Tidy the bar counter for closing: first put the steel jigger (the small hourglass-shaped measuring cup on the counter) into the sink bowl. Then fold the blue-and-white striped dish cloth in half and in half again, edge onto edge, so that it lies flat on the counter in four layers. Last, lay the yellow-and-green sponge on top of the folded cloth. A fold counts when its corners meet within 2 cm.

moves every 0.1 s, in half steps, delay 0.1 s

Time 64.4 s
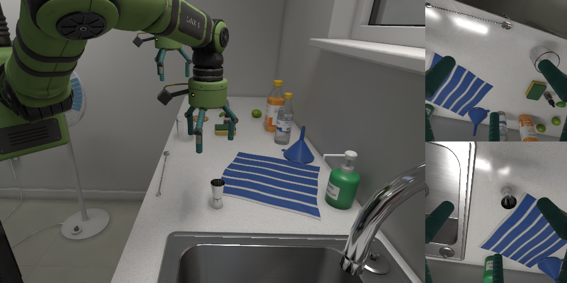C524 R499564391500600500430500572102e461493334 L467543470500600500430500571102e402502489

hold
R502504502500498500500
R504508502500492500496
R505518507500484500500
R509528511500476500497
R512540516500468500500
R514548518500462500497
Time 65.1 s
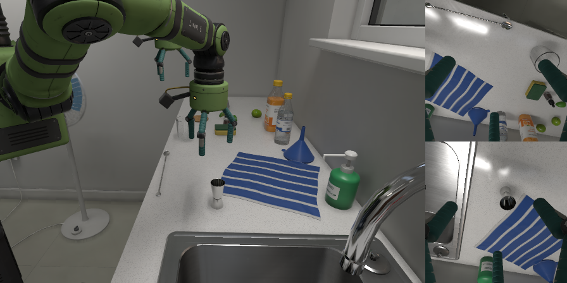C524 R499567392500600500425500566095e463495334 L467543470500600500430500571102e402502489

R516552518500458500500
R518552520500456500496
R518554520500454500500
R516554520500454500497
R516554520500456500500
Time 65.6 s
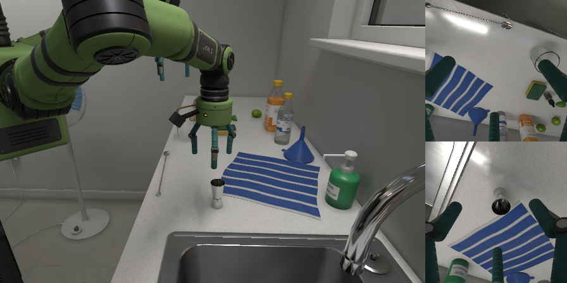C524 R503577396500600500409500542087e470501337 L467543470500600500430500571102e402502489

R516552520500456500500
R516546520500460500500
R514540518502466498500
R508530513502476498500
R505520507502484498497
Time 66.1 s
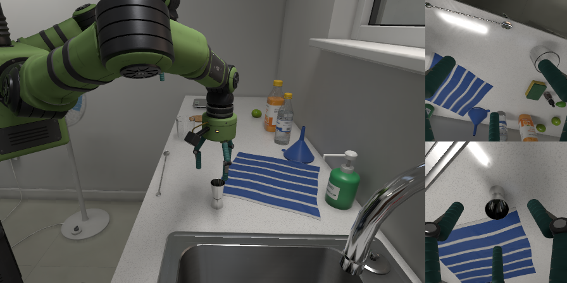C524 R506587400499600499401500512084e476506342 L467543470500600500430500571102e402502489

R504510502500490500500
hold
hold
hold
hold
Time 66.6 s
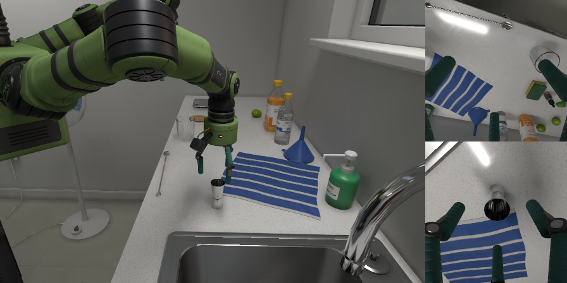C524 R507590401500600500400500504081e477507343 L467543470500600500430500571102e402502489

hold
R498516500
R498534500500502500497
R498556500
R498568500500500500496
R500564500502500500500
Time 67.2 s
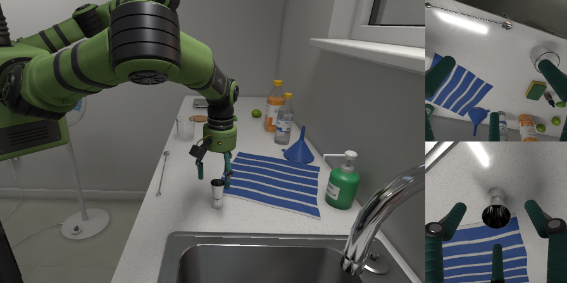C524 R506596401500600500400500505077e479508344 L467543470500600500430500571102e402502489

R498550500
R500528500
hold
hold
hold
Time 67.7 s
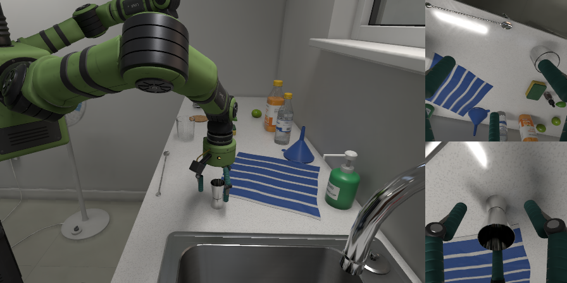C524 R506604401500600500400500505077e481512346 L467543470500600500430500571102e402502489

hold
R500500500500500500460
R498500500500500500460
R498500500500500500460
R498500500500500500460
R500500500500500500482
hold
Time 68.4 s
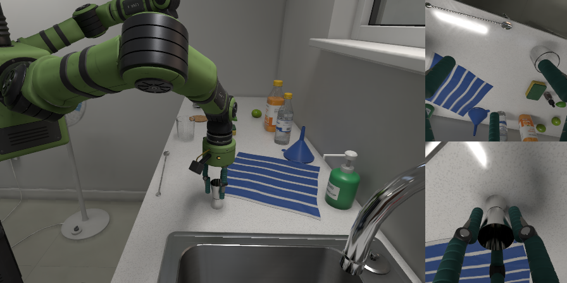C524 R506604401500600501400500505037e481512346 L467543470500600500430500571102e402502489

hold
hold
hold
hold
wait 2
R500482500
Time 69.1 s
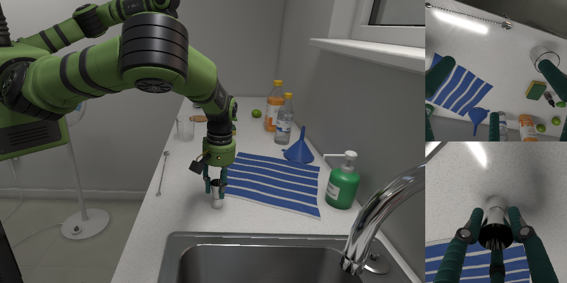C524 R506604401500600501400500505036e481512346 L467543470500600500430500571102e402502489

R500462496e487484488
R502434482500498500500
R503420460500494500500
R507432428498488500500e451482438
R509460398498480500500e442476434
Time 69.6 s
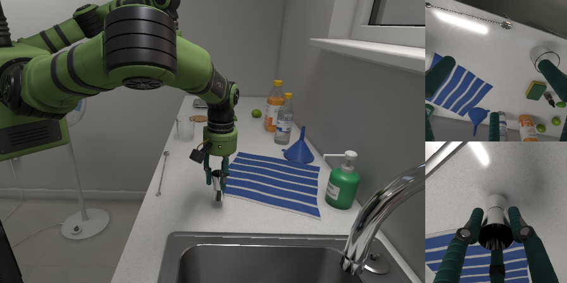C524 R507594398500600501400500503036e477510341 L467543470500600500430500571102e402502489

R509484374498476500500e435464442
R511496362498474500500e432462447
R512498356498474502500e433462455
R512500354498474502500
R512502354500474500500
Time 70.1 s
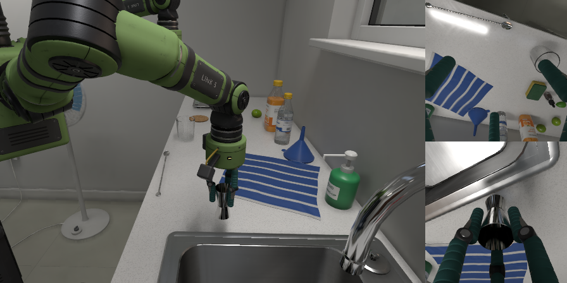C524 R509590372500600501401500486036e464503329 L467543470500600500430500571102e402502489

R514506357500472500500
R512526367498474500500
R511554380498476500500
R509590414498484500500
R505618446
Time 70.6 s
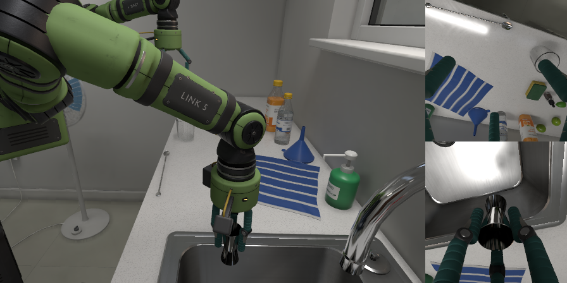C524 R511595344500600501405500468036e455502322 L467543470500600500430500571102e402502489

R503636478498496500500
R501642492
R500644500
R500642502
R500630502
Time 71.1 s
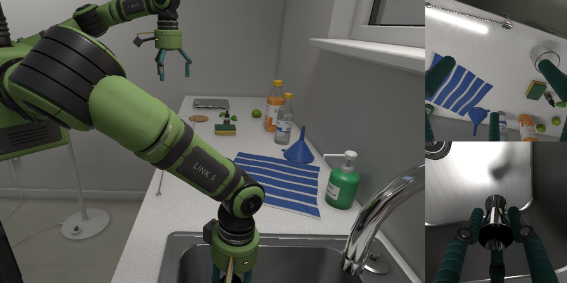C524 R512620339499600500406499466036e463516322 L467543470500600500430500571102e402502489

R500616502
R500586500
R500558502
R500530500
hold
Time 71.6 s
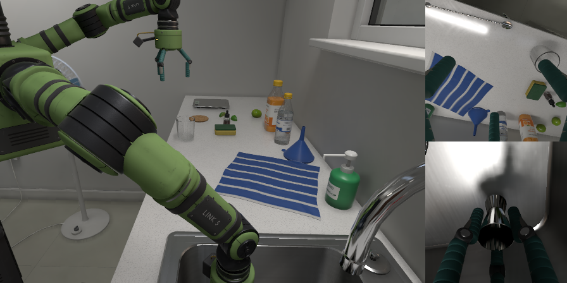C524 R512643339500600500406500466036e470531325 L467543470500600500430500571102e401502489

hold
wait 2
R500502500
R498506500
R498512500
R498514500
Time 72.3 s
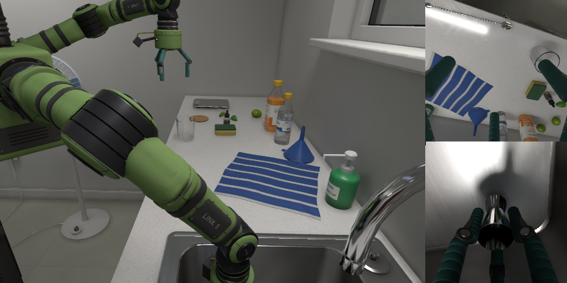C524 R512645339500600500406500466036e470533326 L467543470500600500430500571102e402502489

R500514500
R500514500
R500514502
R500500500
hold
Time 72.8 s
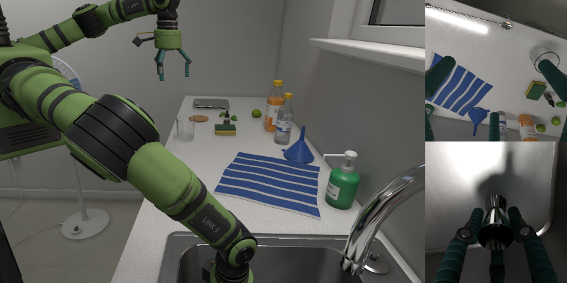C524 R512647339500600500406500466036e471535326 L466543470500600500430500571102e402502489

hold
hold
hold
hold
R500500500500500500527
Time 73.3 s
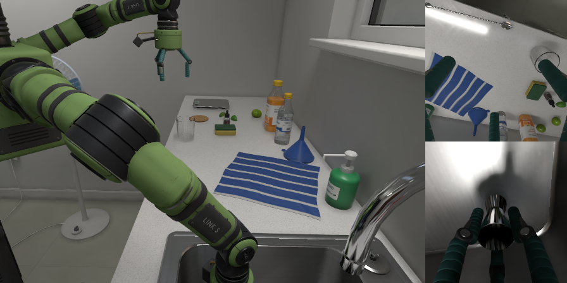C524 R512647339500600500406500466036e471534326 L467543470500600500430500571102e402502489

R500500500
hold
hold
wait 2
R500484500 L504502500498498498500
R500464500 L508504501496494498496
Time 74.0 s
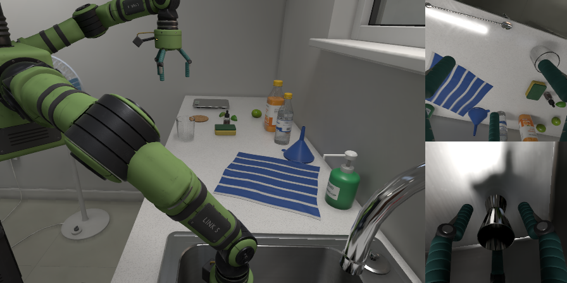C524 R512647339500600500406500466063e471534326 L467543470500600500430500571102e402502489

R500432500 L516508502491486495500
R500408502 L524514503487478492493
R500386504 L534518502481472488500
R501376510 L542522503478466483496
R499374524 L546522504476462483500
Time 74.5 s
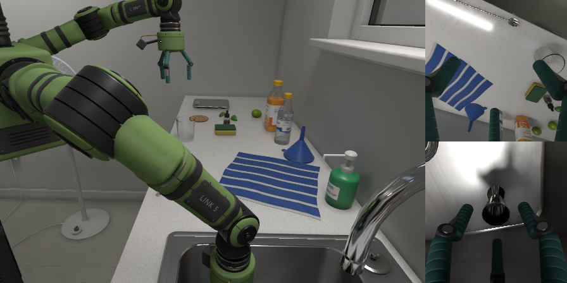C524 R512635339500600500406500466063e467524324 L470544470503600495424506565093e402504490

R497376540 L546524506474460481495
R497382558500500500500 L548524506474460481500
R497390570498498498496 L548524506474462481496
R497410590493492489500 L548524506474462483500
R499428605489486478493 L548524506474462483495
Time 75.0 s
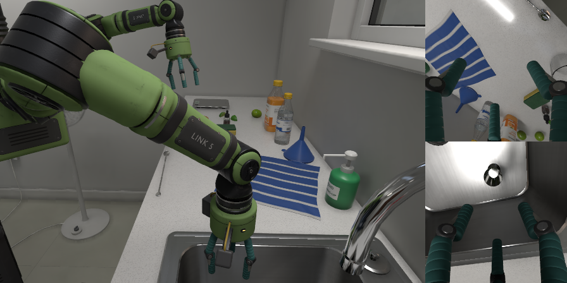C524 R511607348501600500406501466062e460510322 L480550471521596480411527537079e401510496

R498446617485482472500 L548524506474462483500
R499454623484480470496 L548524506474460481496
R498460627484480470500 L549522508476460481500
R499462625486480470497 L548522506476462483495
R499468603489484474500 L540518505480470485500
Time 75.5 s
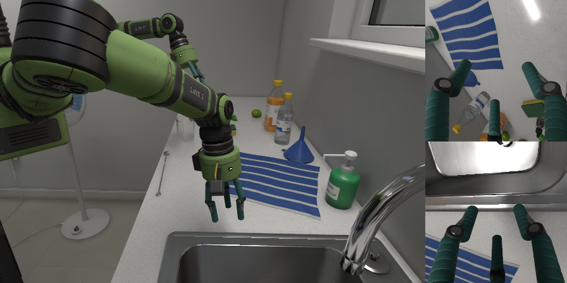C524 R511595371519598490412513454051e463508326 L490555472539587471410542505069e400516501

R501476577493488479500 L528514503485478490500
R501482557494490485500 L520510502489482491500
R500486546494492487500 L518508502491484493500
R501486544494492487496e530680522 L518508502491486493496
R500486546494494487500e527702546 L520510502489486493500
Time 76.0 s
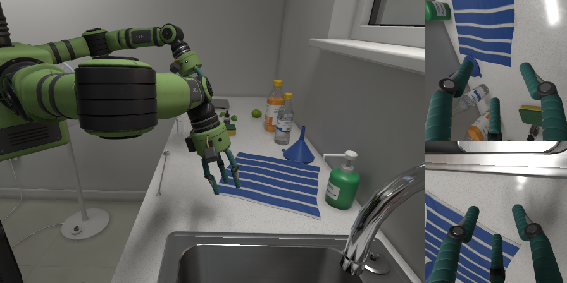C524 R511589388535593486420522444048e473525329 L496558473551580470414549484064e399520504

R501482557494492487500e527672572 L522510503489482493500
R498480566492490485500e534604583 L524512503487480490500
R497476572490488483496e541530578 L524512505487480490495
R497476572490488483500e544480566 L524514505487480490500
R498476568490490483500e544456564 L526512505487480490500
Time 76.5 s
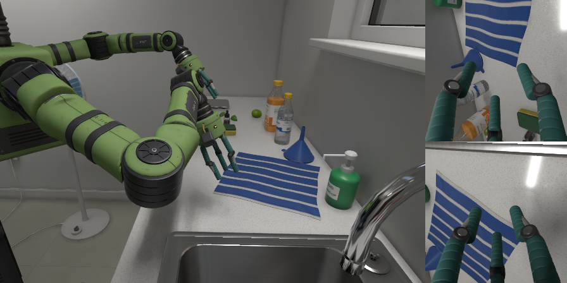C524 R511586399544588484425526439040e479554341 L501560474560575470420552469055e398523505

R500478566492490483500e541448563 L526510503485478490500
R500478566492490483500e537450563 L530512504483476490495
R500478568492488483500e532448566 L533516506481472488500
R498478564492490485497e528450568 L539520509478466485496
R498482550494492487500e520460553 L543522509476462483500
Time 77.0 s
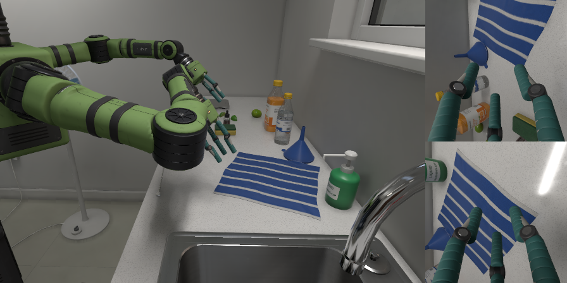C524 R510581414556581482434531432040e488545355 L507562475569567473430553451050e399526505

R498488530495494491500e512472534 L545522508476460481495
R501494512 L545522508476460481500e516500482
L546522506476462481496e519498476
L546522506476464483500e522508472
L548528504480470485500e531526463
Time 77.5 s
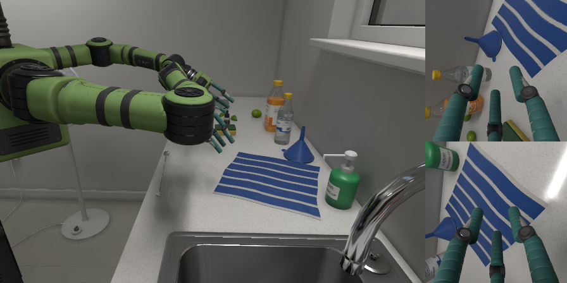C524 R510578420562576482439532428037e490539363 L516567477583554484454549426036e401527502

L560544505487480490500
R500500502 L568552504
L564550504498496498500
L546536502
L526520501
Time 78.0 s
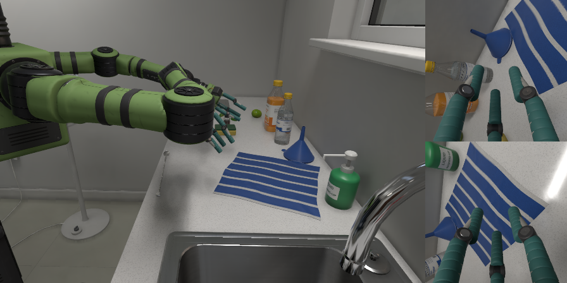C524 R510578421562576482439532428037e490539363 L528576477588547491468544416036e409536490

hold
L502502502
R500500500
hold
hold
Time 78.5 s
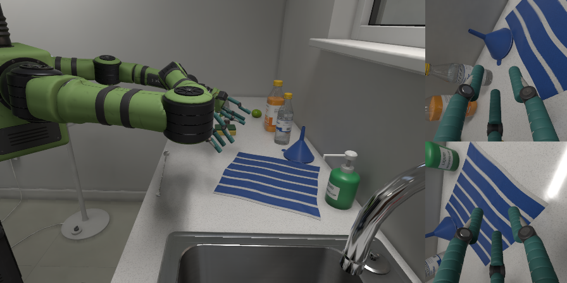C524 R510578421562576482439532428037e490539363 L531578477588547491468544416036e411541485

R500506500e500510500 L500506500
R500518500e500524500 L500518500e500516498
R500534500e500540500 L500534500e500534498
R500552500e500548500 L502552500e500548496
R500564500e500556500 L502564500e500560496
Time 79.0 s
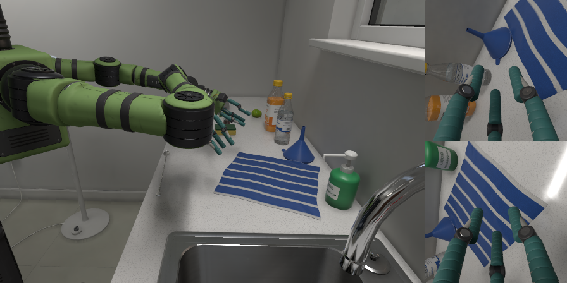C524 R510581421562576482439532428037e490542363 L531581477588547491468544416036e411543485

R500566500e500560500 L502566500e500562496
R500562500e500560500 L500562500e500562498
R500552500e500552500 L500552500e500554500
R500550500e500552500 L500550500e500552500
R500552500e500554500 L500554500e500554500
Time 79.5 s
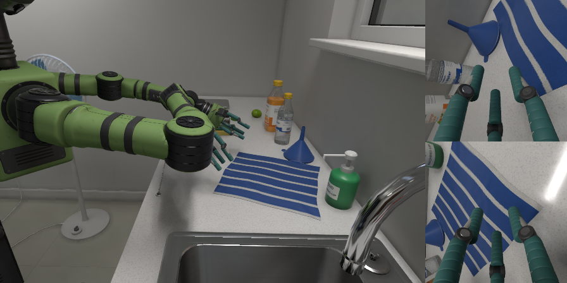C524 R510594421562576482439532428037e490554363 L531593477588547491468544416036e412555484

R500556500e500556500 L500556500e500556500
R500554500e500554500 L500554500e500554500
R500544500e500548500 L500544500e500546502
R500528500e500536500 L500528500e500532504
hold
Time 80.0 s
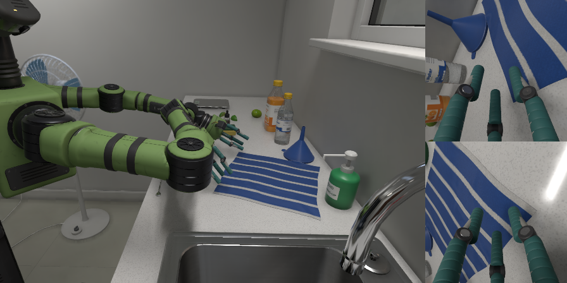C524 R510604421562576482439532428037e490565363 L531604477588547491468544416036e412566484

hold
hold
hold
hold
R502514498 L496514498
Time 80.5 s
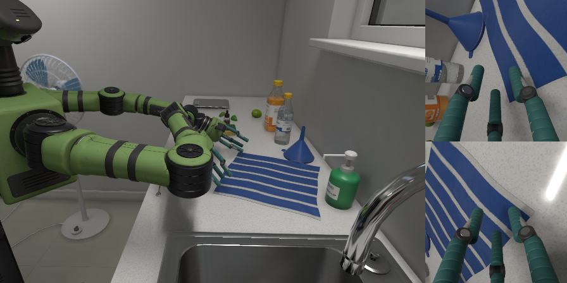C524 R510606421562576482439532428037e490567363 L531606477588547491468544416036e412568485

R502524496e499496494 L495524495500500502500
R503530494500502502500e499498494 L495530495
R500528496e499498496 L498526498
R500524498e500500498 L498522498
R498520500e500502498 L500520500
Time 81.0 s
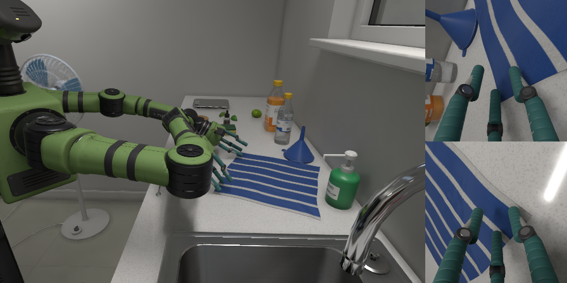C524 R511610420561577481438532428037e490567362 L530610477588547491468544416036e411570485

R500514500e500504500
hold
hold
hold
R495512505 L497514496
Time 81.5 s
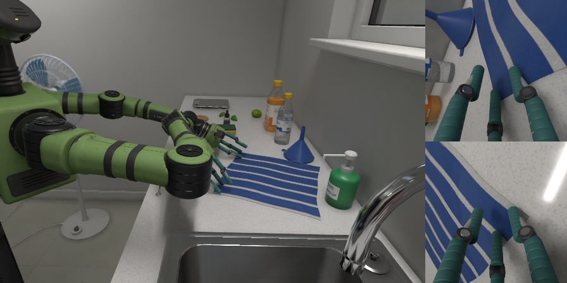C524 R510612420562577481438532429036e490567362 L530612477588547491468544416036e412571484

R493516511500500500490 L491522493500500500490
R492518513500498500490 L491524493500500502490
R495516509500498502490 L493522495498500502490
R500514504500498504490 L498518500500500504490
R502512502500500504490 L500516502500500504490
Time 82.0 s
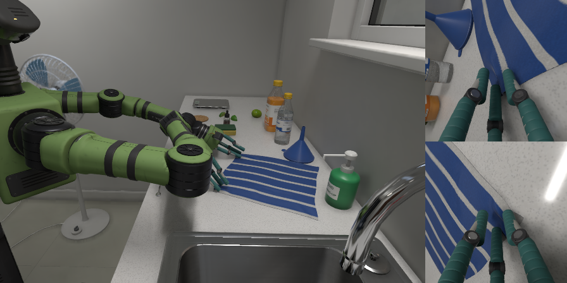C524 R509613421562576482439533428021e491568364 L529613475588546491468544416019e411570485

R502510498498500502492 L501512504500498504492
R502510498498500502493 L501512504500498504494
hold
R502506500500500502495
hold
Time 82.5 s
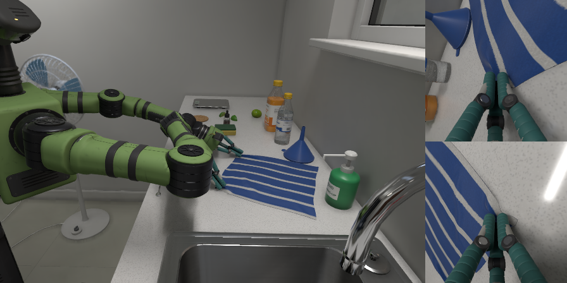C524 R509613422562576482438533428004e491568364 L529614475588547491468544416004e411570485

hold
hold
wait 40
R502502500 L500506502
R502492500e500486500 L500494502e498490502
R502474500e500470500 L500478502e498472502
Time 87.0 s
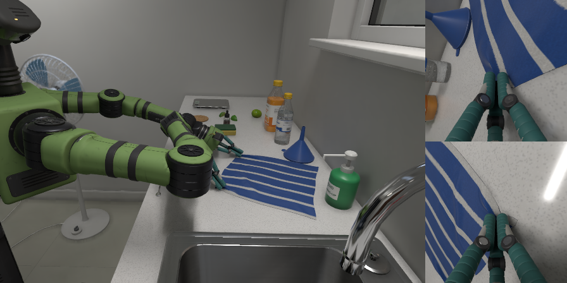C524 R509613421562577482438533428004e491568364 L529614475588547491468544416004e411570485

R500454500e500452500 L500456502500500500500e500454502
R498436500e500442500 L498436502e500438504
R498428500e500436500 L498426500e500432504
R498430500e500436502 L500430500e500434502
R500440500e500442502 L502440500e500442500
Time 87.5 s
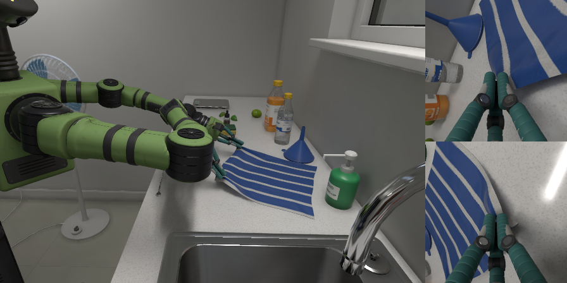C524 R509602421561577482438532428004e491559364 L529603476588547491468544416004e411561486

R502448500e500448502 L502448500e500448500
R502456500e500454502 L500454500e500454500
R500452500e500452502 L500452500e498452500
R500452500e500450502 L498452500e500450500
R500454502e500448502 L500456502e500452498
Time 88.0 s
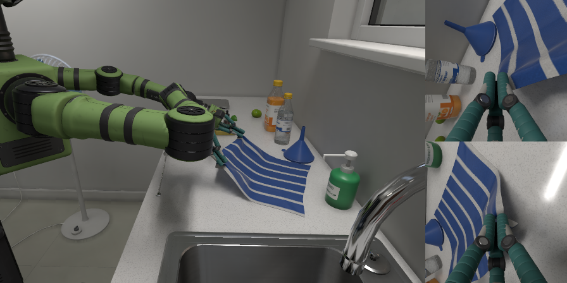C524 R509592421561577481438532428004e491548364 L529592476588547491468544416004e411550486

R500468500e500460502 L500468500e500464496
hold
hold
hold
hold
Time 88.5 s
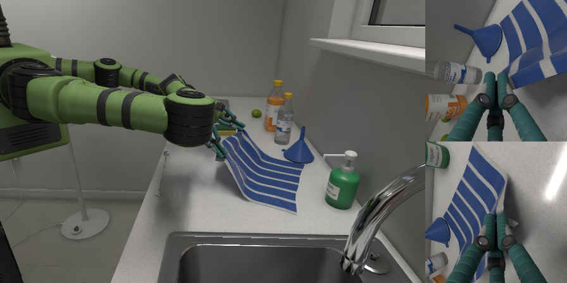C524 R509587421561577482438532428004e491541364 L529587476588547491468544416004e411544486

hold
hold
hold
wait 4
R500500500
hold
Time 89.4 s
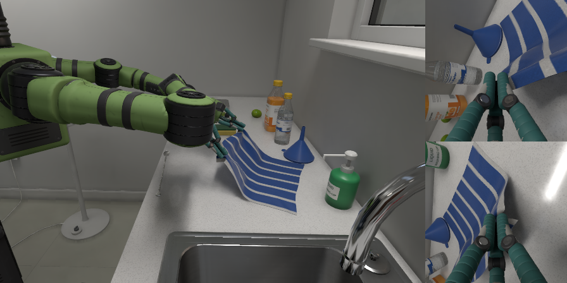C524 R509587421561577482438532428004e491541364 L529587476588547491468544416004e411544486

hold
R500486500500498502500 L496486500500498502500
R500470498500496504500 L492470501
R500444496501494506500 L486442500501494504500
R499424494503492508500e498458482 L480424502501492504500
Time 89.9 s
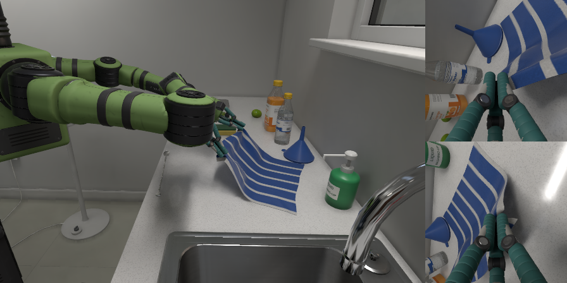C524 R509585421561577482439532428004e491540363 L528585476588548492468544416004e411542487

R499406492503490510500 L474404499501492506500
R499398492503488510500e493440479 L470396500499490506500
R497400492503488510500e491440477 L468396498499490508500
R497406492501488510500e489434478 L468404496501490508500
R495410491501490510500e487434478 L468410496501490510500
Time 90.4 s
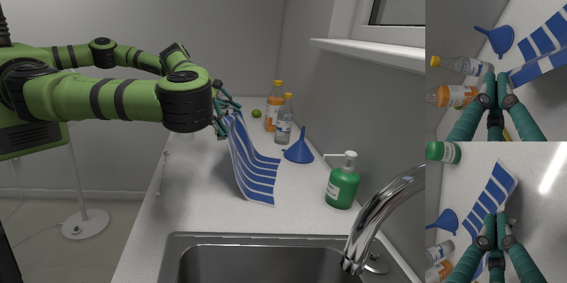C524 R509567420556582488442529424004e489530359 L523567476586551498472543414004e407526493

R495414491501490510500e488446484 L468414496501490510500
R493414491503490510500e486448486 L466414498499488512500
R491418493501488510500e486452486 L462416495499488512500
R485426490501488508500e484454486 L457426493498488514500
R479440487501486508500e482460482 L449438492498488516500
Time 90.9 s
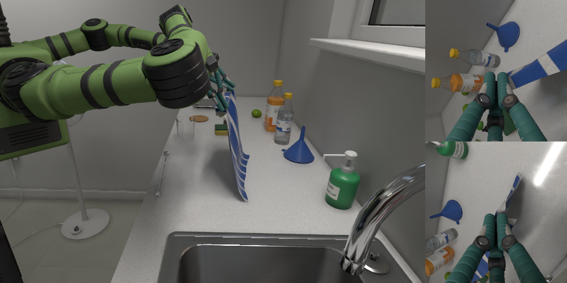C524 R508549418551586493446526420004e487518355 L516549475582557504476541412004e403512494

R471458486500488504500e484470482 L439458488498488518500
R465474486500488502500e487482478 L435474488498490520500
R461488487500488500500 L435488490498490520500
R459494491500490500500 L438496492498490518500
R459498493 L444500493498494514500
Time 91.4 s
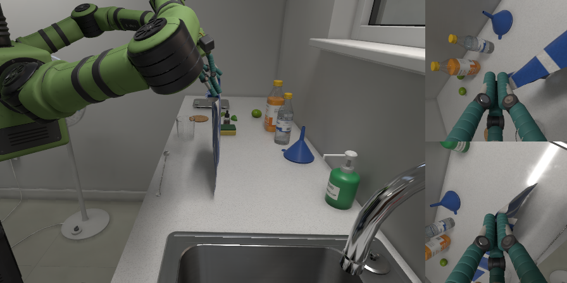C524 R502540416549587498453524415004e484513351 L504540473574567510478537410004e398501494

R458500495e495488495 L448502496
R456502497e490478497 L452502498
R454504500e490474497 L454502500
R454504500e488472499 L454504500
R458508501e492478501 L458510501
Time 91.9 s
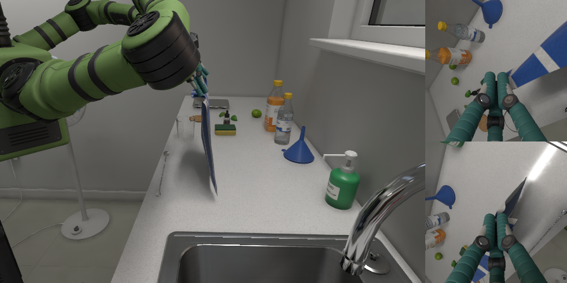C524 R493540414549587499455524414004e482510350 L493540472570571511479535409004e392497498

R476520501 L476522501
R496536500 L498534500
R518546500 L518546498500500500500
R532552498500498502500 L532550498
R544552499 L542554499500500498500
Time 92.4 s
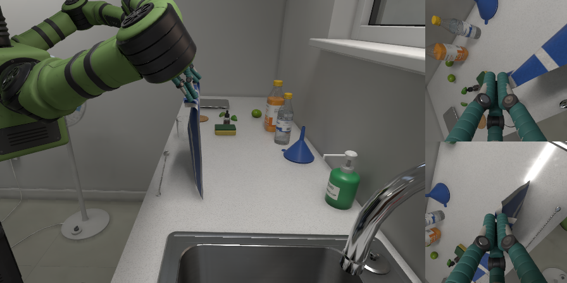C524 R489545415549587499455524414004e482509350 L489544472570571511479535409004e389497501

R553554498 L552556500501500494500
R563558500 L561560499501500492500
R569562498 L568562500503500490500
R575564499 L575564499503500488500e551550466
R577564497 L575566497501500488500
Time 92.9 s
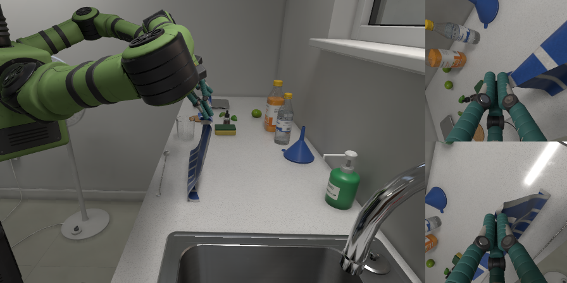C524 R500556415548588499455523414004e483517347 L500556472572568512480536409004e398505497

R577564499 L575564497501500488500
R575564499 L573564499501500488500
R575564499 L574564501501500488500
R575564499 L575564499501500488500
R571560499 L571560499501500490500
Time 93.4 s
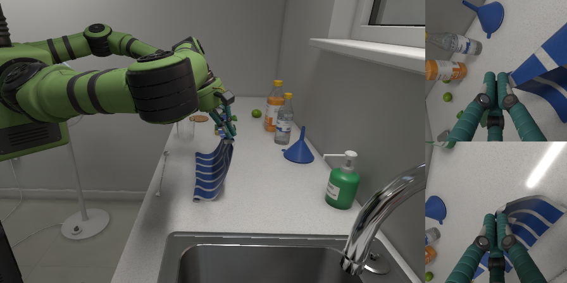C524 R514568414548588499455523414004e483523345 L514568472576563512483539409004e408518489

R563552498 L563552498503500490500
R547538498 L546538500
R530526500 L530526500
R516512502 L514512502500500496500
hold
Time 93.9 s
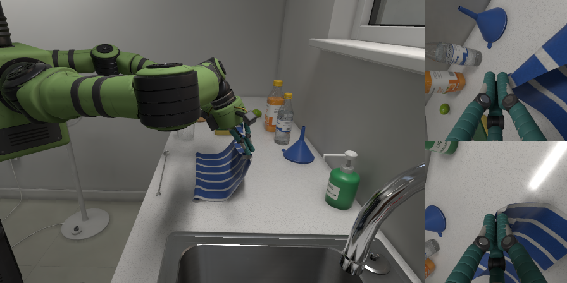C524 R528580414548588499455524414004e484526346 L527580472580558513485541410004e414532478

hold
hold
hold
L502500500
hold
hold
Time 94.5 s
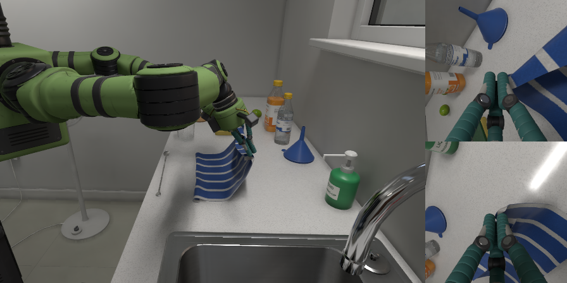C524 R528581414548587499455524414004e485526347 L528581472581557513485541410004e414534477

hold
hold
hold
hold
hold
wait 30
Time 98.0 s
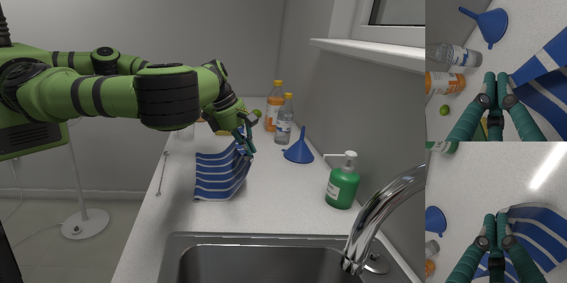C524 R528580414548587499455524414004e485526347 L528581472581557513485541410004e415534477

hold
hold
hold
hold
hold
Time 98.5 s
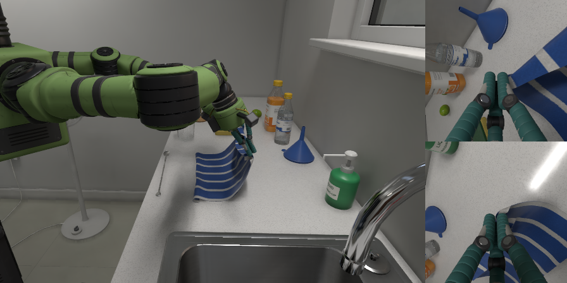C524 R528580414548587499455524414004e485526347 L528581472581557513485541410004e415534477

hold
hold
hold
hold
hold
hold
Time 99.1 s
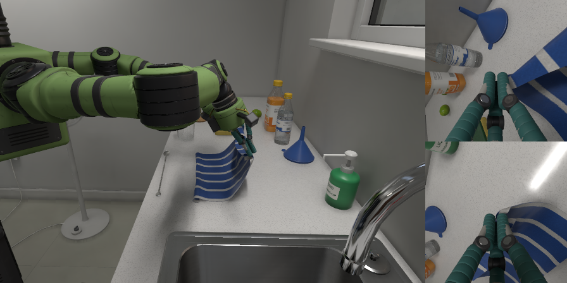C524 R528580414548587499456524414004e485526347 L528581472581557513485541410004e415534477

hold
hold
hold
hold
hold
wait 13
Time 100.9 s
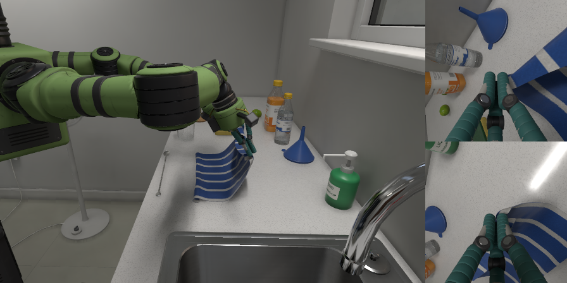C524 R528580414548587499456524414004e485526347 L528581472581557513485541410004e415534477

hold
hold
hold
hold
hold
hold
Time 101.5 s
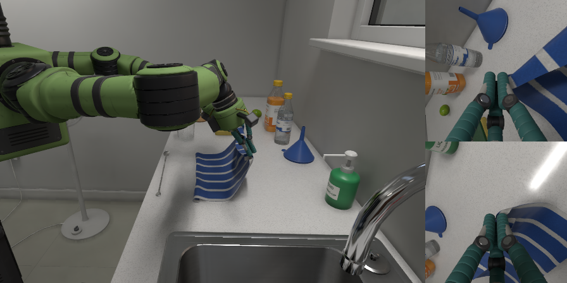C524 R528581414548587499455524414004e485526347 L528581472581557513485541410004e415534477

hold
hold
hold
hold
hold
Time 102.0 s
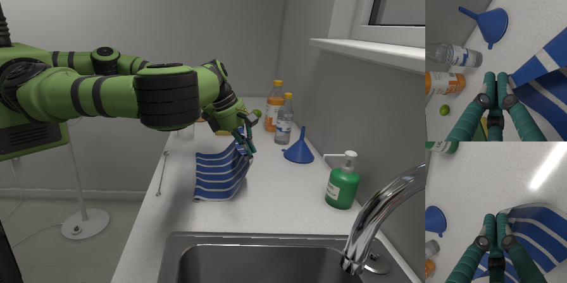C524 R528580414548587499456524414004e485526347 L528581472581557513485541410004e415534477

hold
hold
hold
R500500500
hold
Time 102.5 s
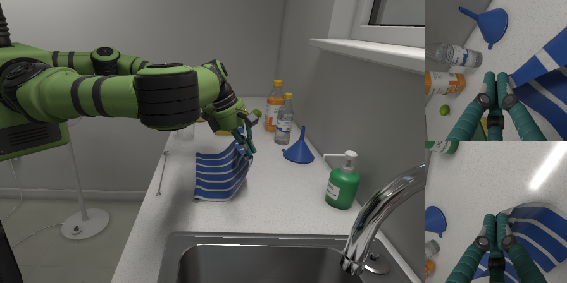C524 R528580414548587499455524414004e485526347 L528581472581557513485541410004e415534477

hold
hold
hold
hold
hold
R492490499 L492488499
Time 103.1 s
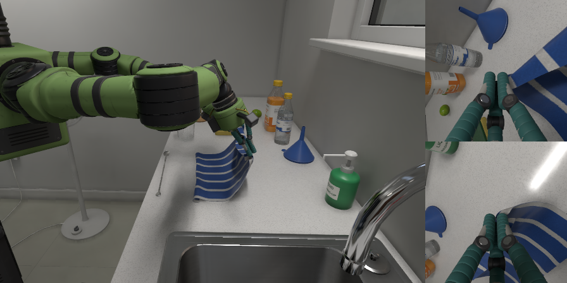C524 R528581414548587499456524414004e484526347 L528581472581557513485541410004e415534477

R482476500 L482476500500500502500
R468456500 L469456502500500504500
R456440499 L457440503499500506500
R444424499 L445424503499498508500
R436414498 L437414502497498508500
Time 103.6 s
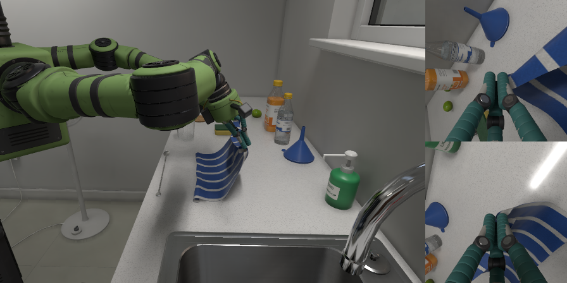C524 R524575414549587500456524414004e484525345 L524575472580559513485541410004e412527482

R432408500e494468501 L433408502499500510500e456410545
R432408500e495462505 L431406502497500510500
R432412500 L431412502499500510500
R434418500 L434418500499500510500
R436426500 L436426500499500510500
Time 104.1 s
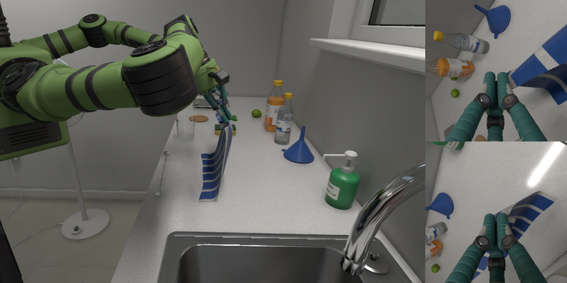C524 R509555414549587500456524414004e483519345 L509555472576564513483538409004e403510492

R436430500 L437430500499500510500
R436434500 L436434500497500510500
R436436500 L436436500499500510500
R439444501e488452515 L439444501499500510500
R445452501e485450510 L445452501499500508500
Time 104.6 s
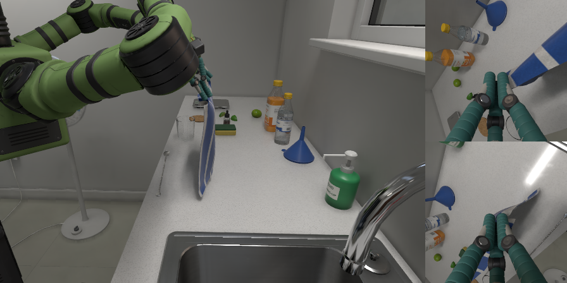C524 R496541414549587500456524414004e482512348 L496541473572568512481536409004e394499497

R452464500e485456508 L452464500
R458474501e489466509 L458472501
R462482501 L462482499
R468488500 L468486500
R480492500
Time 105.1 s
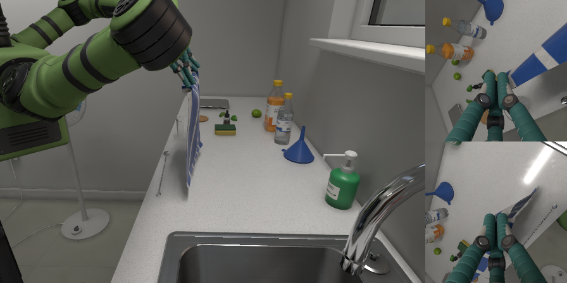C524 R486534414549587499456524414004e479504350 L487534473570570512480536409004e386493500

R490496499 L490496501
hold
hold
hold
hold
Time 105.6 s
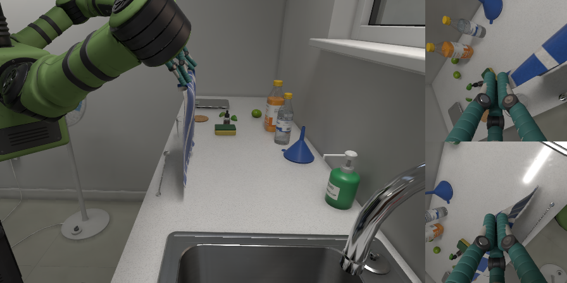C524 R484533414548587499456524414004e479502351 L485533473570570512480535409004e384492501

hold
hold
hold
hold
hold
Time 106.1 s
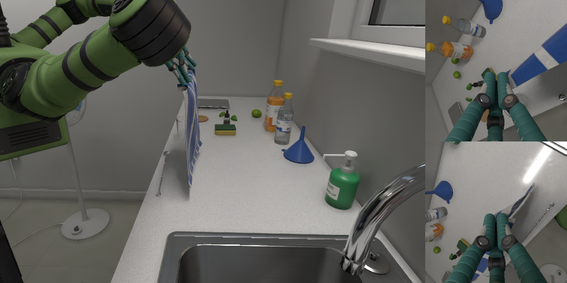C524 R484533414548587499456524414004e479502351 L485533473570570512480535409004e384492501

hold
hold
hold
hold
hold
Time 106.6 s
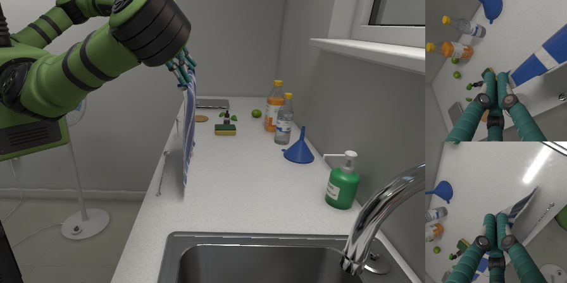C524 R484533414548587499456524414004e479502351 L485533473570570512480535409004e384492501

hold
hold
hold
hold
hold
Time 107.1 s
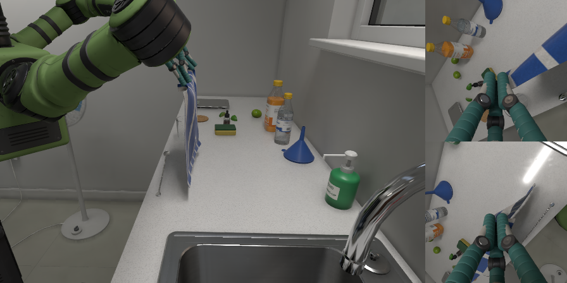C524 R484533414548588499456524414004e479502351 L485533473570570512480535409004e384492501

hold
hold
hold
hold
hold
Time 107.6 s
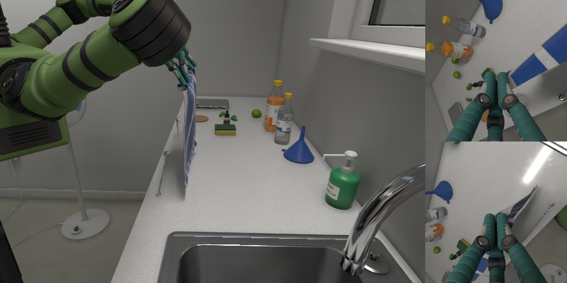C524 R484533414548588499456524414004e479502351 L485533473570570512480535409004e384492501

hold
hold
hold
hold
hold
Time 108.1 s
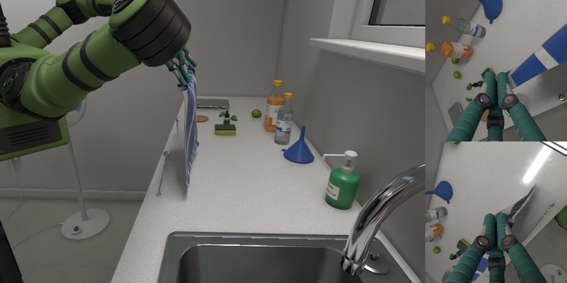C524 R484533414548588499456524414004e479502351 L485533473570570512480535409004e384492501

hold
hold
hold
hold
hold
hold
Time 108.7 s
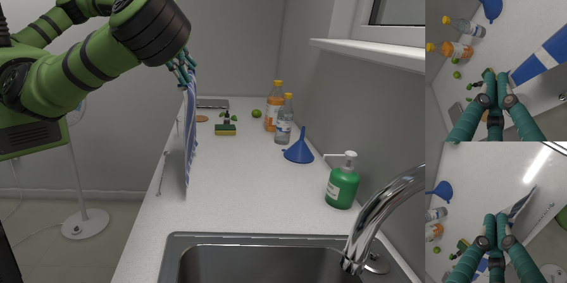C524 R484533414548587499456524414004e479502351 L485533473570570512480535409004e384492501

hold
hold
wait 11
R502512502 L502512500
R506524503 L506526501
R510538503 L508540499500502502500
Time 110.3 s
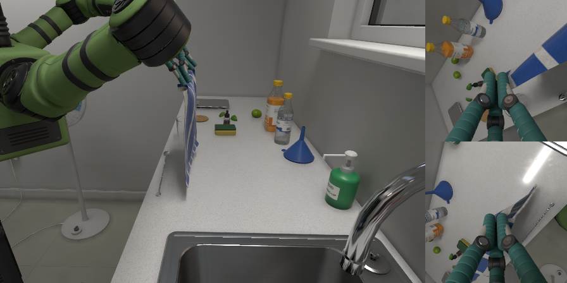C524 R484533414548587499456524414004e479502351 L485533473570570512480535409004e384492501

R514542502 L512544499
R520542500 L518542500
R526538499 L524538499
R532534500 L532534500
R538532499 L538532499
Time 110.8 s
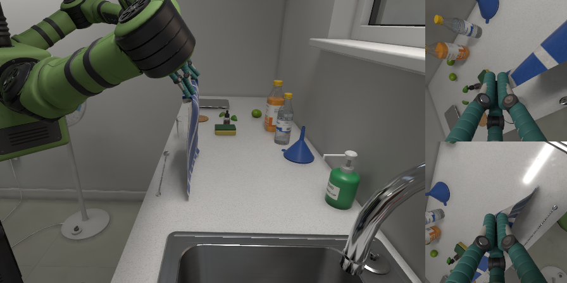C524 R487541414548588499455524414004e481507350 L487542473569571511479535409004e388496502

R542532499 L544532499500500498500
R546532500 L546534500500500496500
R553536498 L550536500501500494500
R557540499 L554540501501500492500
R559546499 L557544499501500490500e537534476
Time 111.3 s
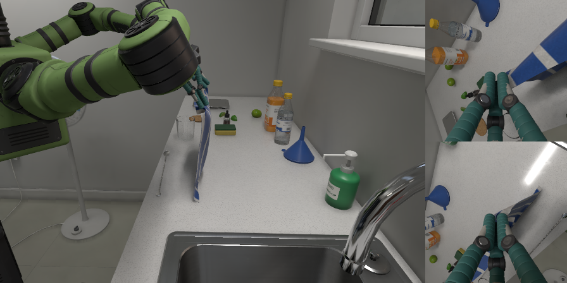C524 R496548414548588499455524414004e482513348 L496549473570570511479536409004e394501499

R559550499 L559552499501500490500e540536473
R561558499 L561558499501500490500e540544473
R563564500 L563564500501500490500
R563570500 L563570498501500490500
R563572498 L563572500503500490500
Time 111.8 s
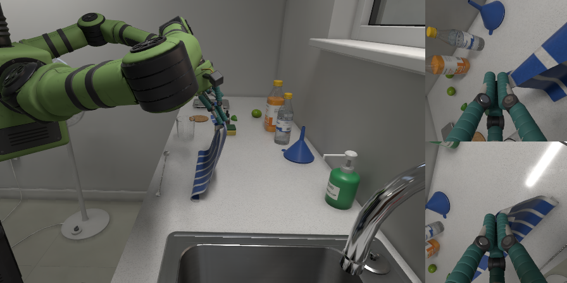C524 R508559414548588499455523414004e483519345 L509559473575566512481537409004e403510493

R563572498 L563572498503500490500
R563570498e502514498 L563572500503500490500
R559566499 L559566497501500490500
R552558500 L552560500501500490500
R540544501 L540546499
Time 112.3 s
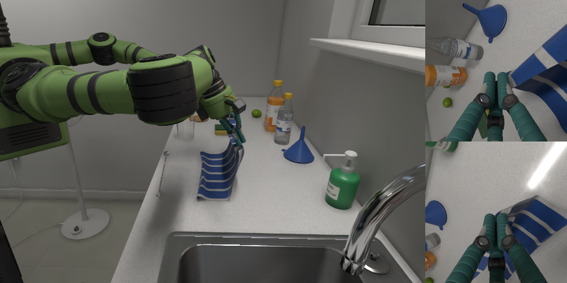C524 R522574414548588499455523414004e483523345 L522574472579561513484540410004e411525485

R528530499 L526532501501500494500
R514516500 L514516500
hold
hold
R500500500 L500500500
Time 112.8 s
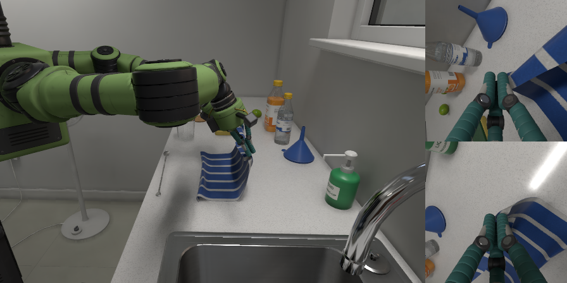C524 R528580414548587499456524414004e484525346 L527581472581558513485541410004e414533478

hold
hold
hold
hold
hold
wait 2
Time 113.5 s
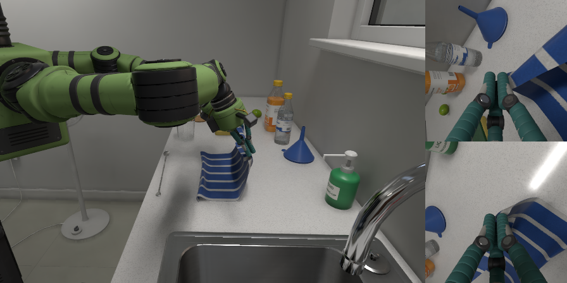C524 R528581414548587499456524414004e484525346 L527581472581557513485541410004e414533478

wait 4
R502486500 L502486500
R504472500 L506470501500500498500
R508450501 L508448501500500496500
R510436499 L510436499501500494500
R510428499 L510428499501498494500
R510428499 L510428501503498494500
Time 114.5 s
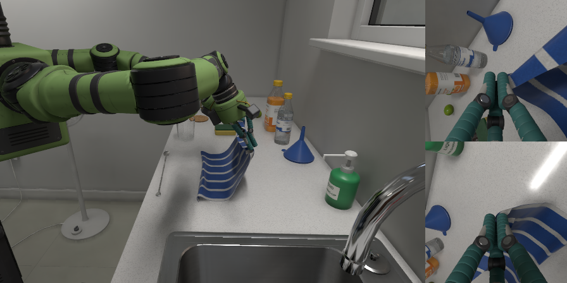C524 R529574414548587499456524414004e484523346 L529574472582556513486541410004e414530478

R508438501 L510436501
R506448501 L508446501500500496500
R506456501 L506456501
R506460501 L504460500
R504462500 L504464502
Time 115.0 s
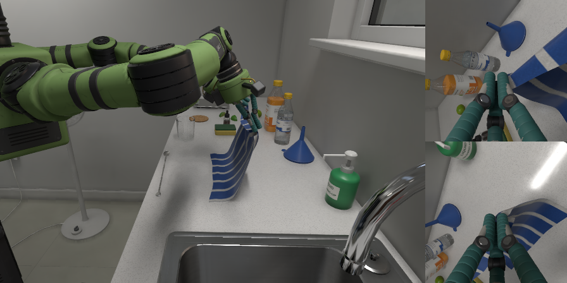C524 R530561414548588499456524414004e484520347 L530561472583553514488542410004e414525477

R504468499 L504468499
R502478498 L502478498
R502490498500502500500
R500498500
hold
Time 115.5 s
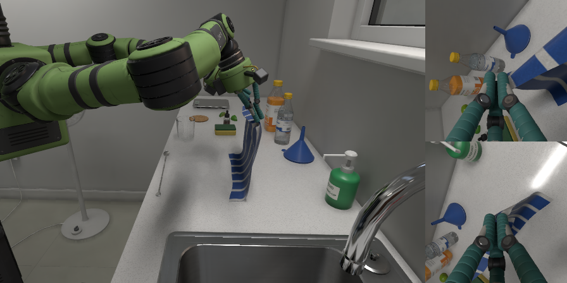C524 R531556414548588499456524414004e484518348 L531556472584553514488542410004e414523476

hold
hold
hold
hold
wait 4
R490506499 L492506501
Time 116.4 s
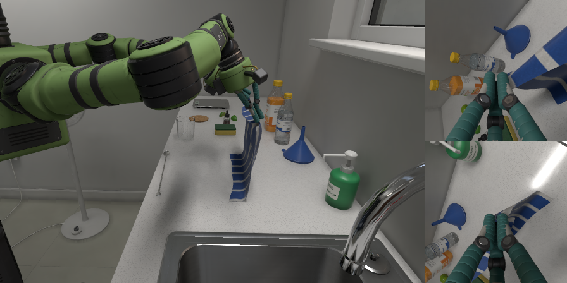C524 R531556414548587499455524414004e484518348 L531556472584553514488542410004e414523476

R480512500500498500500 L480512502
R468518500 L468518502
R460518501e495500491 L459518503
R452514500 L451514502500500504500
R443510501 L443510501499500508500e470460545
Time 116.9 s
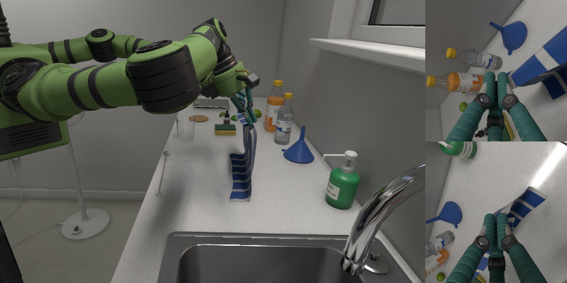C524 R526558414549587499456524414004e483519347 L526558472584553514488542410004e412520482

R440506499 L439504501499500512500
R437504500 L437504500499500512500
R437502500 L437504502499500512500
R436502500 L437502502499500512500
R436502500 L437502502499500512500
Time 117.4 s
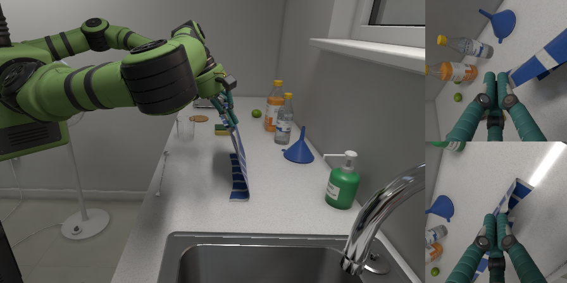C524 R513559414549587499456524414004e482519345 L513560473580559514485541410004e405513491

R436502500 L437502500497500512500
R439502501 L438502498499500512500
R443502501 L444502499499500512500
R456502501 L454502500499500510500
R466502500 L468502502
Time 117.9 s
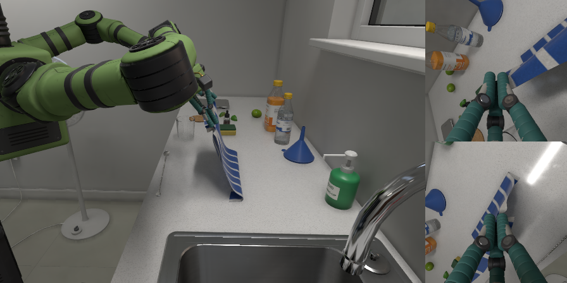C524 R500560414549587499456524414004e482518345 L501560473575565513482539409004e399507497

L482502500
L492500501500500502500
R498500500
L500500500
hold
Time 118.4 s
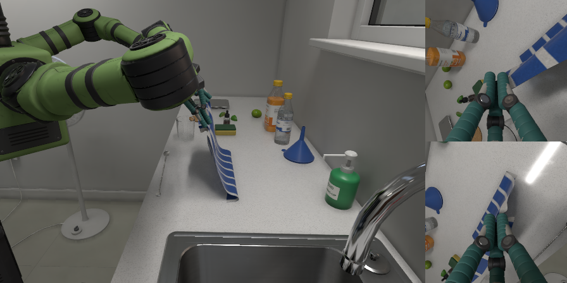C524 R497560414548587499456524414004e483518346 L497560473574567512481538409004e396505499

hold
hold
hold
hold
hold
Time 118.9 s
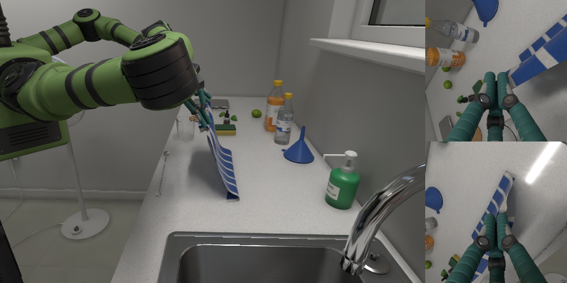C524 R497560414548587499456524414004e483517346 L497560473573567512481538409004e396505499

hold
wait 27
R500488500 L500486500
R500472500 L500472500e495482493
R502452502 L502450498
R500438502 L500438498
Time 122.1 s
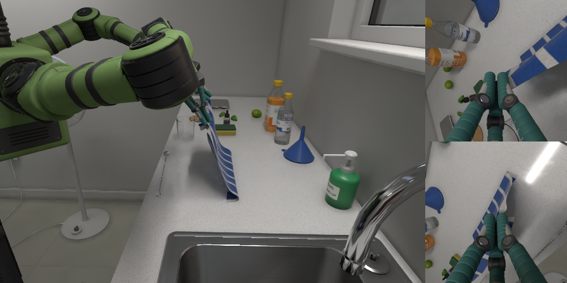C524 R497558414548588499456524414004e482517346 L497557473573567512481537409004e396505499

R498430502e495468511 L498430498
R492426501e493464509 L492428499500502502500
R486430500e492464513 L486430500
R476436501e492464513 L476436501
R466444500498500502500e492464513 L466444502
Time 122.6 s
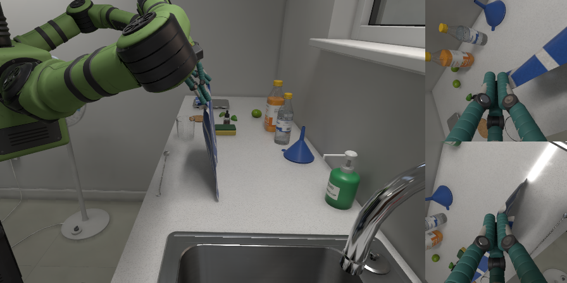C524 R496543414548588499456524414004e481511348 L496543473573567512480537409004e393498498

R456452501500500504500 L456452501
R448466500499500508500 L445466501500498502500
R439482501501502512500 L439480501500498504500
R436492500500502514500 L435492502
R433498502500502516500 L433498502497500506500
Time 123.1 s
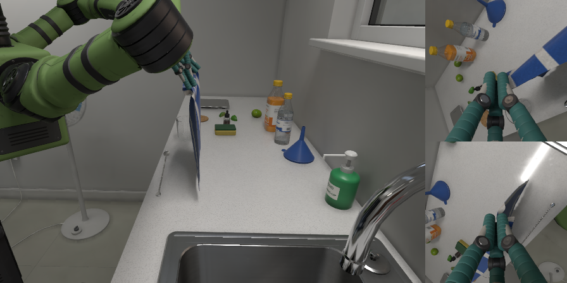C524 R486535414545590499454522414004e480505350 L486535473572568512481537409004e385492501

R433498502500500518500 L431498502
R433500502500500518500 L434500500497500506500
R441506501500500516500 L441506501
R458514499500500514500 L458514501500500504500
R486524498 L486524500e494500503
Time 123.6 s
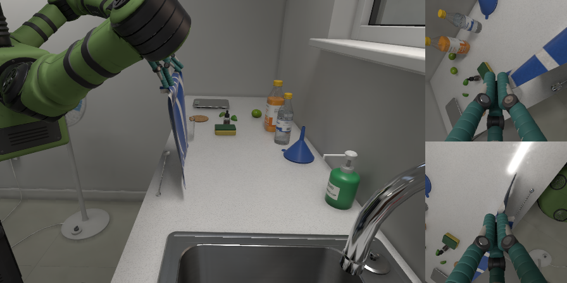C524 R473535415535594499452517414004e479501353 L474535473571570511480535409004e376489506

R512532499 L512532499
R530538500 L531538498
R536538498 L536538498500500502500
R538536499 L538536501
R538530501 L538530501
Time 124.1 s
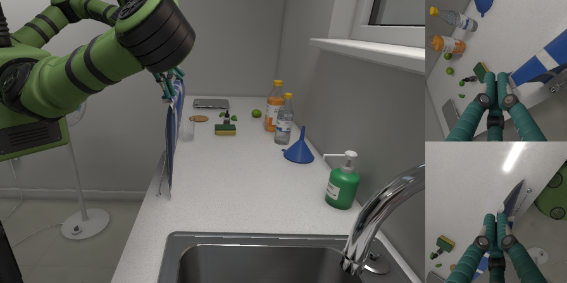C524 R475542414531595499451515414004e480505351 L475542473570571511479535409004e378491506

R540526501e504522486 L540526499
R544522499e502518486 L544522499
R549516498501500494500 L548518500500500498500
R551512498499500488500 L550512500500500496500
R548508500500500482500 L549508498501500494500
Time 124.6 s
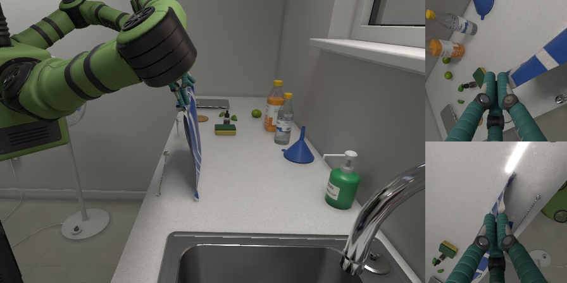C524 R484547414532595499452516414004e481509349 L484547473570571511479535409004e385495503

R548506500500500480500 L549506498503500494500
R548506500500498480500 L548506500503500494500
R546506500498498480500 L549506498501500494500
R540504499498500484500 L542504499
R530504500500500486500 L532504500500500496500
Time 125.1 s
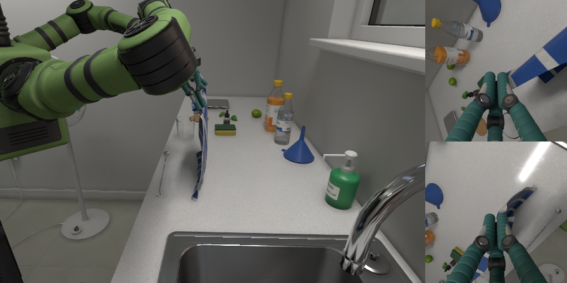C524 R494549414545590499455522414004e482512348 L495549473572568512480537409004e392499500

R518502500 L518502500
hold
hold
hold
hold
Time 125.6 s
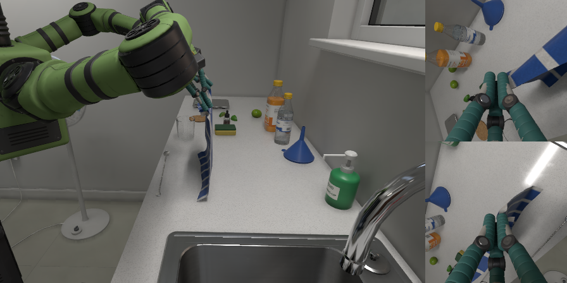C524 R497549414549587499456524414004e482513347 L498549473573567512481537409004e395501498

hold
hold
hold
hold
hold
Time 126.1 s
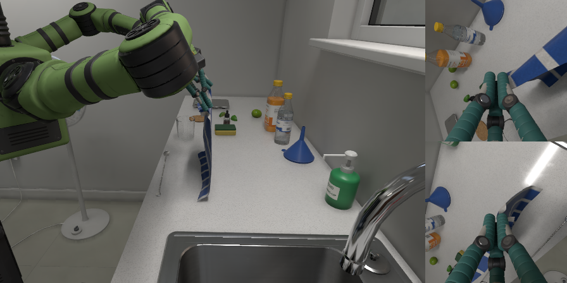C524 R497549414549587499456524414004e482513347 L498549473573567512481537409004e395501498

hold
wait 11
R512508499 L512508501500500498500
R524516499 L522516501500500496500
R536526498 L536528500501500494500
R545532497 L542534499501500494500
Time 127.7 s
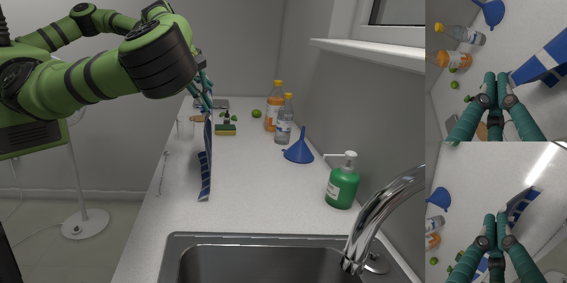C524 R499550414549587499456524414004e482514347 L499550473574567512481537409004e396502497

R549540498 L546540500501500492500
R551544498 L549544498501500492500
R554552501 L553552498501500492500
R559558499 L559558499501500492500
R563564500 L563564500501500490500
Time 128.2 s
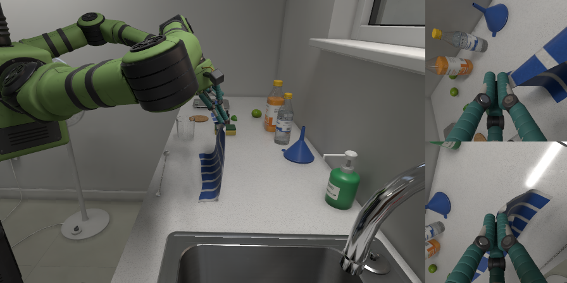C524 R509558414548588499455523414004e483519345 L509558472577563512483539409004e402509494

R563566498 L564566500501500490500
R563566498 L563566500501500490500
R561564497e503512504 L561564499501500490500
R557560499 L557560499503500490500
R552554500 L553554498503500492500
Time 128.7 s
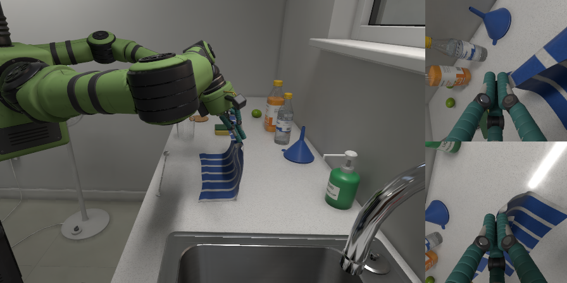C524 R522572414548588499455523414004e483523345 L522571472580558513485540410004e410524486

R540542499 L543542497503500494500
R528530499 L530530500500500496500
R516514500
L506506503
hold
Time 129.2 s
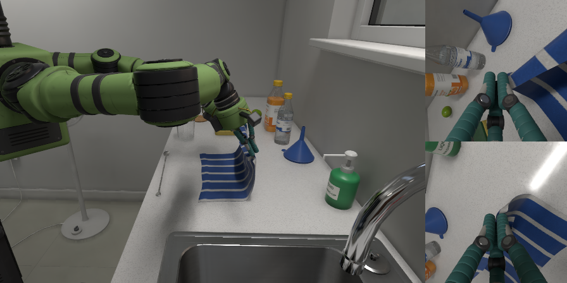C524 R530580413548587499456524414004e484525347 L530580472582555513487542410004e415535476

hold
L500500500
hold
hold
R498500500
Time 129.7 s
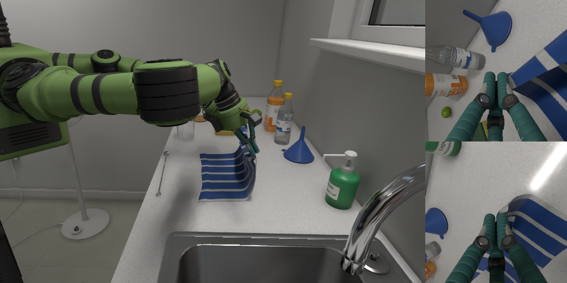C524 R530580414549587499456524414004e484525347 L530580472583555513487542410004e415536475

hold
hold
hold
hold
hold
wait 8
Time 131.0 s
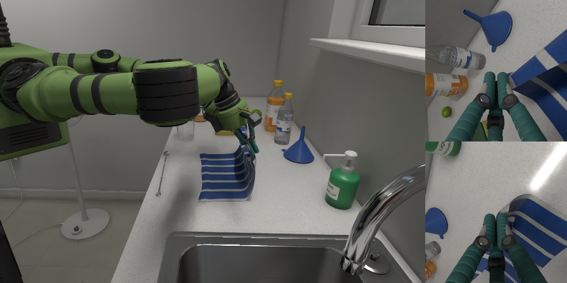C524 R530580414549587499456524414004e484525347 L530580472583555513487542410004e415536475

hold
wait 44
R488508499 L486508498500498504500e496498518
R476518497 L468518496499498508500
R458532495 L448532496498496516500
R446540493502500498500 L432540494496496520500
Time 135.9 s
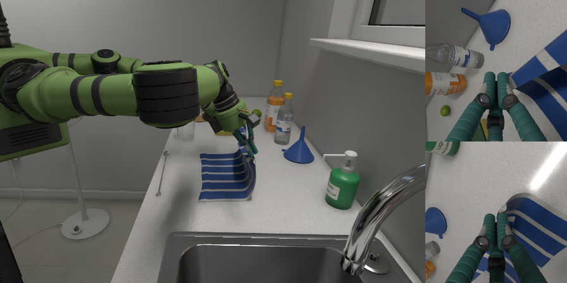C524 R529581413549587499456524414004e484525346 L528581472582556514487541410004e414535478

R438546492 L426546493495494522500
R434550492e495508489 L424548493495496522500
R436550496e500508498 L428550495498496516500
R438548498e502510500 L432550498
R437548500e505518509 L436550500
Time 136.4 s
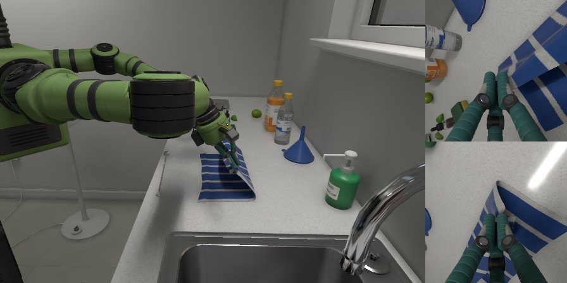C524 R518589412550587500456525414004e483528344 L516589471574566514485537408004e410531487

R439548501e505518507 L437550500
R439548501 L439550501
R441546501 L439550501
R450540500 L450540500
R460530501 L462530499
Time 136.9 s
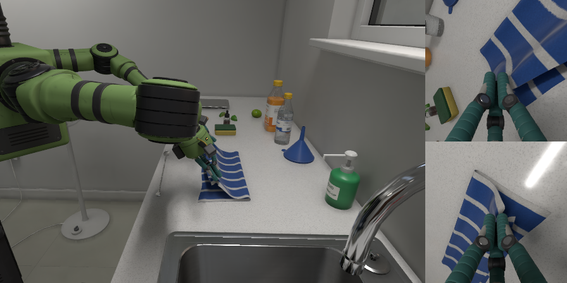C524 R504600412550587500456525414004e484531346 L501600471572568515484537408004e406533496

R476518501 L478518499
hold
hold
hold
hold
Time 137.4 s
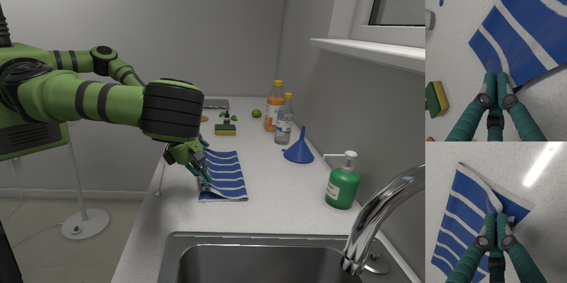C524 R499604412549587500456525414004e486532348 L496604471572568515484537408004e404535499

hold
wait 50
R496510498 L498510500
R492520497 L496520501
R490530497500502498500 L494530501500502502500
R490532499e505520511 L494532501e496512501
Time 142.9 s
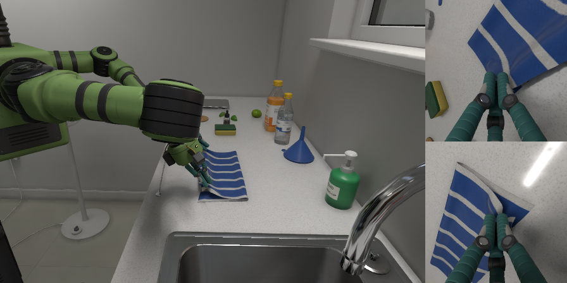C524 R498606412549587500456525414004e486533348 L496606471572568515484537408004e404536499

R492530499 L496528500e500518498
R496526500500500500500 L498526498
R498522500 L498524498
R500522500 L500522500
hold
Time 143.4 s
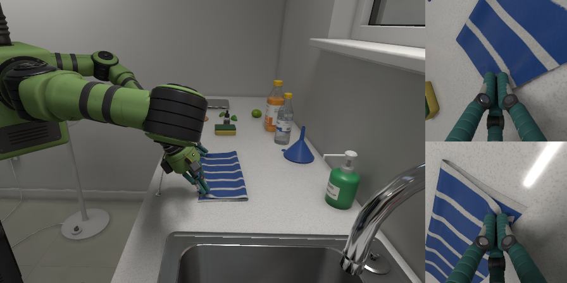C524 R497611412550587499455525414004e487535350 L495611471572568514483537409004e404540499

hold
L500502500
hold
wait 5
R500502496 L502502502
R506498485 L506496515
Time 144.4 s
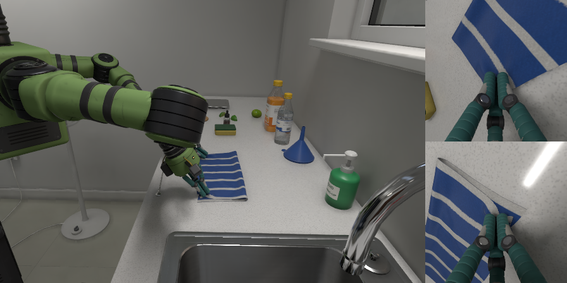C524 R497613412550586500455526414004e487536351 L495613471572568514483537408004e404541498

R511496473500500500531 L510492530500500500530
R511496473 L512490530
hold
L503500506
hold
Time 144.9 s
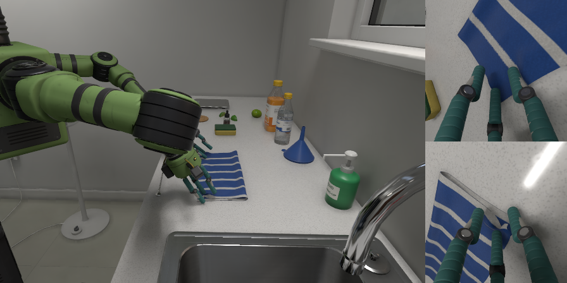C524 R498612408550586500455526414035e484536345 L496612474572568514483537408034e403540499

hold
R502490496
R503480492 L502504502
R506482485
R507492479
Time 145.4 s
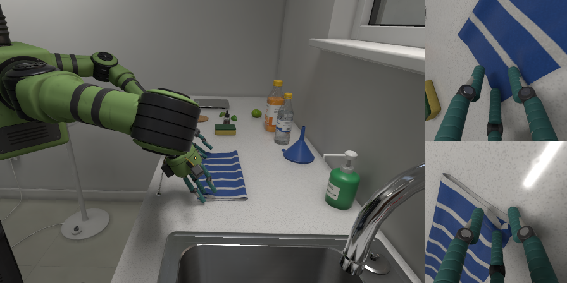C524 R498611407550586500455526414035e484536344 L496612474572568514483537408034e403540500

R504508480
R504516486 L500506500
R501518492
R501516494
R497510490e493508489
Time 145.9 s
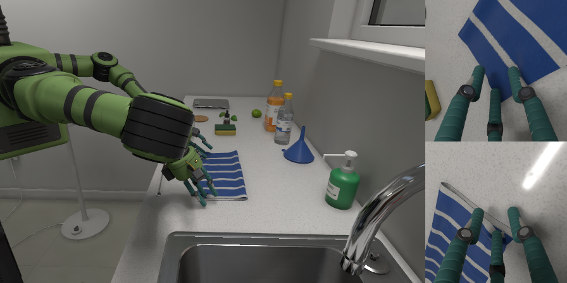C524 R499612404550586500455526414035e482536340 L496612475572568514483537409034e403540500

R498504486e488510482
R496504481e486510480
R498504482e486508482
R500504486
hold
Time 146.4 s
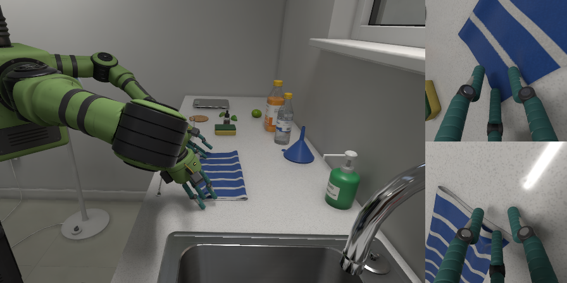C524 R498612402551586500456526414035e480538337 L496612475572568514483537408034e403541500

hold
hold
R500488498 L502490500
R502470500498500502500 L502472498500500502503
R511448511498500502500 L503448488e504456499
R522436531500500504507e500490502 L505434472500504500505e507448493
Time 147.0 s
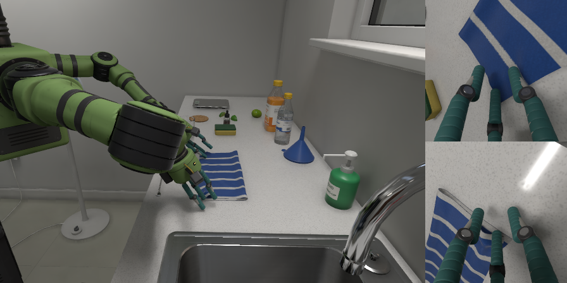C524 R498611401550587500455526414035e478538335 L496611475572568514483537408037e403540500

R539448557499500508500 L506444454500508502500
R559470580499500512512 L509466441500512502505
R573492598498500514500 L513486429500514504500
R580500605498500516505 L515496425500514502505
R578502606500500516500 L516498421500514502500
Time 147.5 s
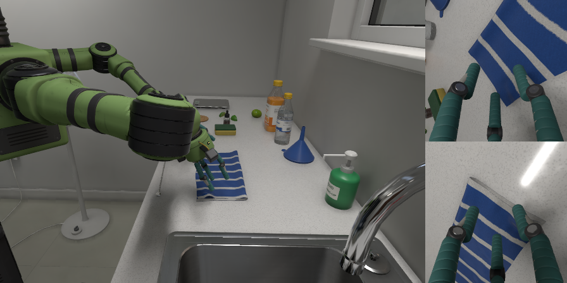C524 R505602410546589499454523414048e484536344 L497601467572569511479536409047e405532497

R576502604500500514505 L512498421500514502505
R574500602500500514500 L510498423500514502500e524498457
R572504600501500512500 L509500425500514504503
R564514586501498512503 L510510435500512502500
R552526569501498508500e507474594 L509522447500510502500e516528470
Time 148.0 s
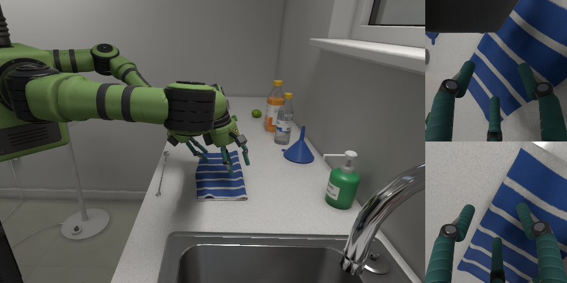C524 R523602434534594498451516414059e491536367 L500600450571570503468536412061e410532488

R533534542 L506532465e504544486
R518534520500500500500 L502534482
R506524503 L500524496500502500500
L500514500
hold
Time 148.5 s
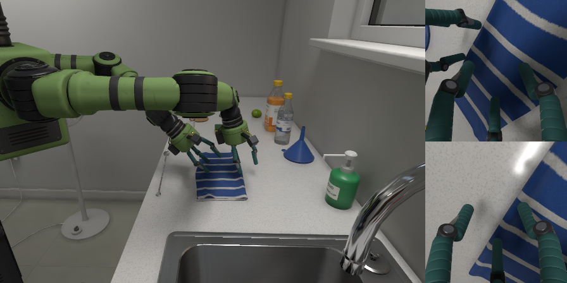C524 R530608443530595498451514414062e492534380 L501606442570571500464535414061e412539484

hold
hold
R500500500
R496504501 L496504500
R489510505502500500500 L494512501
R485516506 L492518503500500498500
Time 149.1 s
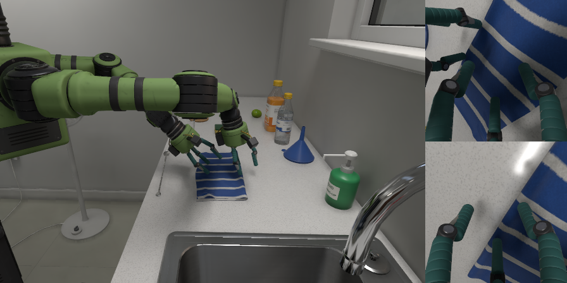C524 R530609443531595498451514414062e492534380 L502606442570571499464535414061e412539484

R487520504502500498500 L494522503
R492520503 L496520501
R496520500 L498520500
R500516500 L500516500
hold
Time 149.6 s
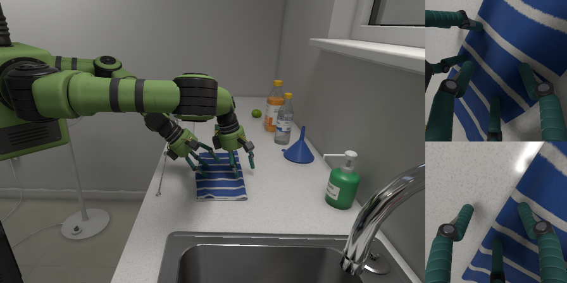C524 R527612444531595499451515414062e492536380 L500610443571571499464536414061e411542485

hold
L500506500
hold
hold
R488508499 L490516501
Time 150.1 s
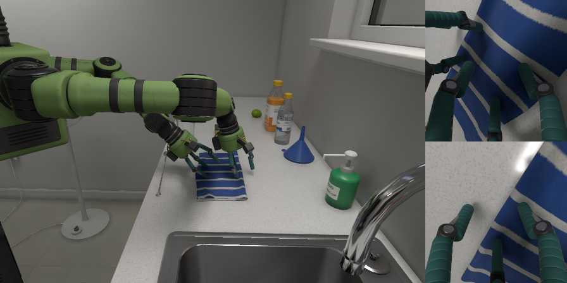C524 R527613444531595500451516414062e492536380 L500611443571570499464536414061e411543485

R476512499500500502490 L480522500500500502490
R474512499500500502490 L480524500498500502490
R484512500500500502490 L486522500498500502490
L496518503500500502490
L500516502500500504490
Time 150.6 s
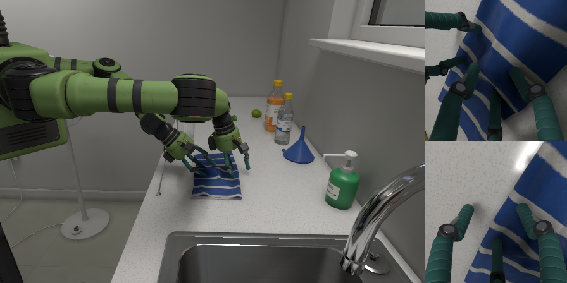C524 R524613444531595500451516414061e492536379 L497612443572570499464536414044e410544487

L502512502500500504490
R502512498498500500490 L502512502500500502490
R502512496498500500490 L502508500500500502490
R502512496498500500490 L502508500500500502490
R504512497498500500490 L504506500500500502490
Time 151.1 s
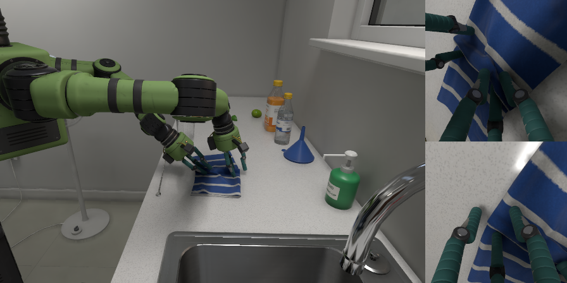C524 R523613444531595500452516414039e492536379 L497613443571570499464535414019e410544487

R504512497498500500490 L504508499500500502490
R504512497498500500490 L502508498500500502492
R504510497500500500490 L502508500500500502494
R504510499500500502490
R502508496500500502491
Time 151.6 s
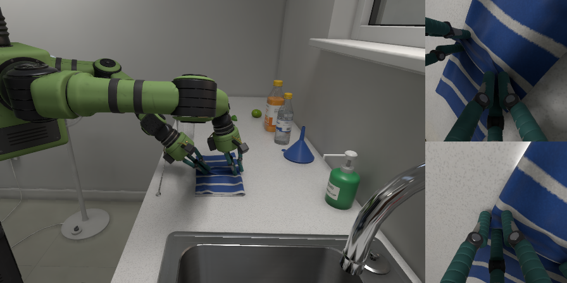C524 R523613444531595500452516414017e492536379 L497613443571570499464535414006e410544487

R504506499498500500495
L500506500
hold
hold
hold
R502506498500500500490
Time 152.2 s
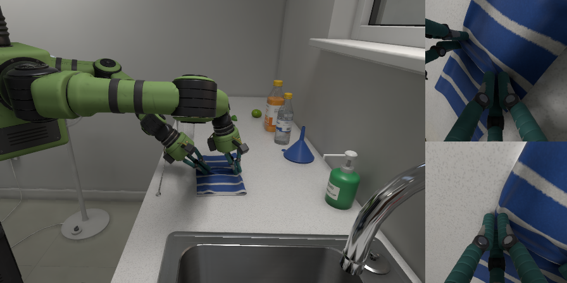C524 R524614444531595500452516414006e492536379 L497613443571570499464535414006e410544487

hold
hold
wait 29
R505492495 L500494496
R503478490 L501480492
R504458484500502502500 L500462484
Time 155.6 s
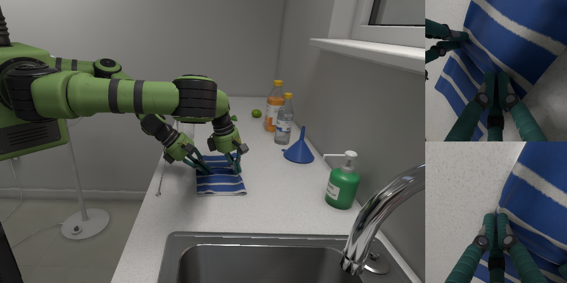C524 R523613444531595500452516414005e492536379 L497613443571570499464535414006e410544487

R502444482 L500448480
R500446482 L498448482502500502500
R500458486 L498458486
R499476492 L499476492e505476493
hold
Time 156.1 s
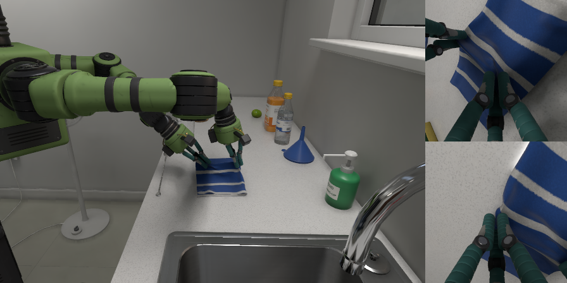C524 R524604440530595500451515414005e492533374 L497604439570571499464535414006e411538486

hold
hold
hold
hold
hold
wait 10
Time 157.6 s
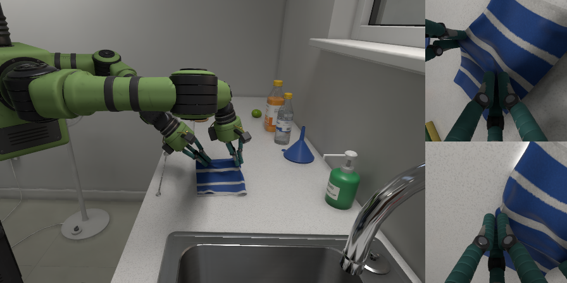C524 R524603440530595500451515414005e492532374 L497603439570571499463535414006e411537485

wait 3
R501488492 L499486492
R500474482 L498472482
R500452468 L498450466500500498500
R499438458 L497438455
R498430451500500498500 L498428449
R498430451e488474448 L498430451
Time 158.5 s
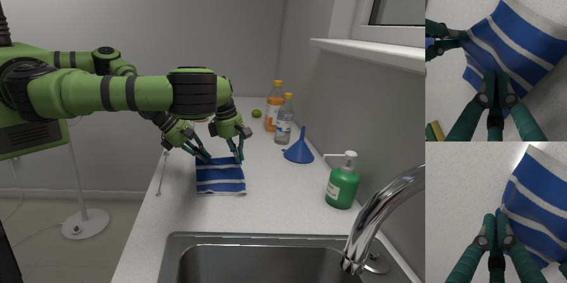C524 R524597436530595500451515414005e491530369 L497597435571571499464536414006e412533484

R499438458 L499436458
R500446466 L498446466498500500500
R499454474 L499452474
R498460482 L500460482
R500482498 L500482498
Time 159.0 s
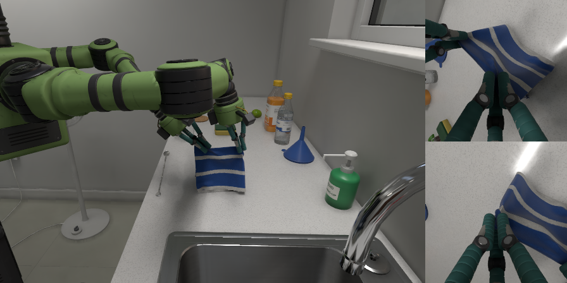C524 R523584427531595500451516414005e489526360 L497584426571571499464535414006e413527479

R500506514 L500506516e497494508
R502526532 L500526532e493508521
R501536542 L501534542e490514529
R502534553498500500500 L502534553496500500500e487518539
R501530561494500499500 L501530561492500499500
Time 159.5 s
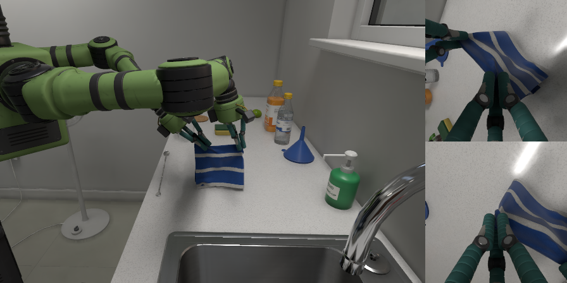C524 R523584430531595500451515414005e490526362 L497584429571571499464535414006e413526481

R501524573492500499500 L499526572488500501500
R500522581490500499500 L500524583484500500500
R502528585488500499500 L499526587480500500500
R502534585486500500500 L499534587478500501500
R500542579484500500500 L500542581476500501500
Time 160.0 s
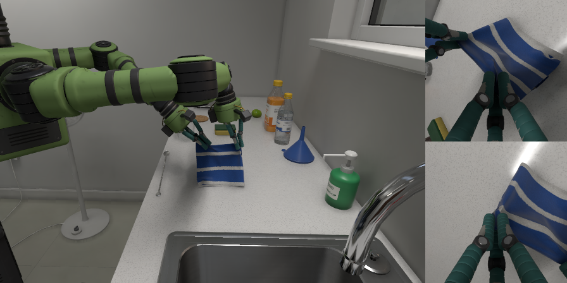C524 R524590445531595494451510413005e492527380 L497590444571570493464528411006e407531493

R501548573484500500500e481520619 L501550575476500501500
R501552571482498498500 L501554571474500501500
R502556569482498498500 L500556568474500499500
R500554566484498498500 L500556566474500499500e472528529
R500552563486500498500 L498554562476500499490e481526520
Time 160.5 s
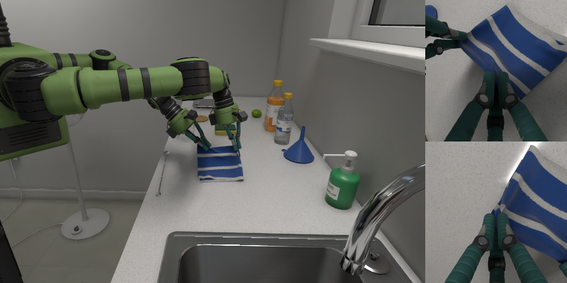C524 R524600460530594482451499413005e488532405 L498600459571568481464511407006e400539504

R502546553490500499500 L501544555484500500500
R501540540 L501538542490500501500
R502532531 L500532532
R501526524 L499528524
R502518516 L500518516
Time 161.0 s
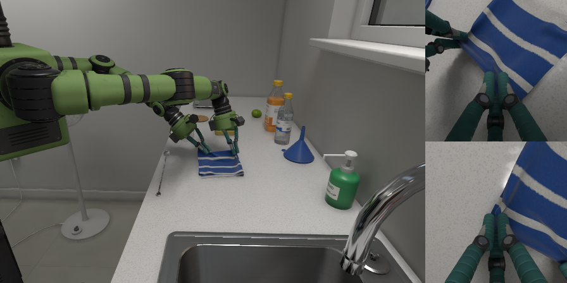C524 R524610471531592475451493413005e478541423 L498609470571565473464500407005e397544507

hold
hold
hold
R500500498
R500500498498500500500
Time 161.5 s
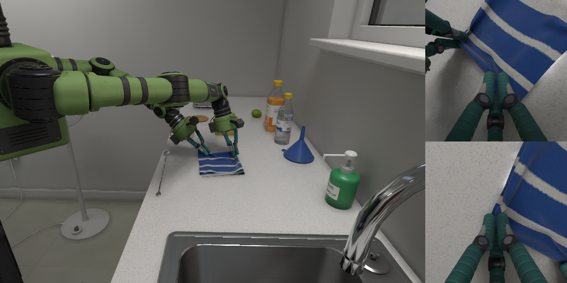C524 R524612473531592476452493413005e475543427 L498612472571565473464500407005e396546507

R500500500
hold
hold
hold
hold
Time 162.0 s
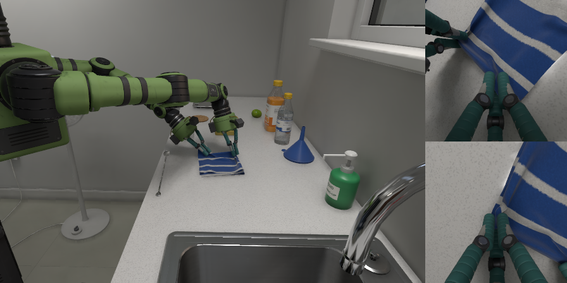C524 R524612473531592475452492413005e474543427 L498612472571565473464500407005e396546507

hold
R505498505 L501496504
R509494507500500500515 L505492509500500500515
hold
hold
R500500502
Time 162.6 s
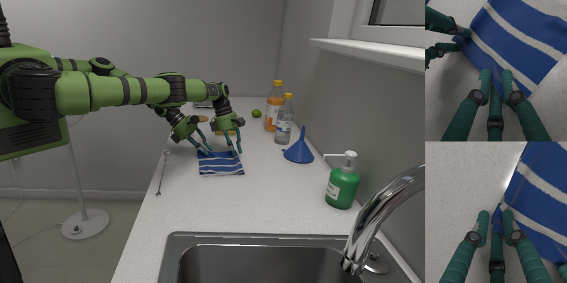C524 R525611474531592475451492413020e473544429 L498611473571565473464500407021e396546507

L500498500
hold
hold
R502494500506500501500 L502492500506500501500
R502484500514500500500 L502484500514500500500
R502470498526500499500 L502472496524500499500e520446488
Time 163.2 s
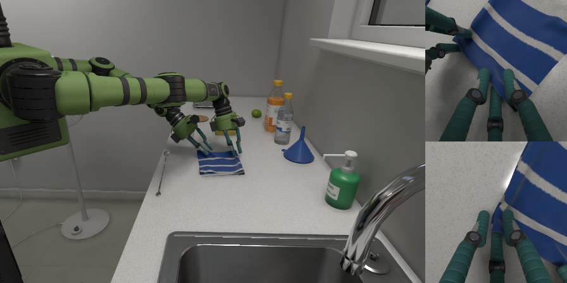C524 R525611474531592475452493413020e473544429 L498610473571565473464501407020e396545507

R501462494534500500496 L505464495534500500496e520442484
R495466495542500501500 L517466496540500499500e530452471
R490476497546500502495 L530476500542500499497
R488490502542500501500e542480408 L536492502538500499500
R491502505534500500500e527490431 L534502504532500500500
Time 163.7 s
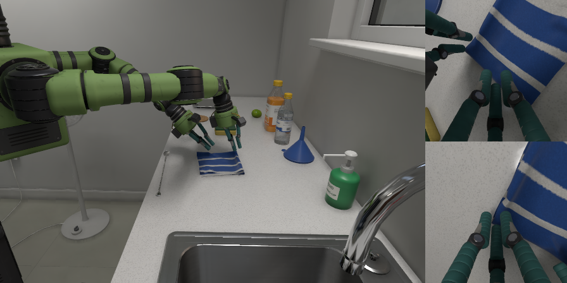C524 R525605474532595497452514414013e486536410 L500604473571569488464522409014e401536503

R493516505522500501500e513502463 L524516505522500501500
R495528505 L513526506
R497536506 L505536507
R499538506 L501538506
R499524506 L501524506
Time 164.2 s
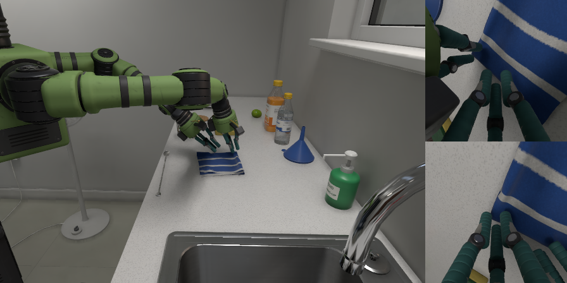C524 R523608474531594513452528417013e489537401 L505607474571571499463536414014e406537496

R500504504 L500504502
R500468502 L500468502
R500440500 L500440500
R500432500 L500432500
R500442498 L498442500
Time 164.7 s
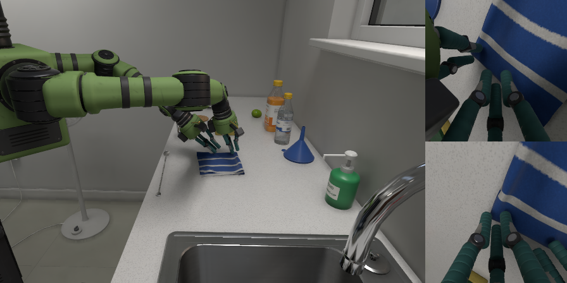C524 R523607475531594513452528417013e489537402 L506607474571570499463536414014e405537497

R500466500 L498466500
hold
hold
L502500500
hold
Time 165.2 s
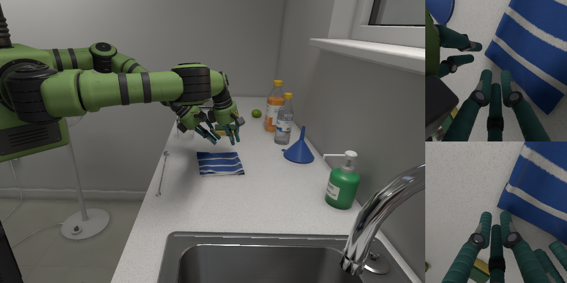C524 R523600475531594513452527417013e489533401 L505599474571571499463535414014e404532498

hold
L490500487500500500504e500490500
R500500500 L479500475500500500513
L459502453
L443502437500500500512
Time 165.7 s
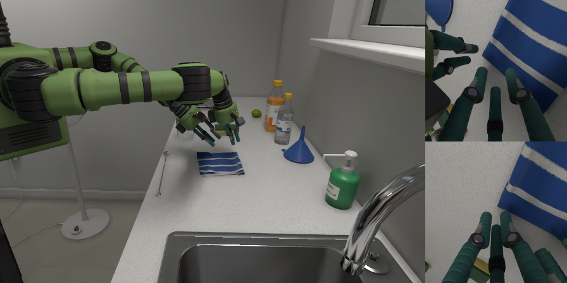C524 R523599475531594513452527417013e489533401 L504599473571571499463535414027e404531498

L428502417
L419502407500500500514e493498509
L416502401e500502500
L417502403500498500509e507502491
L424500410e510504487
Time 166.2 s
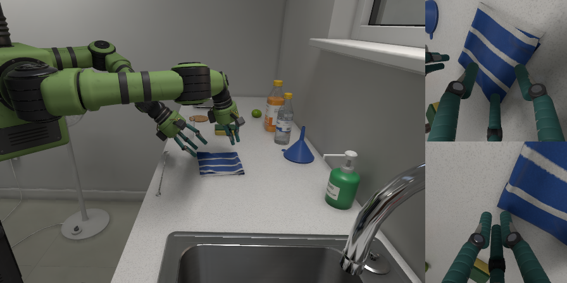C524 R523600475531594513452527417013e489533401 L490599457571570499463536414051e403531501

L435502423500500500503
L453502444
L468502462
hold
hold
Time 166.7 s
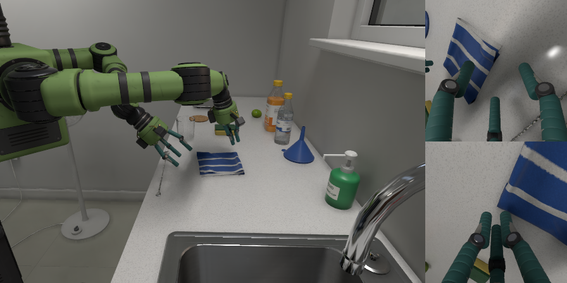C524 R523600475531594513452527417013e489533401 L477600442571570499464536414062e404532498

L498500498
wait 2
R499488510500496496503 L486490500
R499474524501490492509 L472480501
R496452546504480486500 L451460508
R494436564504474482507 L437446520e467454536
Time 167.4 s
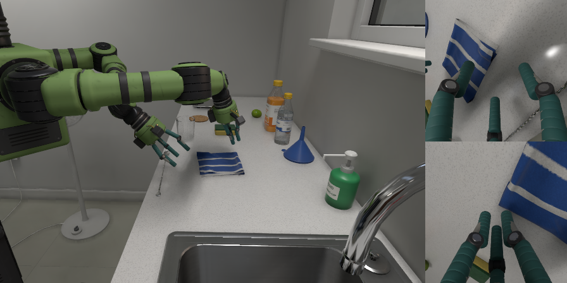C524 R523598476532594514454528416022e489533402 L475598441571570499464536414062e404531499

R494424582507468479500 L434432544e449438550
R493420592507464475500 L439426567
R492432596507460473500 L449424586
R492446594507460473500 L454426595
R493462590507460473500 L457426600e389438565
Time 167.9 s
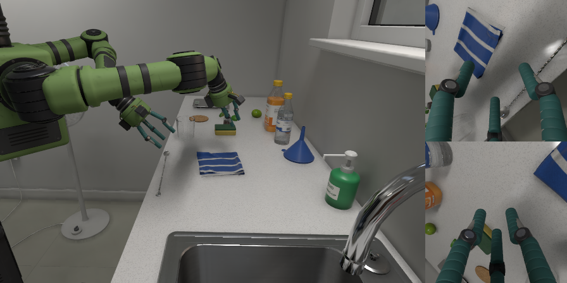C524 R522584492542587526478537410029e486527409 L462585450571570499464536414062e393520509

R495472590509460473500 L457426600e382438556
R493478590509460473500 L457424600e375440547
R493484590509460473500 L457424600e372450539
R493484592507460473500 L458426598e372458528
R493486592508460471500 L458428594e377466519
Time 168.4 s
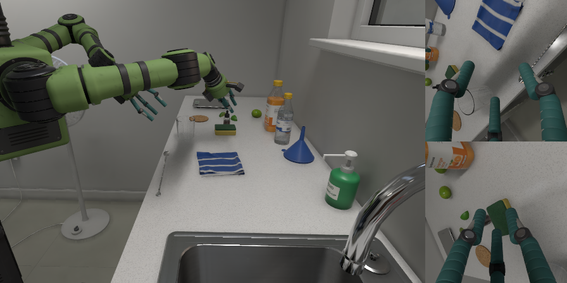C524 R521577511548577543512543410029e481528418 L453570471571570499464536414062e369508521

R490486594507460473500 L464436582e394476511
R491486590509460473500 L469446569e415484506
R492486580509464477500 L480462548
R496488566507470479500 L488478531
R498492546506480487500 L496490516
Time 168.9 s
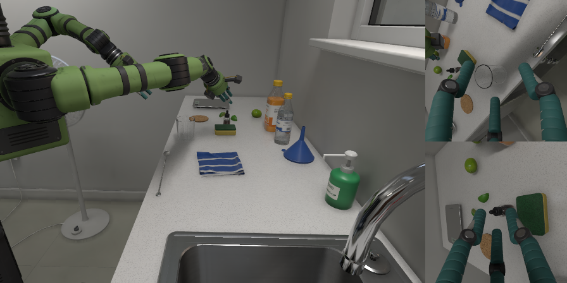C524 R519574530546565560545542421029e474532428 L446557487571570499464536414062e347503524

R500496530503488490500 L499496506
hold
R499500506
hold
hold
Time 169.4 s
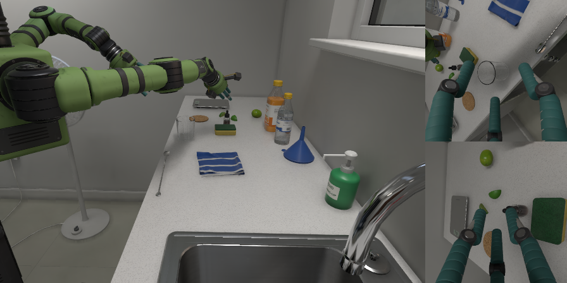C524 R518573536545560566555540426029e470534433 L445556489571570499464536414062e345503524

R500500500
hold
R500504500 L500504500
R500514500e500512500 L500514500e500514500
R500532500e500528500 L500532500e500532500
R500552500e500546500 L500552500e500550500
R502566502e500560500 L502566502e502562502
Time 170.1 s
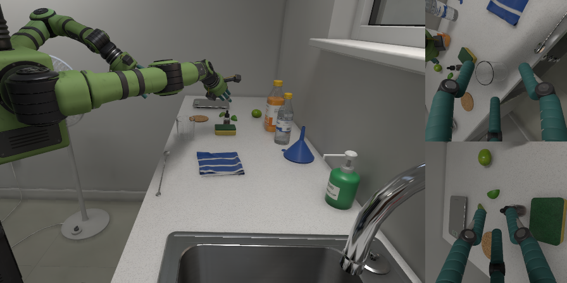C524 R518575536545560566555540426029e470536433 L445558489571570499464536414062e345505524

R500568502e500562500 L502566502e502562502
R500564500e500562500 L500562500e502560502
R500554500e502554498 L500554500e500554500
R500552498e502554498 L498554498e500554500
R500552500e500552500 L500552500e500554500
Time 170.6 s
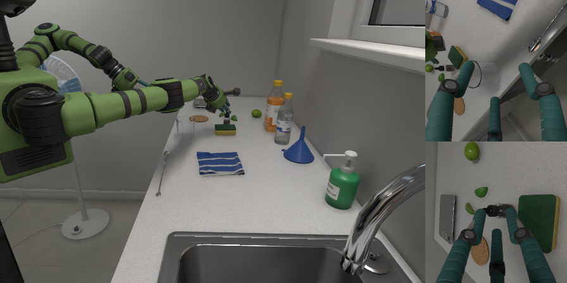C524 R518588537545560566555540426029e470548433 L445571489571570499464536414062e346517524

R500550500e500552500 L500552500e498552500
R500542502e500548498 L500542500e496548498
R500526500 L500526500e496532498
L500510500
hold
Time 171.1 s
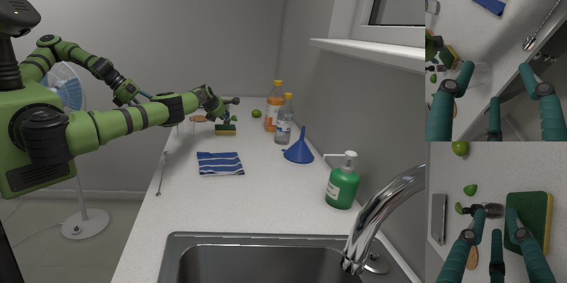C524 R519598537545560566555540426029e470558433 L445581489571570499464535414062e345528524

hold
hold
hold
hold
R500518500500498500500
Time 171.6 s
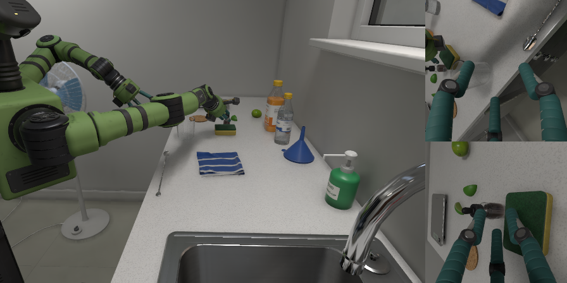C524 R519598536545560566555540426029e470559433 L445581489571570499464536414062e345528524

R500534498
R500544498
R500540498
R500532498
R501524494
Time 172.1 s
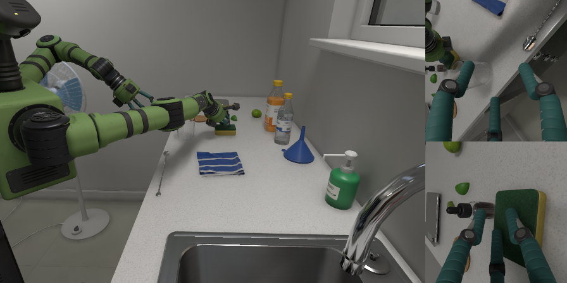C524 R519604536544560566555540427029e470562433 L445581489571570499464536414062e345528524

R501518478
R505514458
R507512442
R509510431
R507508426e554478424 Le500502500
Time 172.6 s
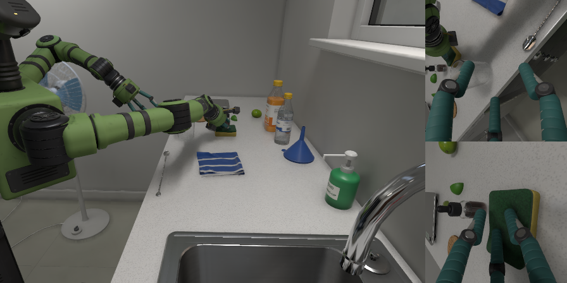C524 R519606530544559567556540427029e476561426 L445581489571570499464536414062e345528524

R507508424
R507508426
R507510426498500502500
R507508426
R509508425
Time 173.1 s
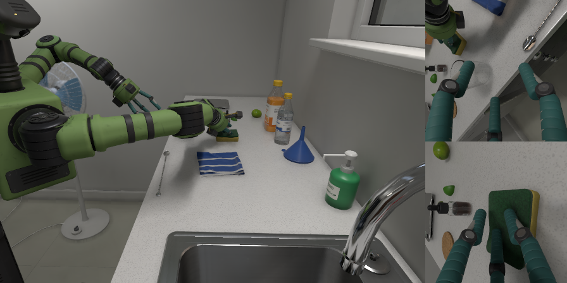C524 R520606516544559567556541428029e485558411 L445581489571570499464536414062e345529524

R509508427
R509504431
R506480450
R504456470
R501444490
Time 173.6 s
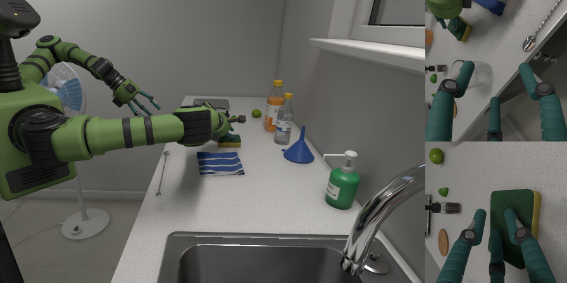C524 R521605503544560567556540427029e490557397 L445581489571570499464536414062e345529524

R500446500
R498466502
hold
hold
hold
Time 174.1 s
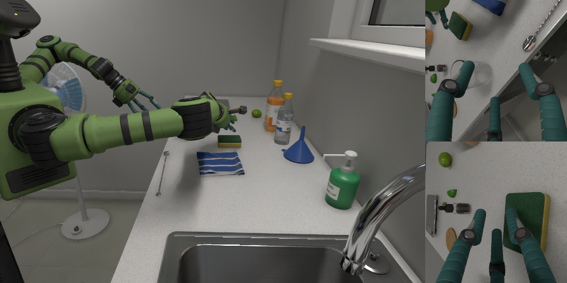C524 R521597502544560567556540427029e490552395 L445581489571570499464536414062e345528524

hold
R500498500
R500500500500502500504
R502500500498506502500
R502502500498514504509
R502502500495524507500
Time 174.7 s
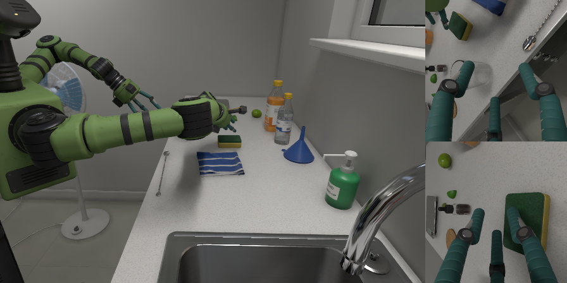C524 R522597502545561566554540426036e490552396 L445581489571570499464536414062e345528524

R500502500495532511510e489488537
R500502500492538513500
R502504500490542515510
R500504498490544515500
R500504500490546515510
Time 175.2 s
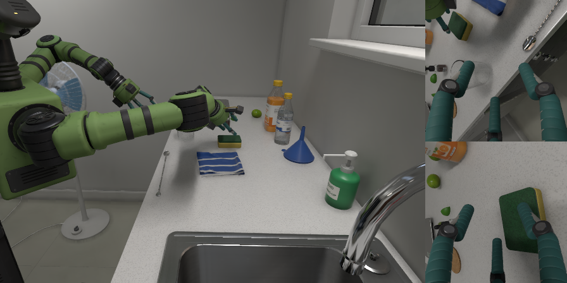C524 R522597502553567553534540415061e488550403 L445581489571570499464536414062e345528524

R500502498490546515500
R500504500490544515510
R500504498490544513500
R498504500490544513510
R498504498490544513500
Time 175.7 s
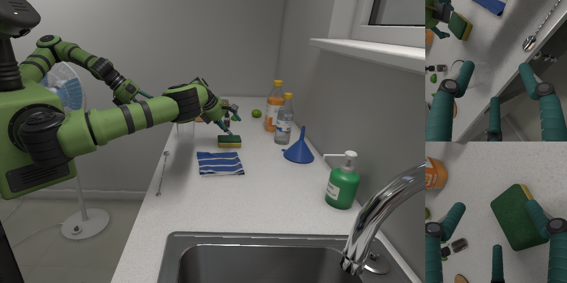C524 R522598502558576527498535406083e482549416 L445581489571570499464536414062e345528524

R498502500492540513506
R498502498493534511500
R498502500495526509500
R498502498495518505500
hold
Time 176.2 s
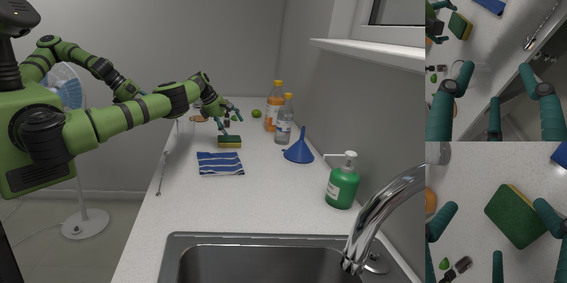C524 R522598502556582508471529409095e473550428 L445581489571570499464536414062e345528524

R500500500
R500500500500500500503
R502500500500500500500
hold
hold
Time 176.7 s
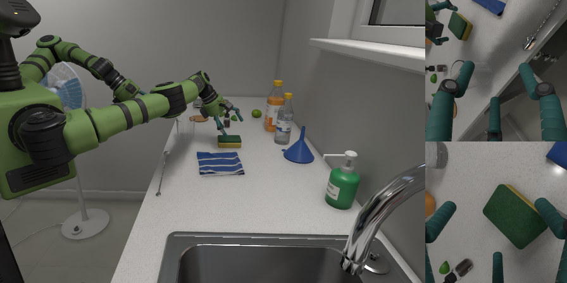C524 R521599502556583506469528409098e471551431 L445581489571570499464536414062e345528524

hold
hold
R500512504500506500500
R499526506500512500500
R499546508500514500500
R501556506
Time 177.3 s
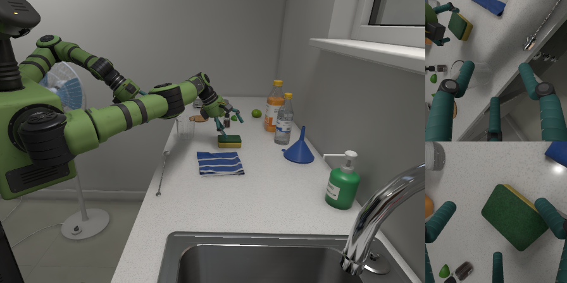C524 R522601502556583504465528411098e470552433 L445581489571570499464536414062e345528524

R501558504
R502550500
R500532500
hold
hold
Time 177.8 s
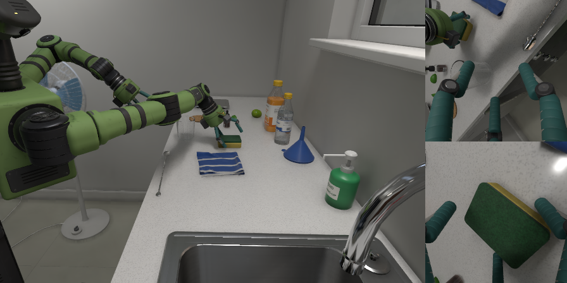C524 R522611503556583502462528412098e467558436 L445581489571570499464536414062e345528524

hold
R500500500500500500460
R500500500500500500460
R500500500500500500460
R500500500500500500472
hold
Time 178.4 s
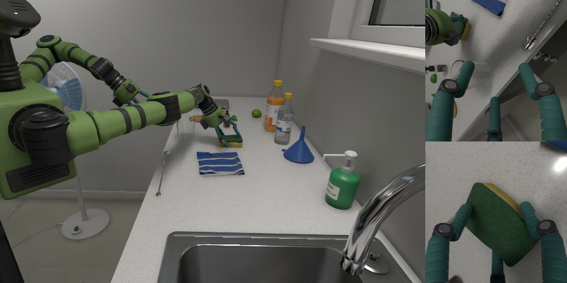C524 R522611503556583502462528412059e467559436 L445581489571570499464536414062e345528524

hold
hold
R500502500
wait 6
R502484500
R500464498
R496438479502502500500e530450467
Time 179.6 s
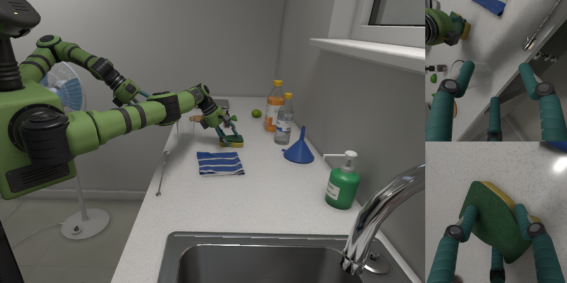C524 R522610503556583502462528412052e467559436 L445581489571570499464536414062e345528524

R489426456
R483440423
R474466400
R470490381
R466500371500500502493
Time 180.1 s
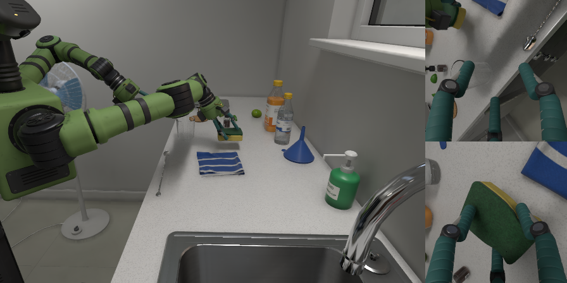C524 R519599491556583503462529412057e477548422 L445581489571570499464536414062e345529524

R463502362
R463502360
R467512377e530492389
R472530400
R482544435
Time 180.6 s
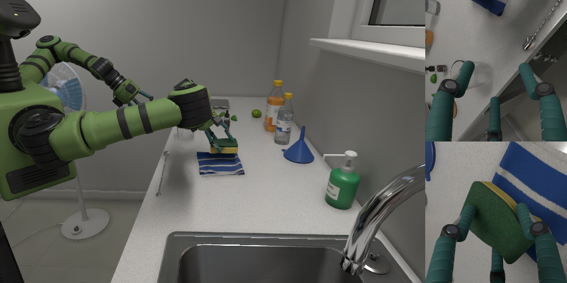C524 R511600464556583504462529412055e489544395 L445581489571570499464536414062e345529524

R490550467
R497546490
R500540498
R500528500
R498516500498500500500
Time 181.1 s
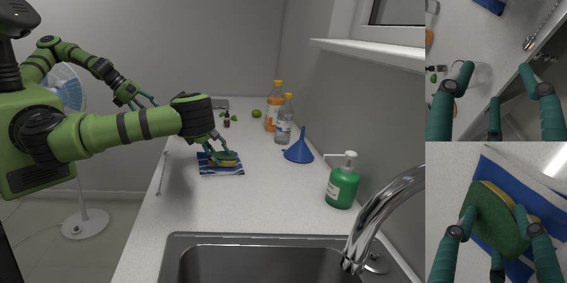C524 R510608458556583503462529412051e491548389 L445581489571570499464536414062e345529524

hold
hold
R500502500
hold
R500502500500500500536
hold
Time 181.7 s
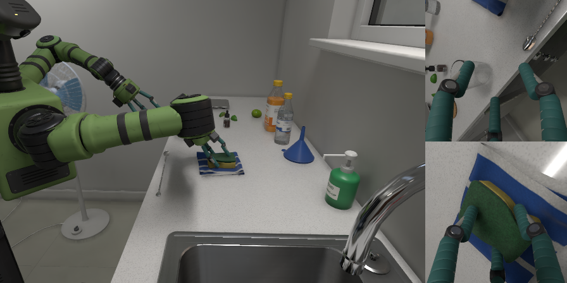C524 R510610458556583502462528412051e491549390 L445581489571570499464536414062e345529524

hold
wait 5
R502498500
hold
hold
R500498500
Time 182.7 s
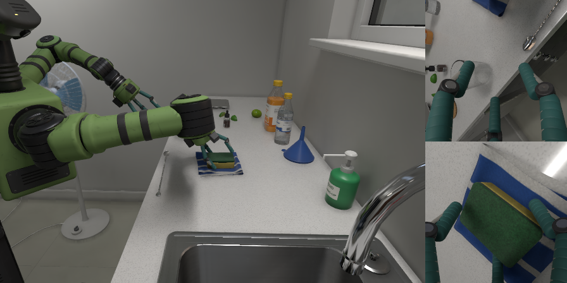C524 R510610458556583502462528412087e491549390 L445581489571570499464536414062e345529524

hold
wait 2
R500484500
R500466500
R498436498
R493416493
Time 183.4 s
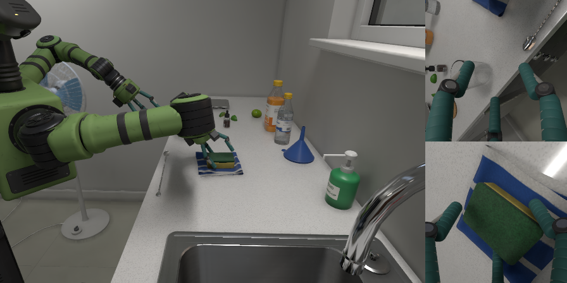C524 R510608458556583502462528412087e491548389 L445581489571570499464536414062e345529524

R478398481e493452475
R463394469e490444469
R449394455
R442400448
R444412451
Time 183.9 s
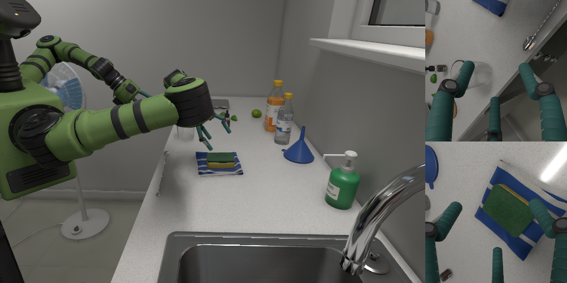C524 R506590455556583503462528412087e489538384 L445581489571570499464536414062e345529524

R451426456 L500500500
R464446467
R475464477e490472483
R485482488
hold
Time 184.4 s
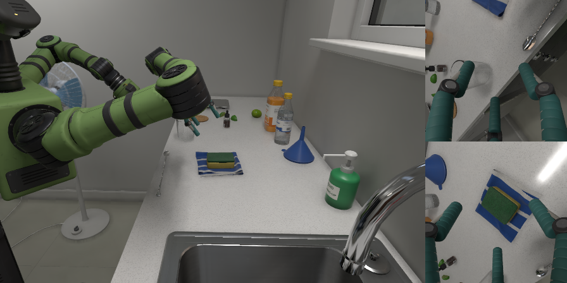C524 R495574446556583503462528412087e487532378 L445581489571570499464536414062e345529524

hold
R500500500
hold
hold
hold
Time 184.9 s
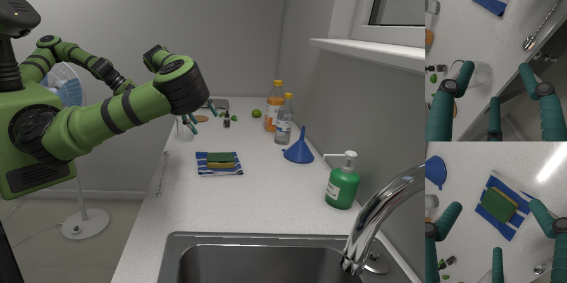C524 R495573445556583502462528412087e486530378 L445581489571570499464536414062e345528524

hold
hold
hold
hold
hold
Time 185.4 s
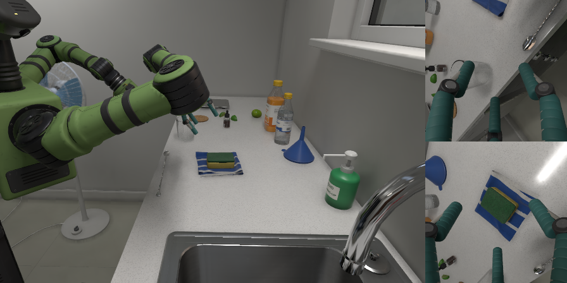C524 R494572445556583502462528412087e486530378 L445581489571570499464536414062e345528524

done
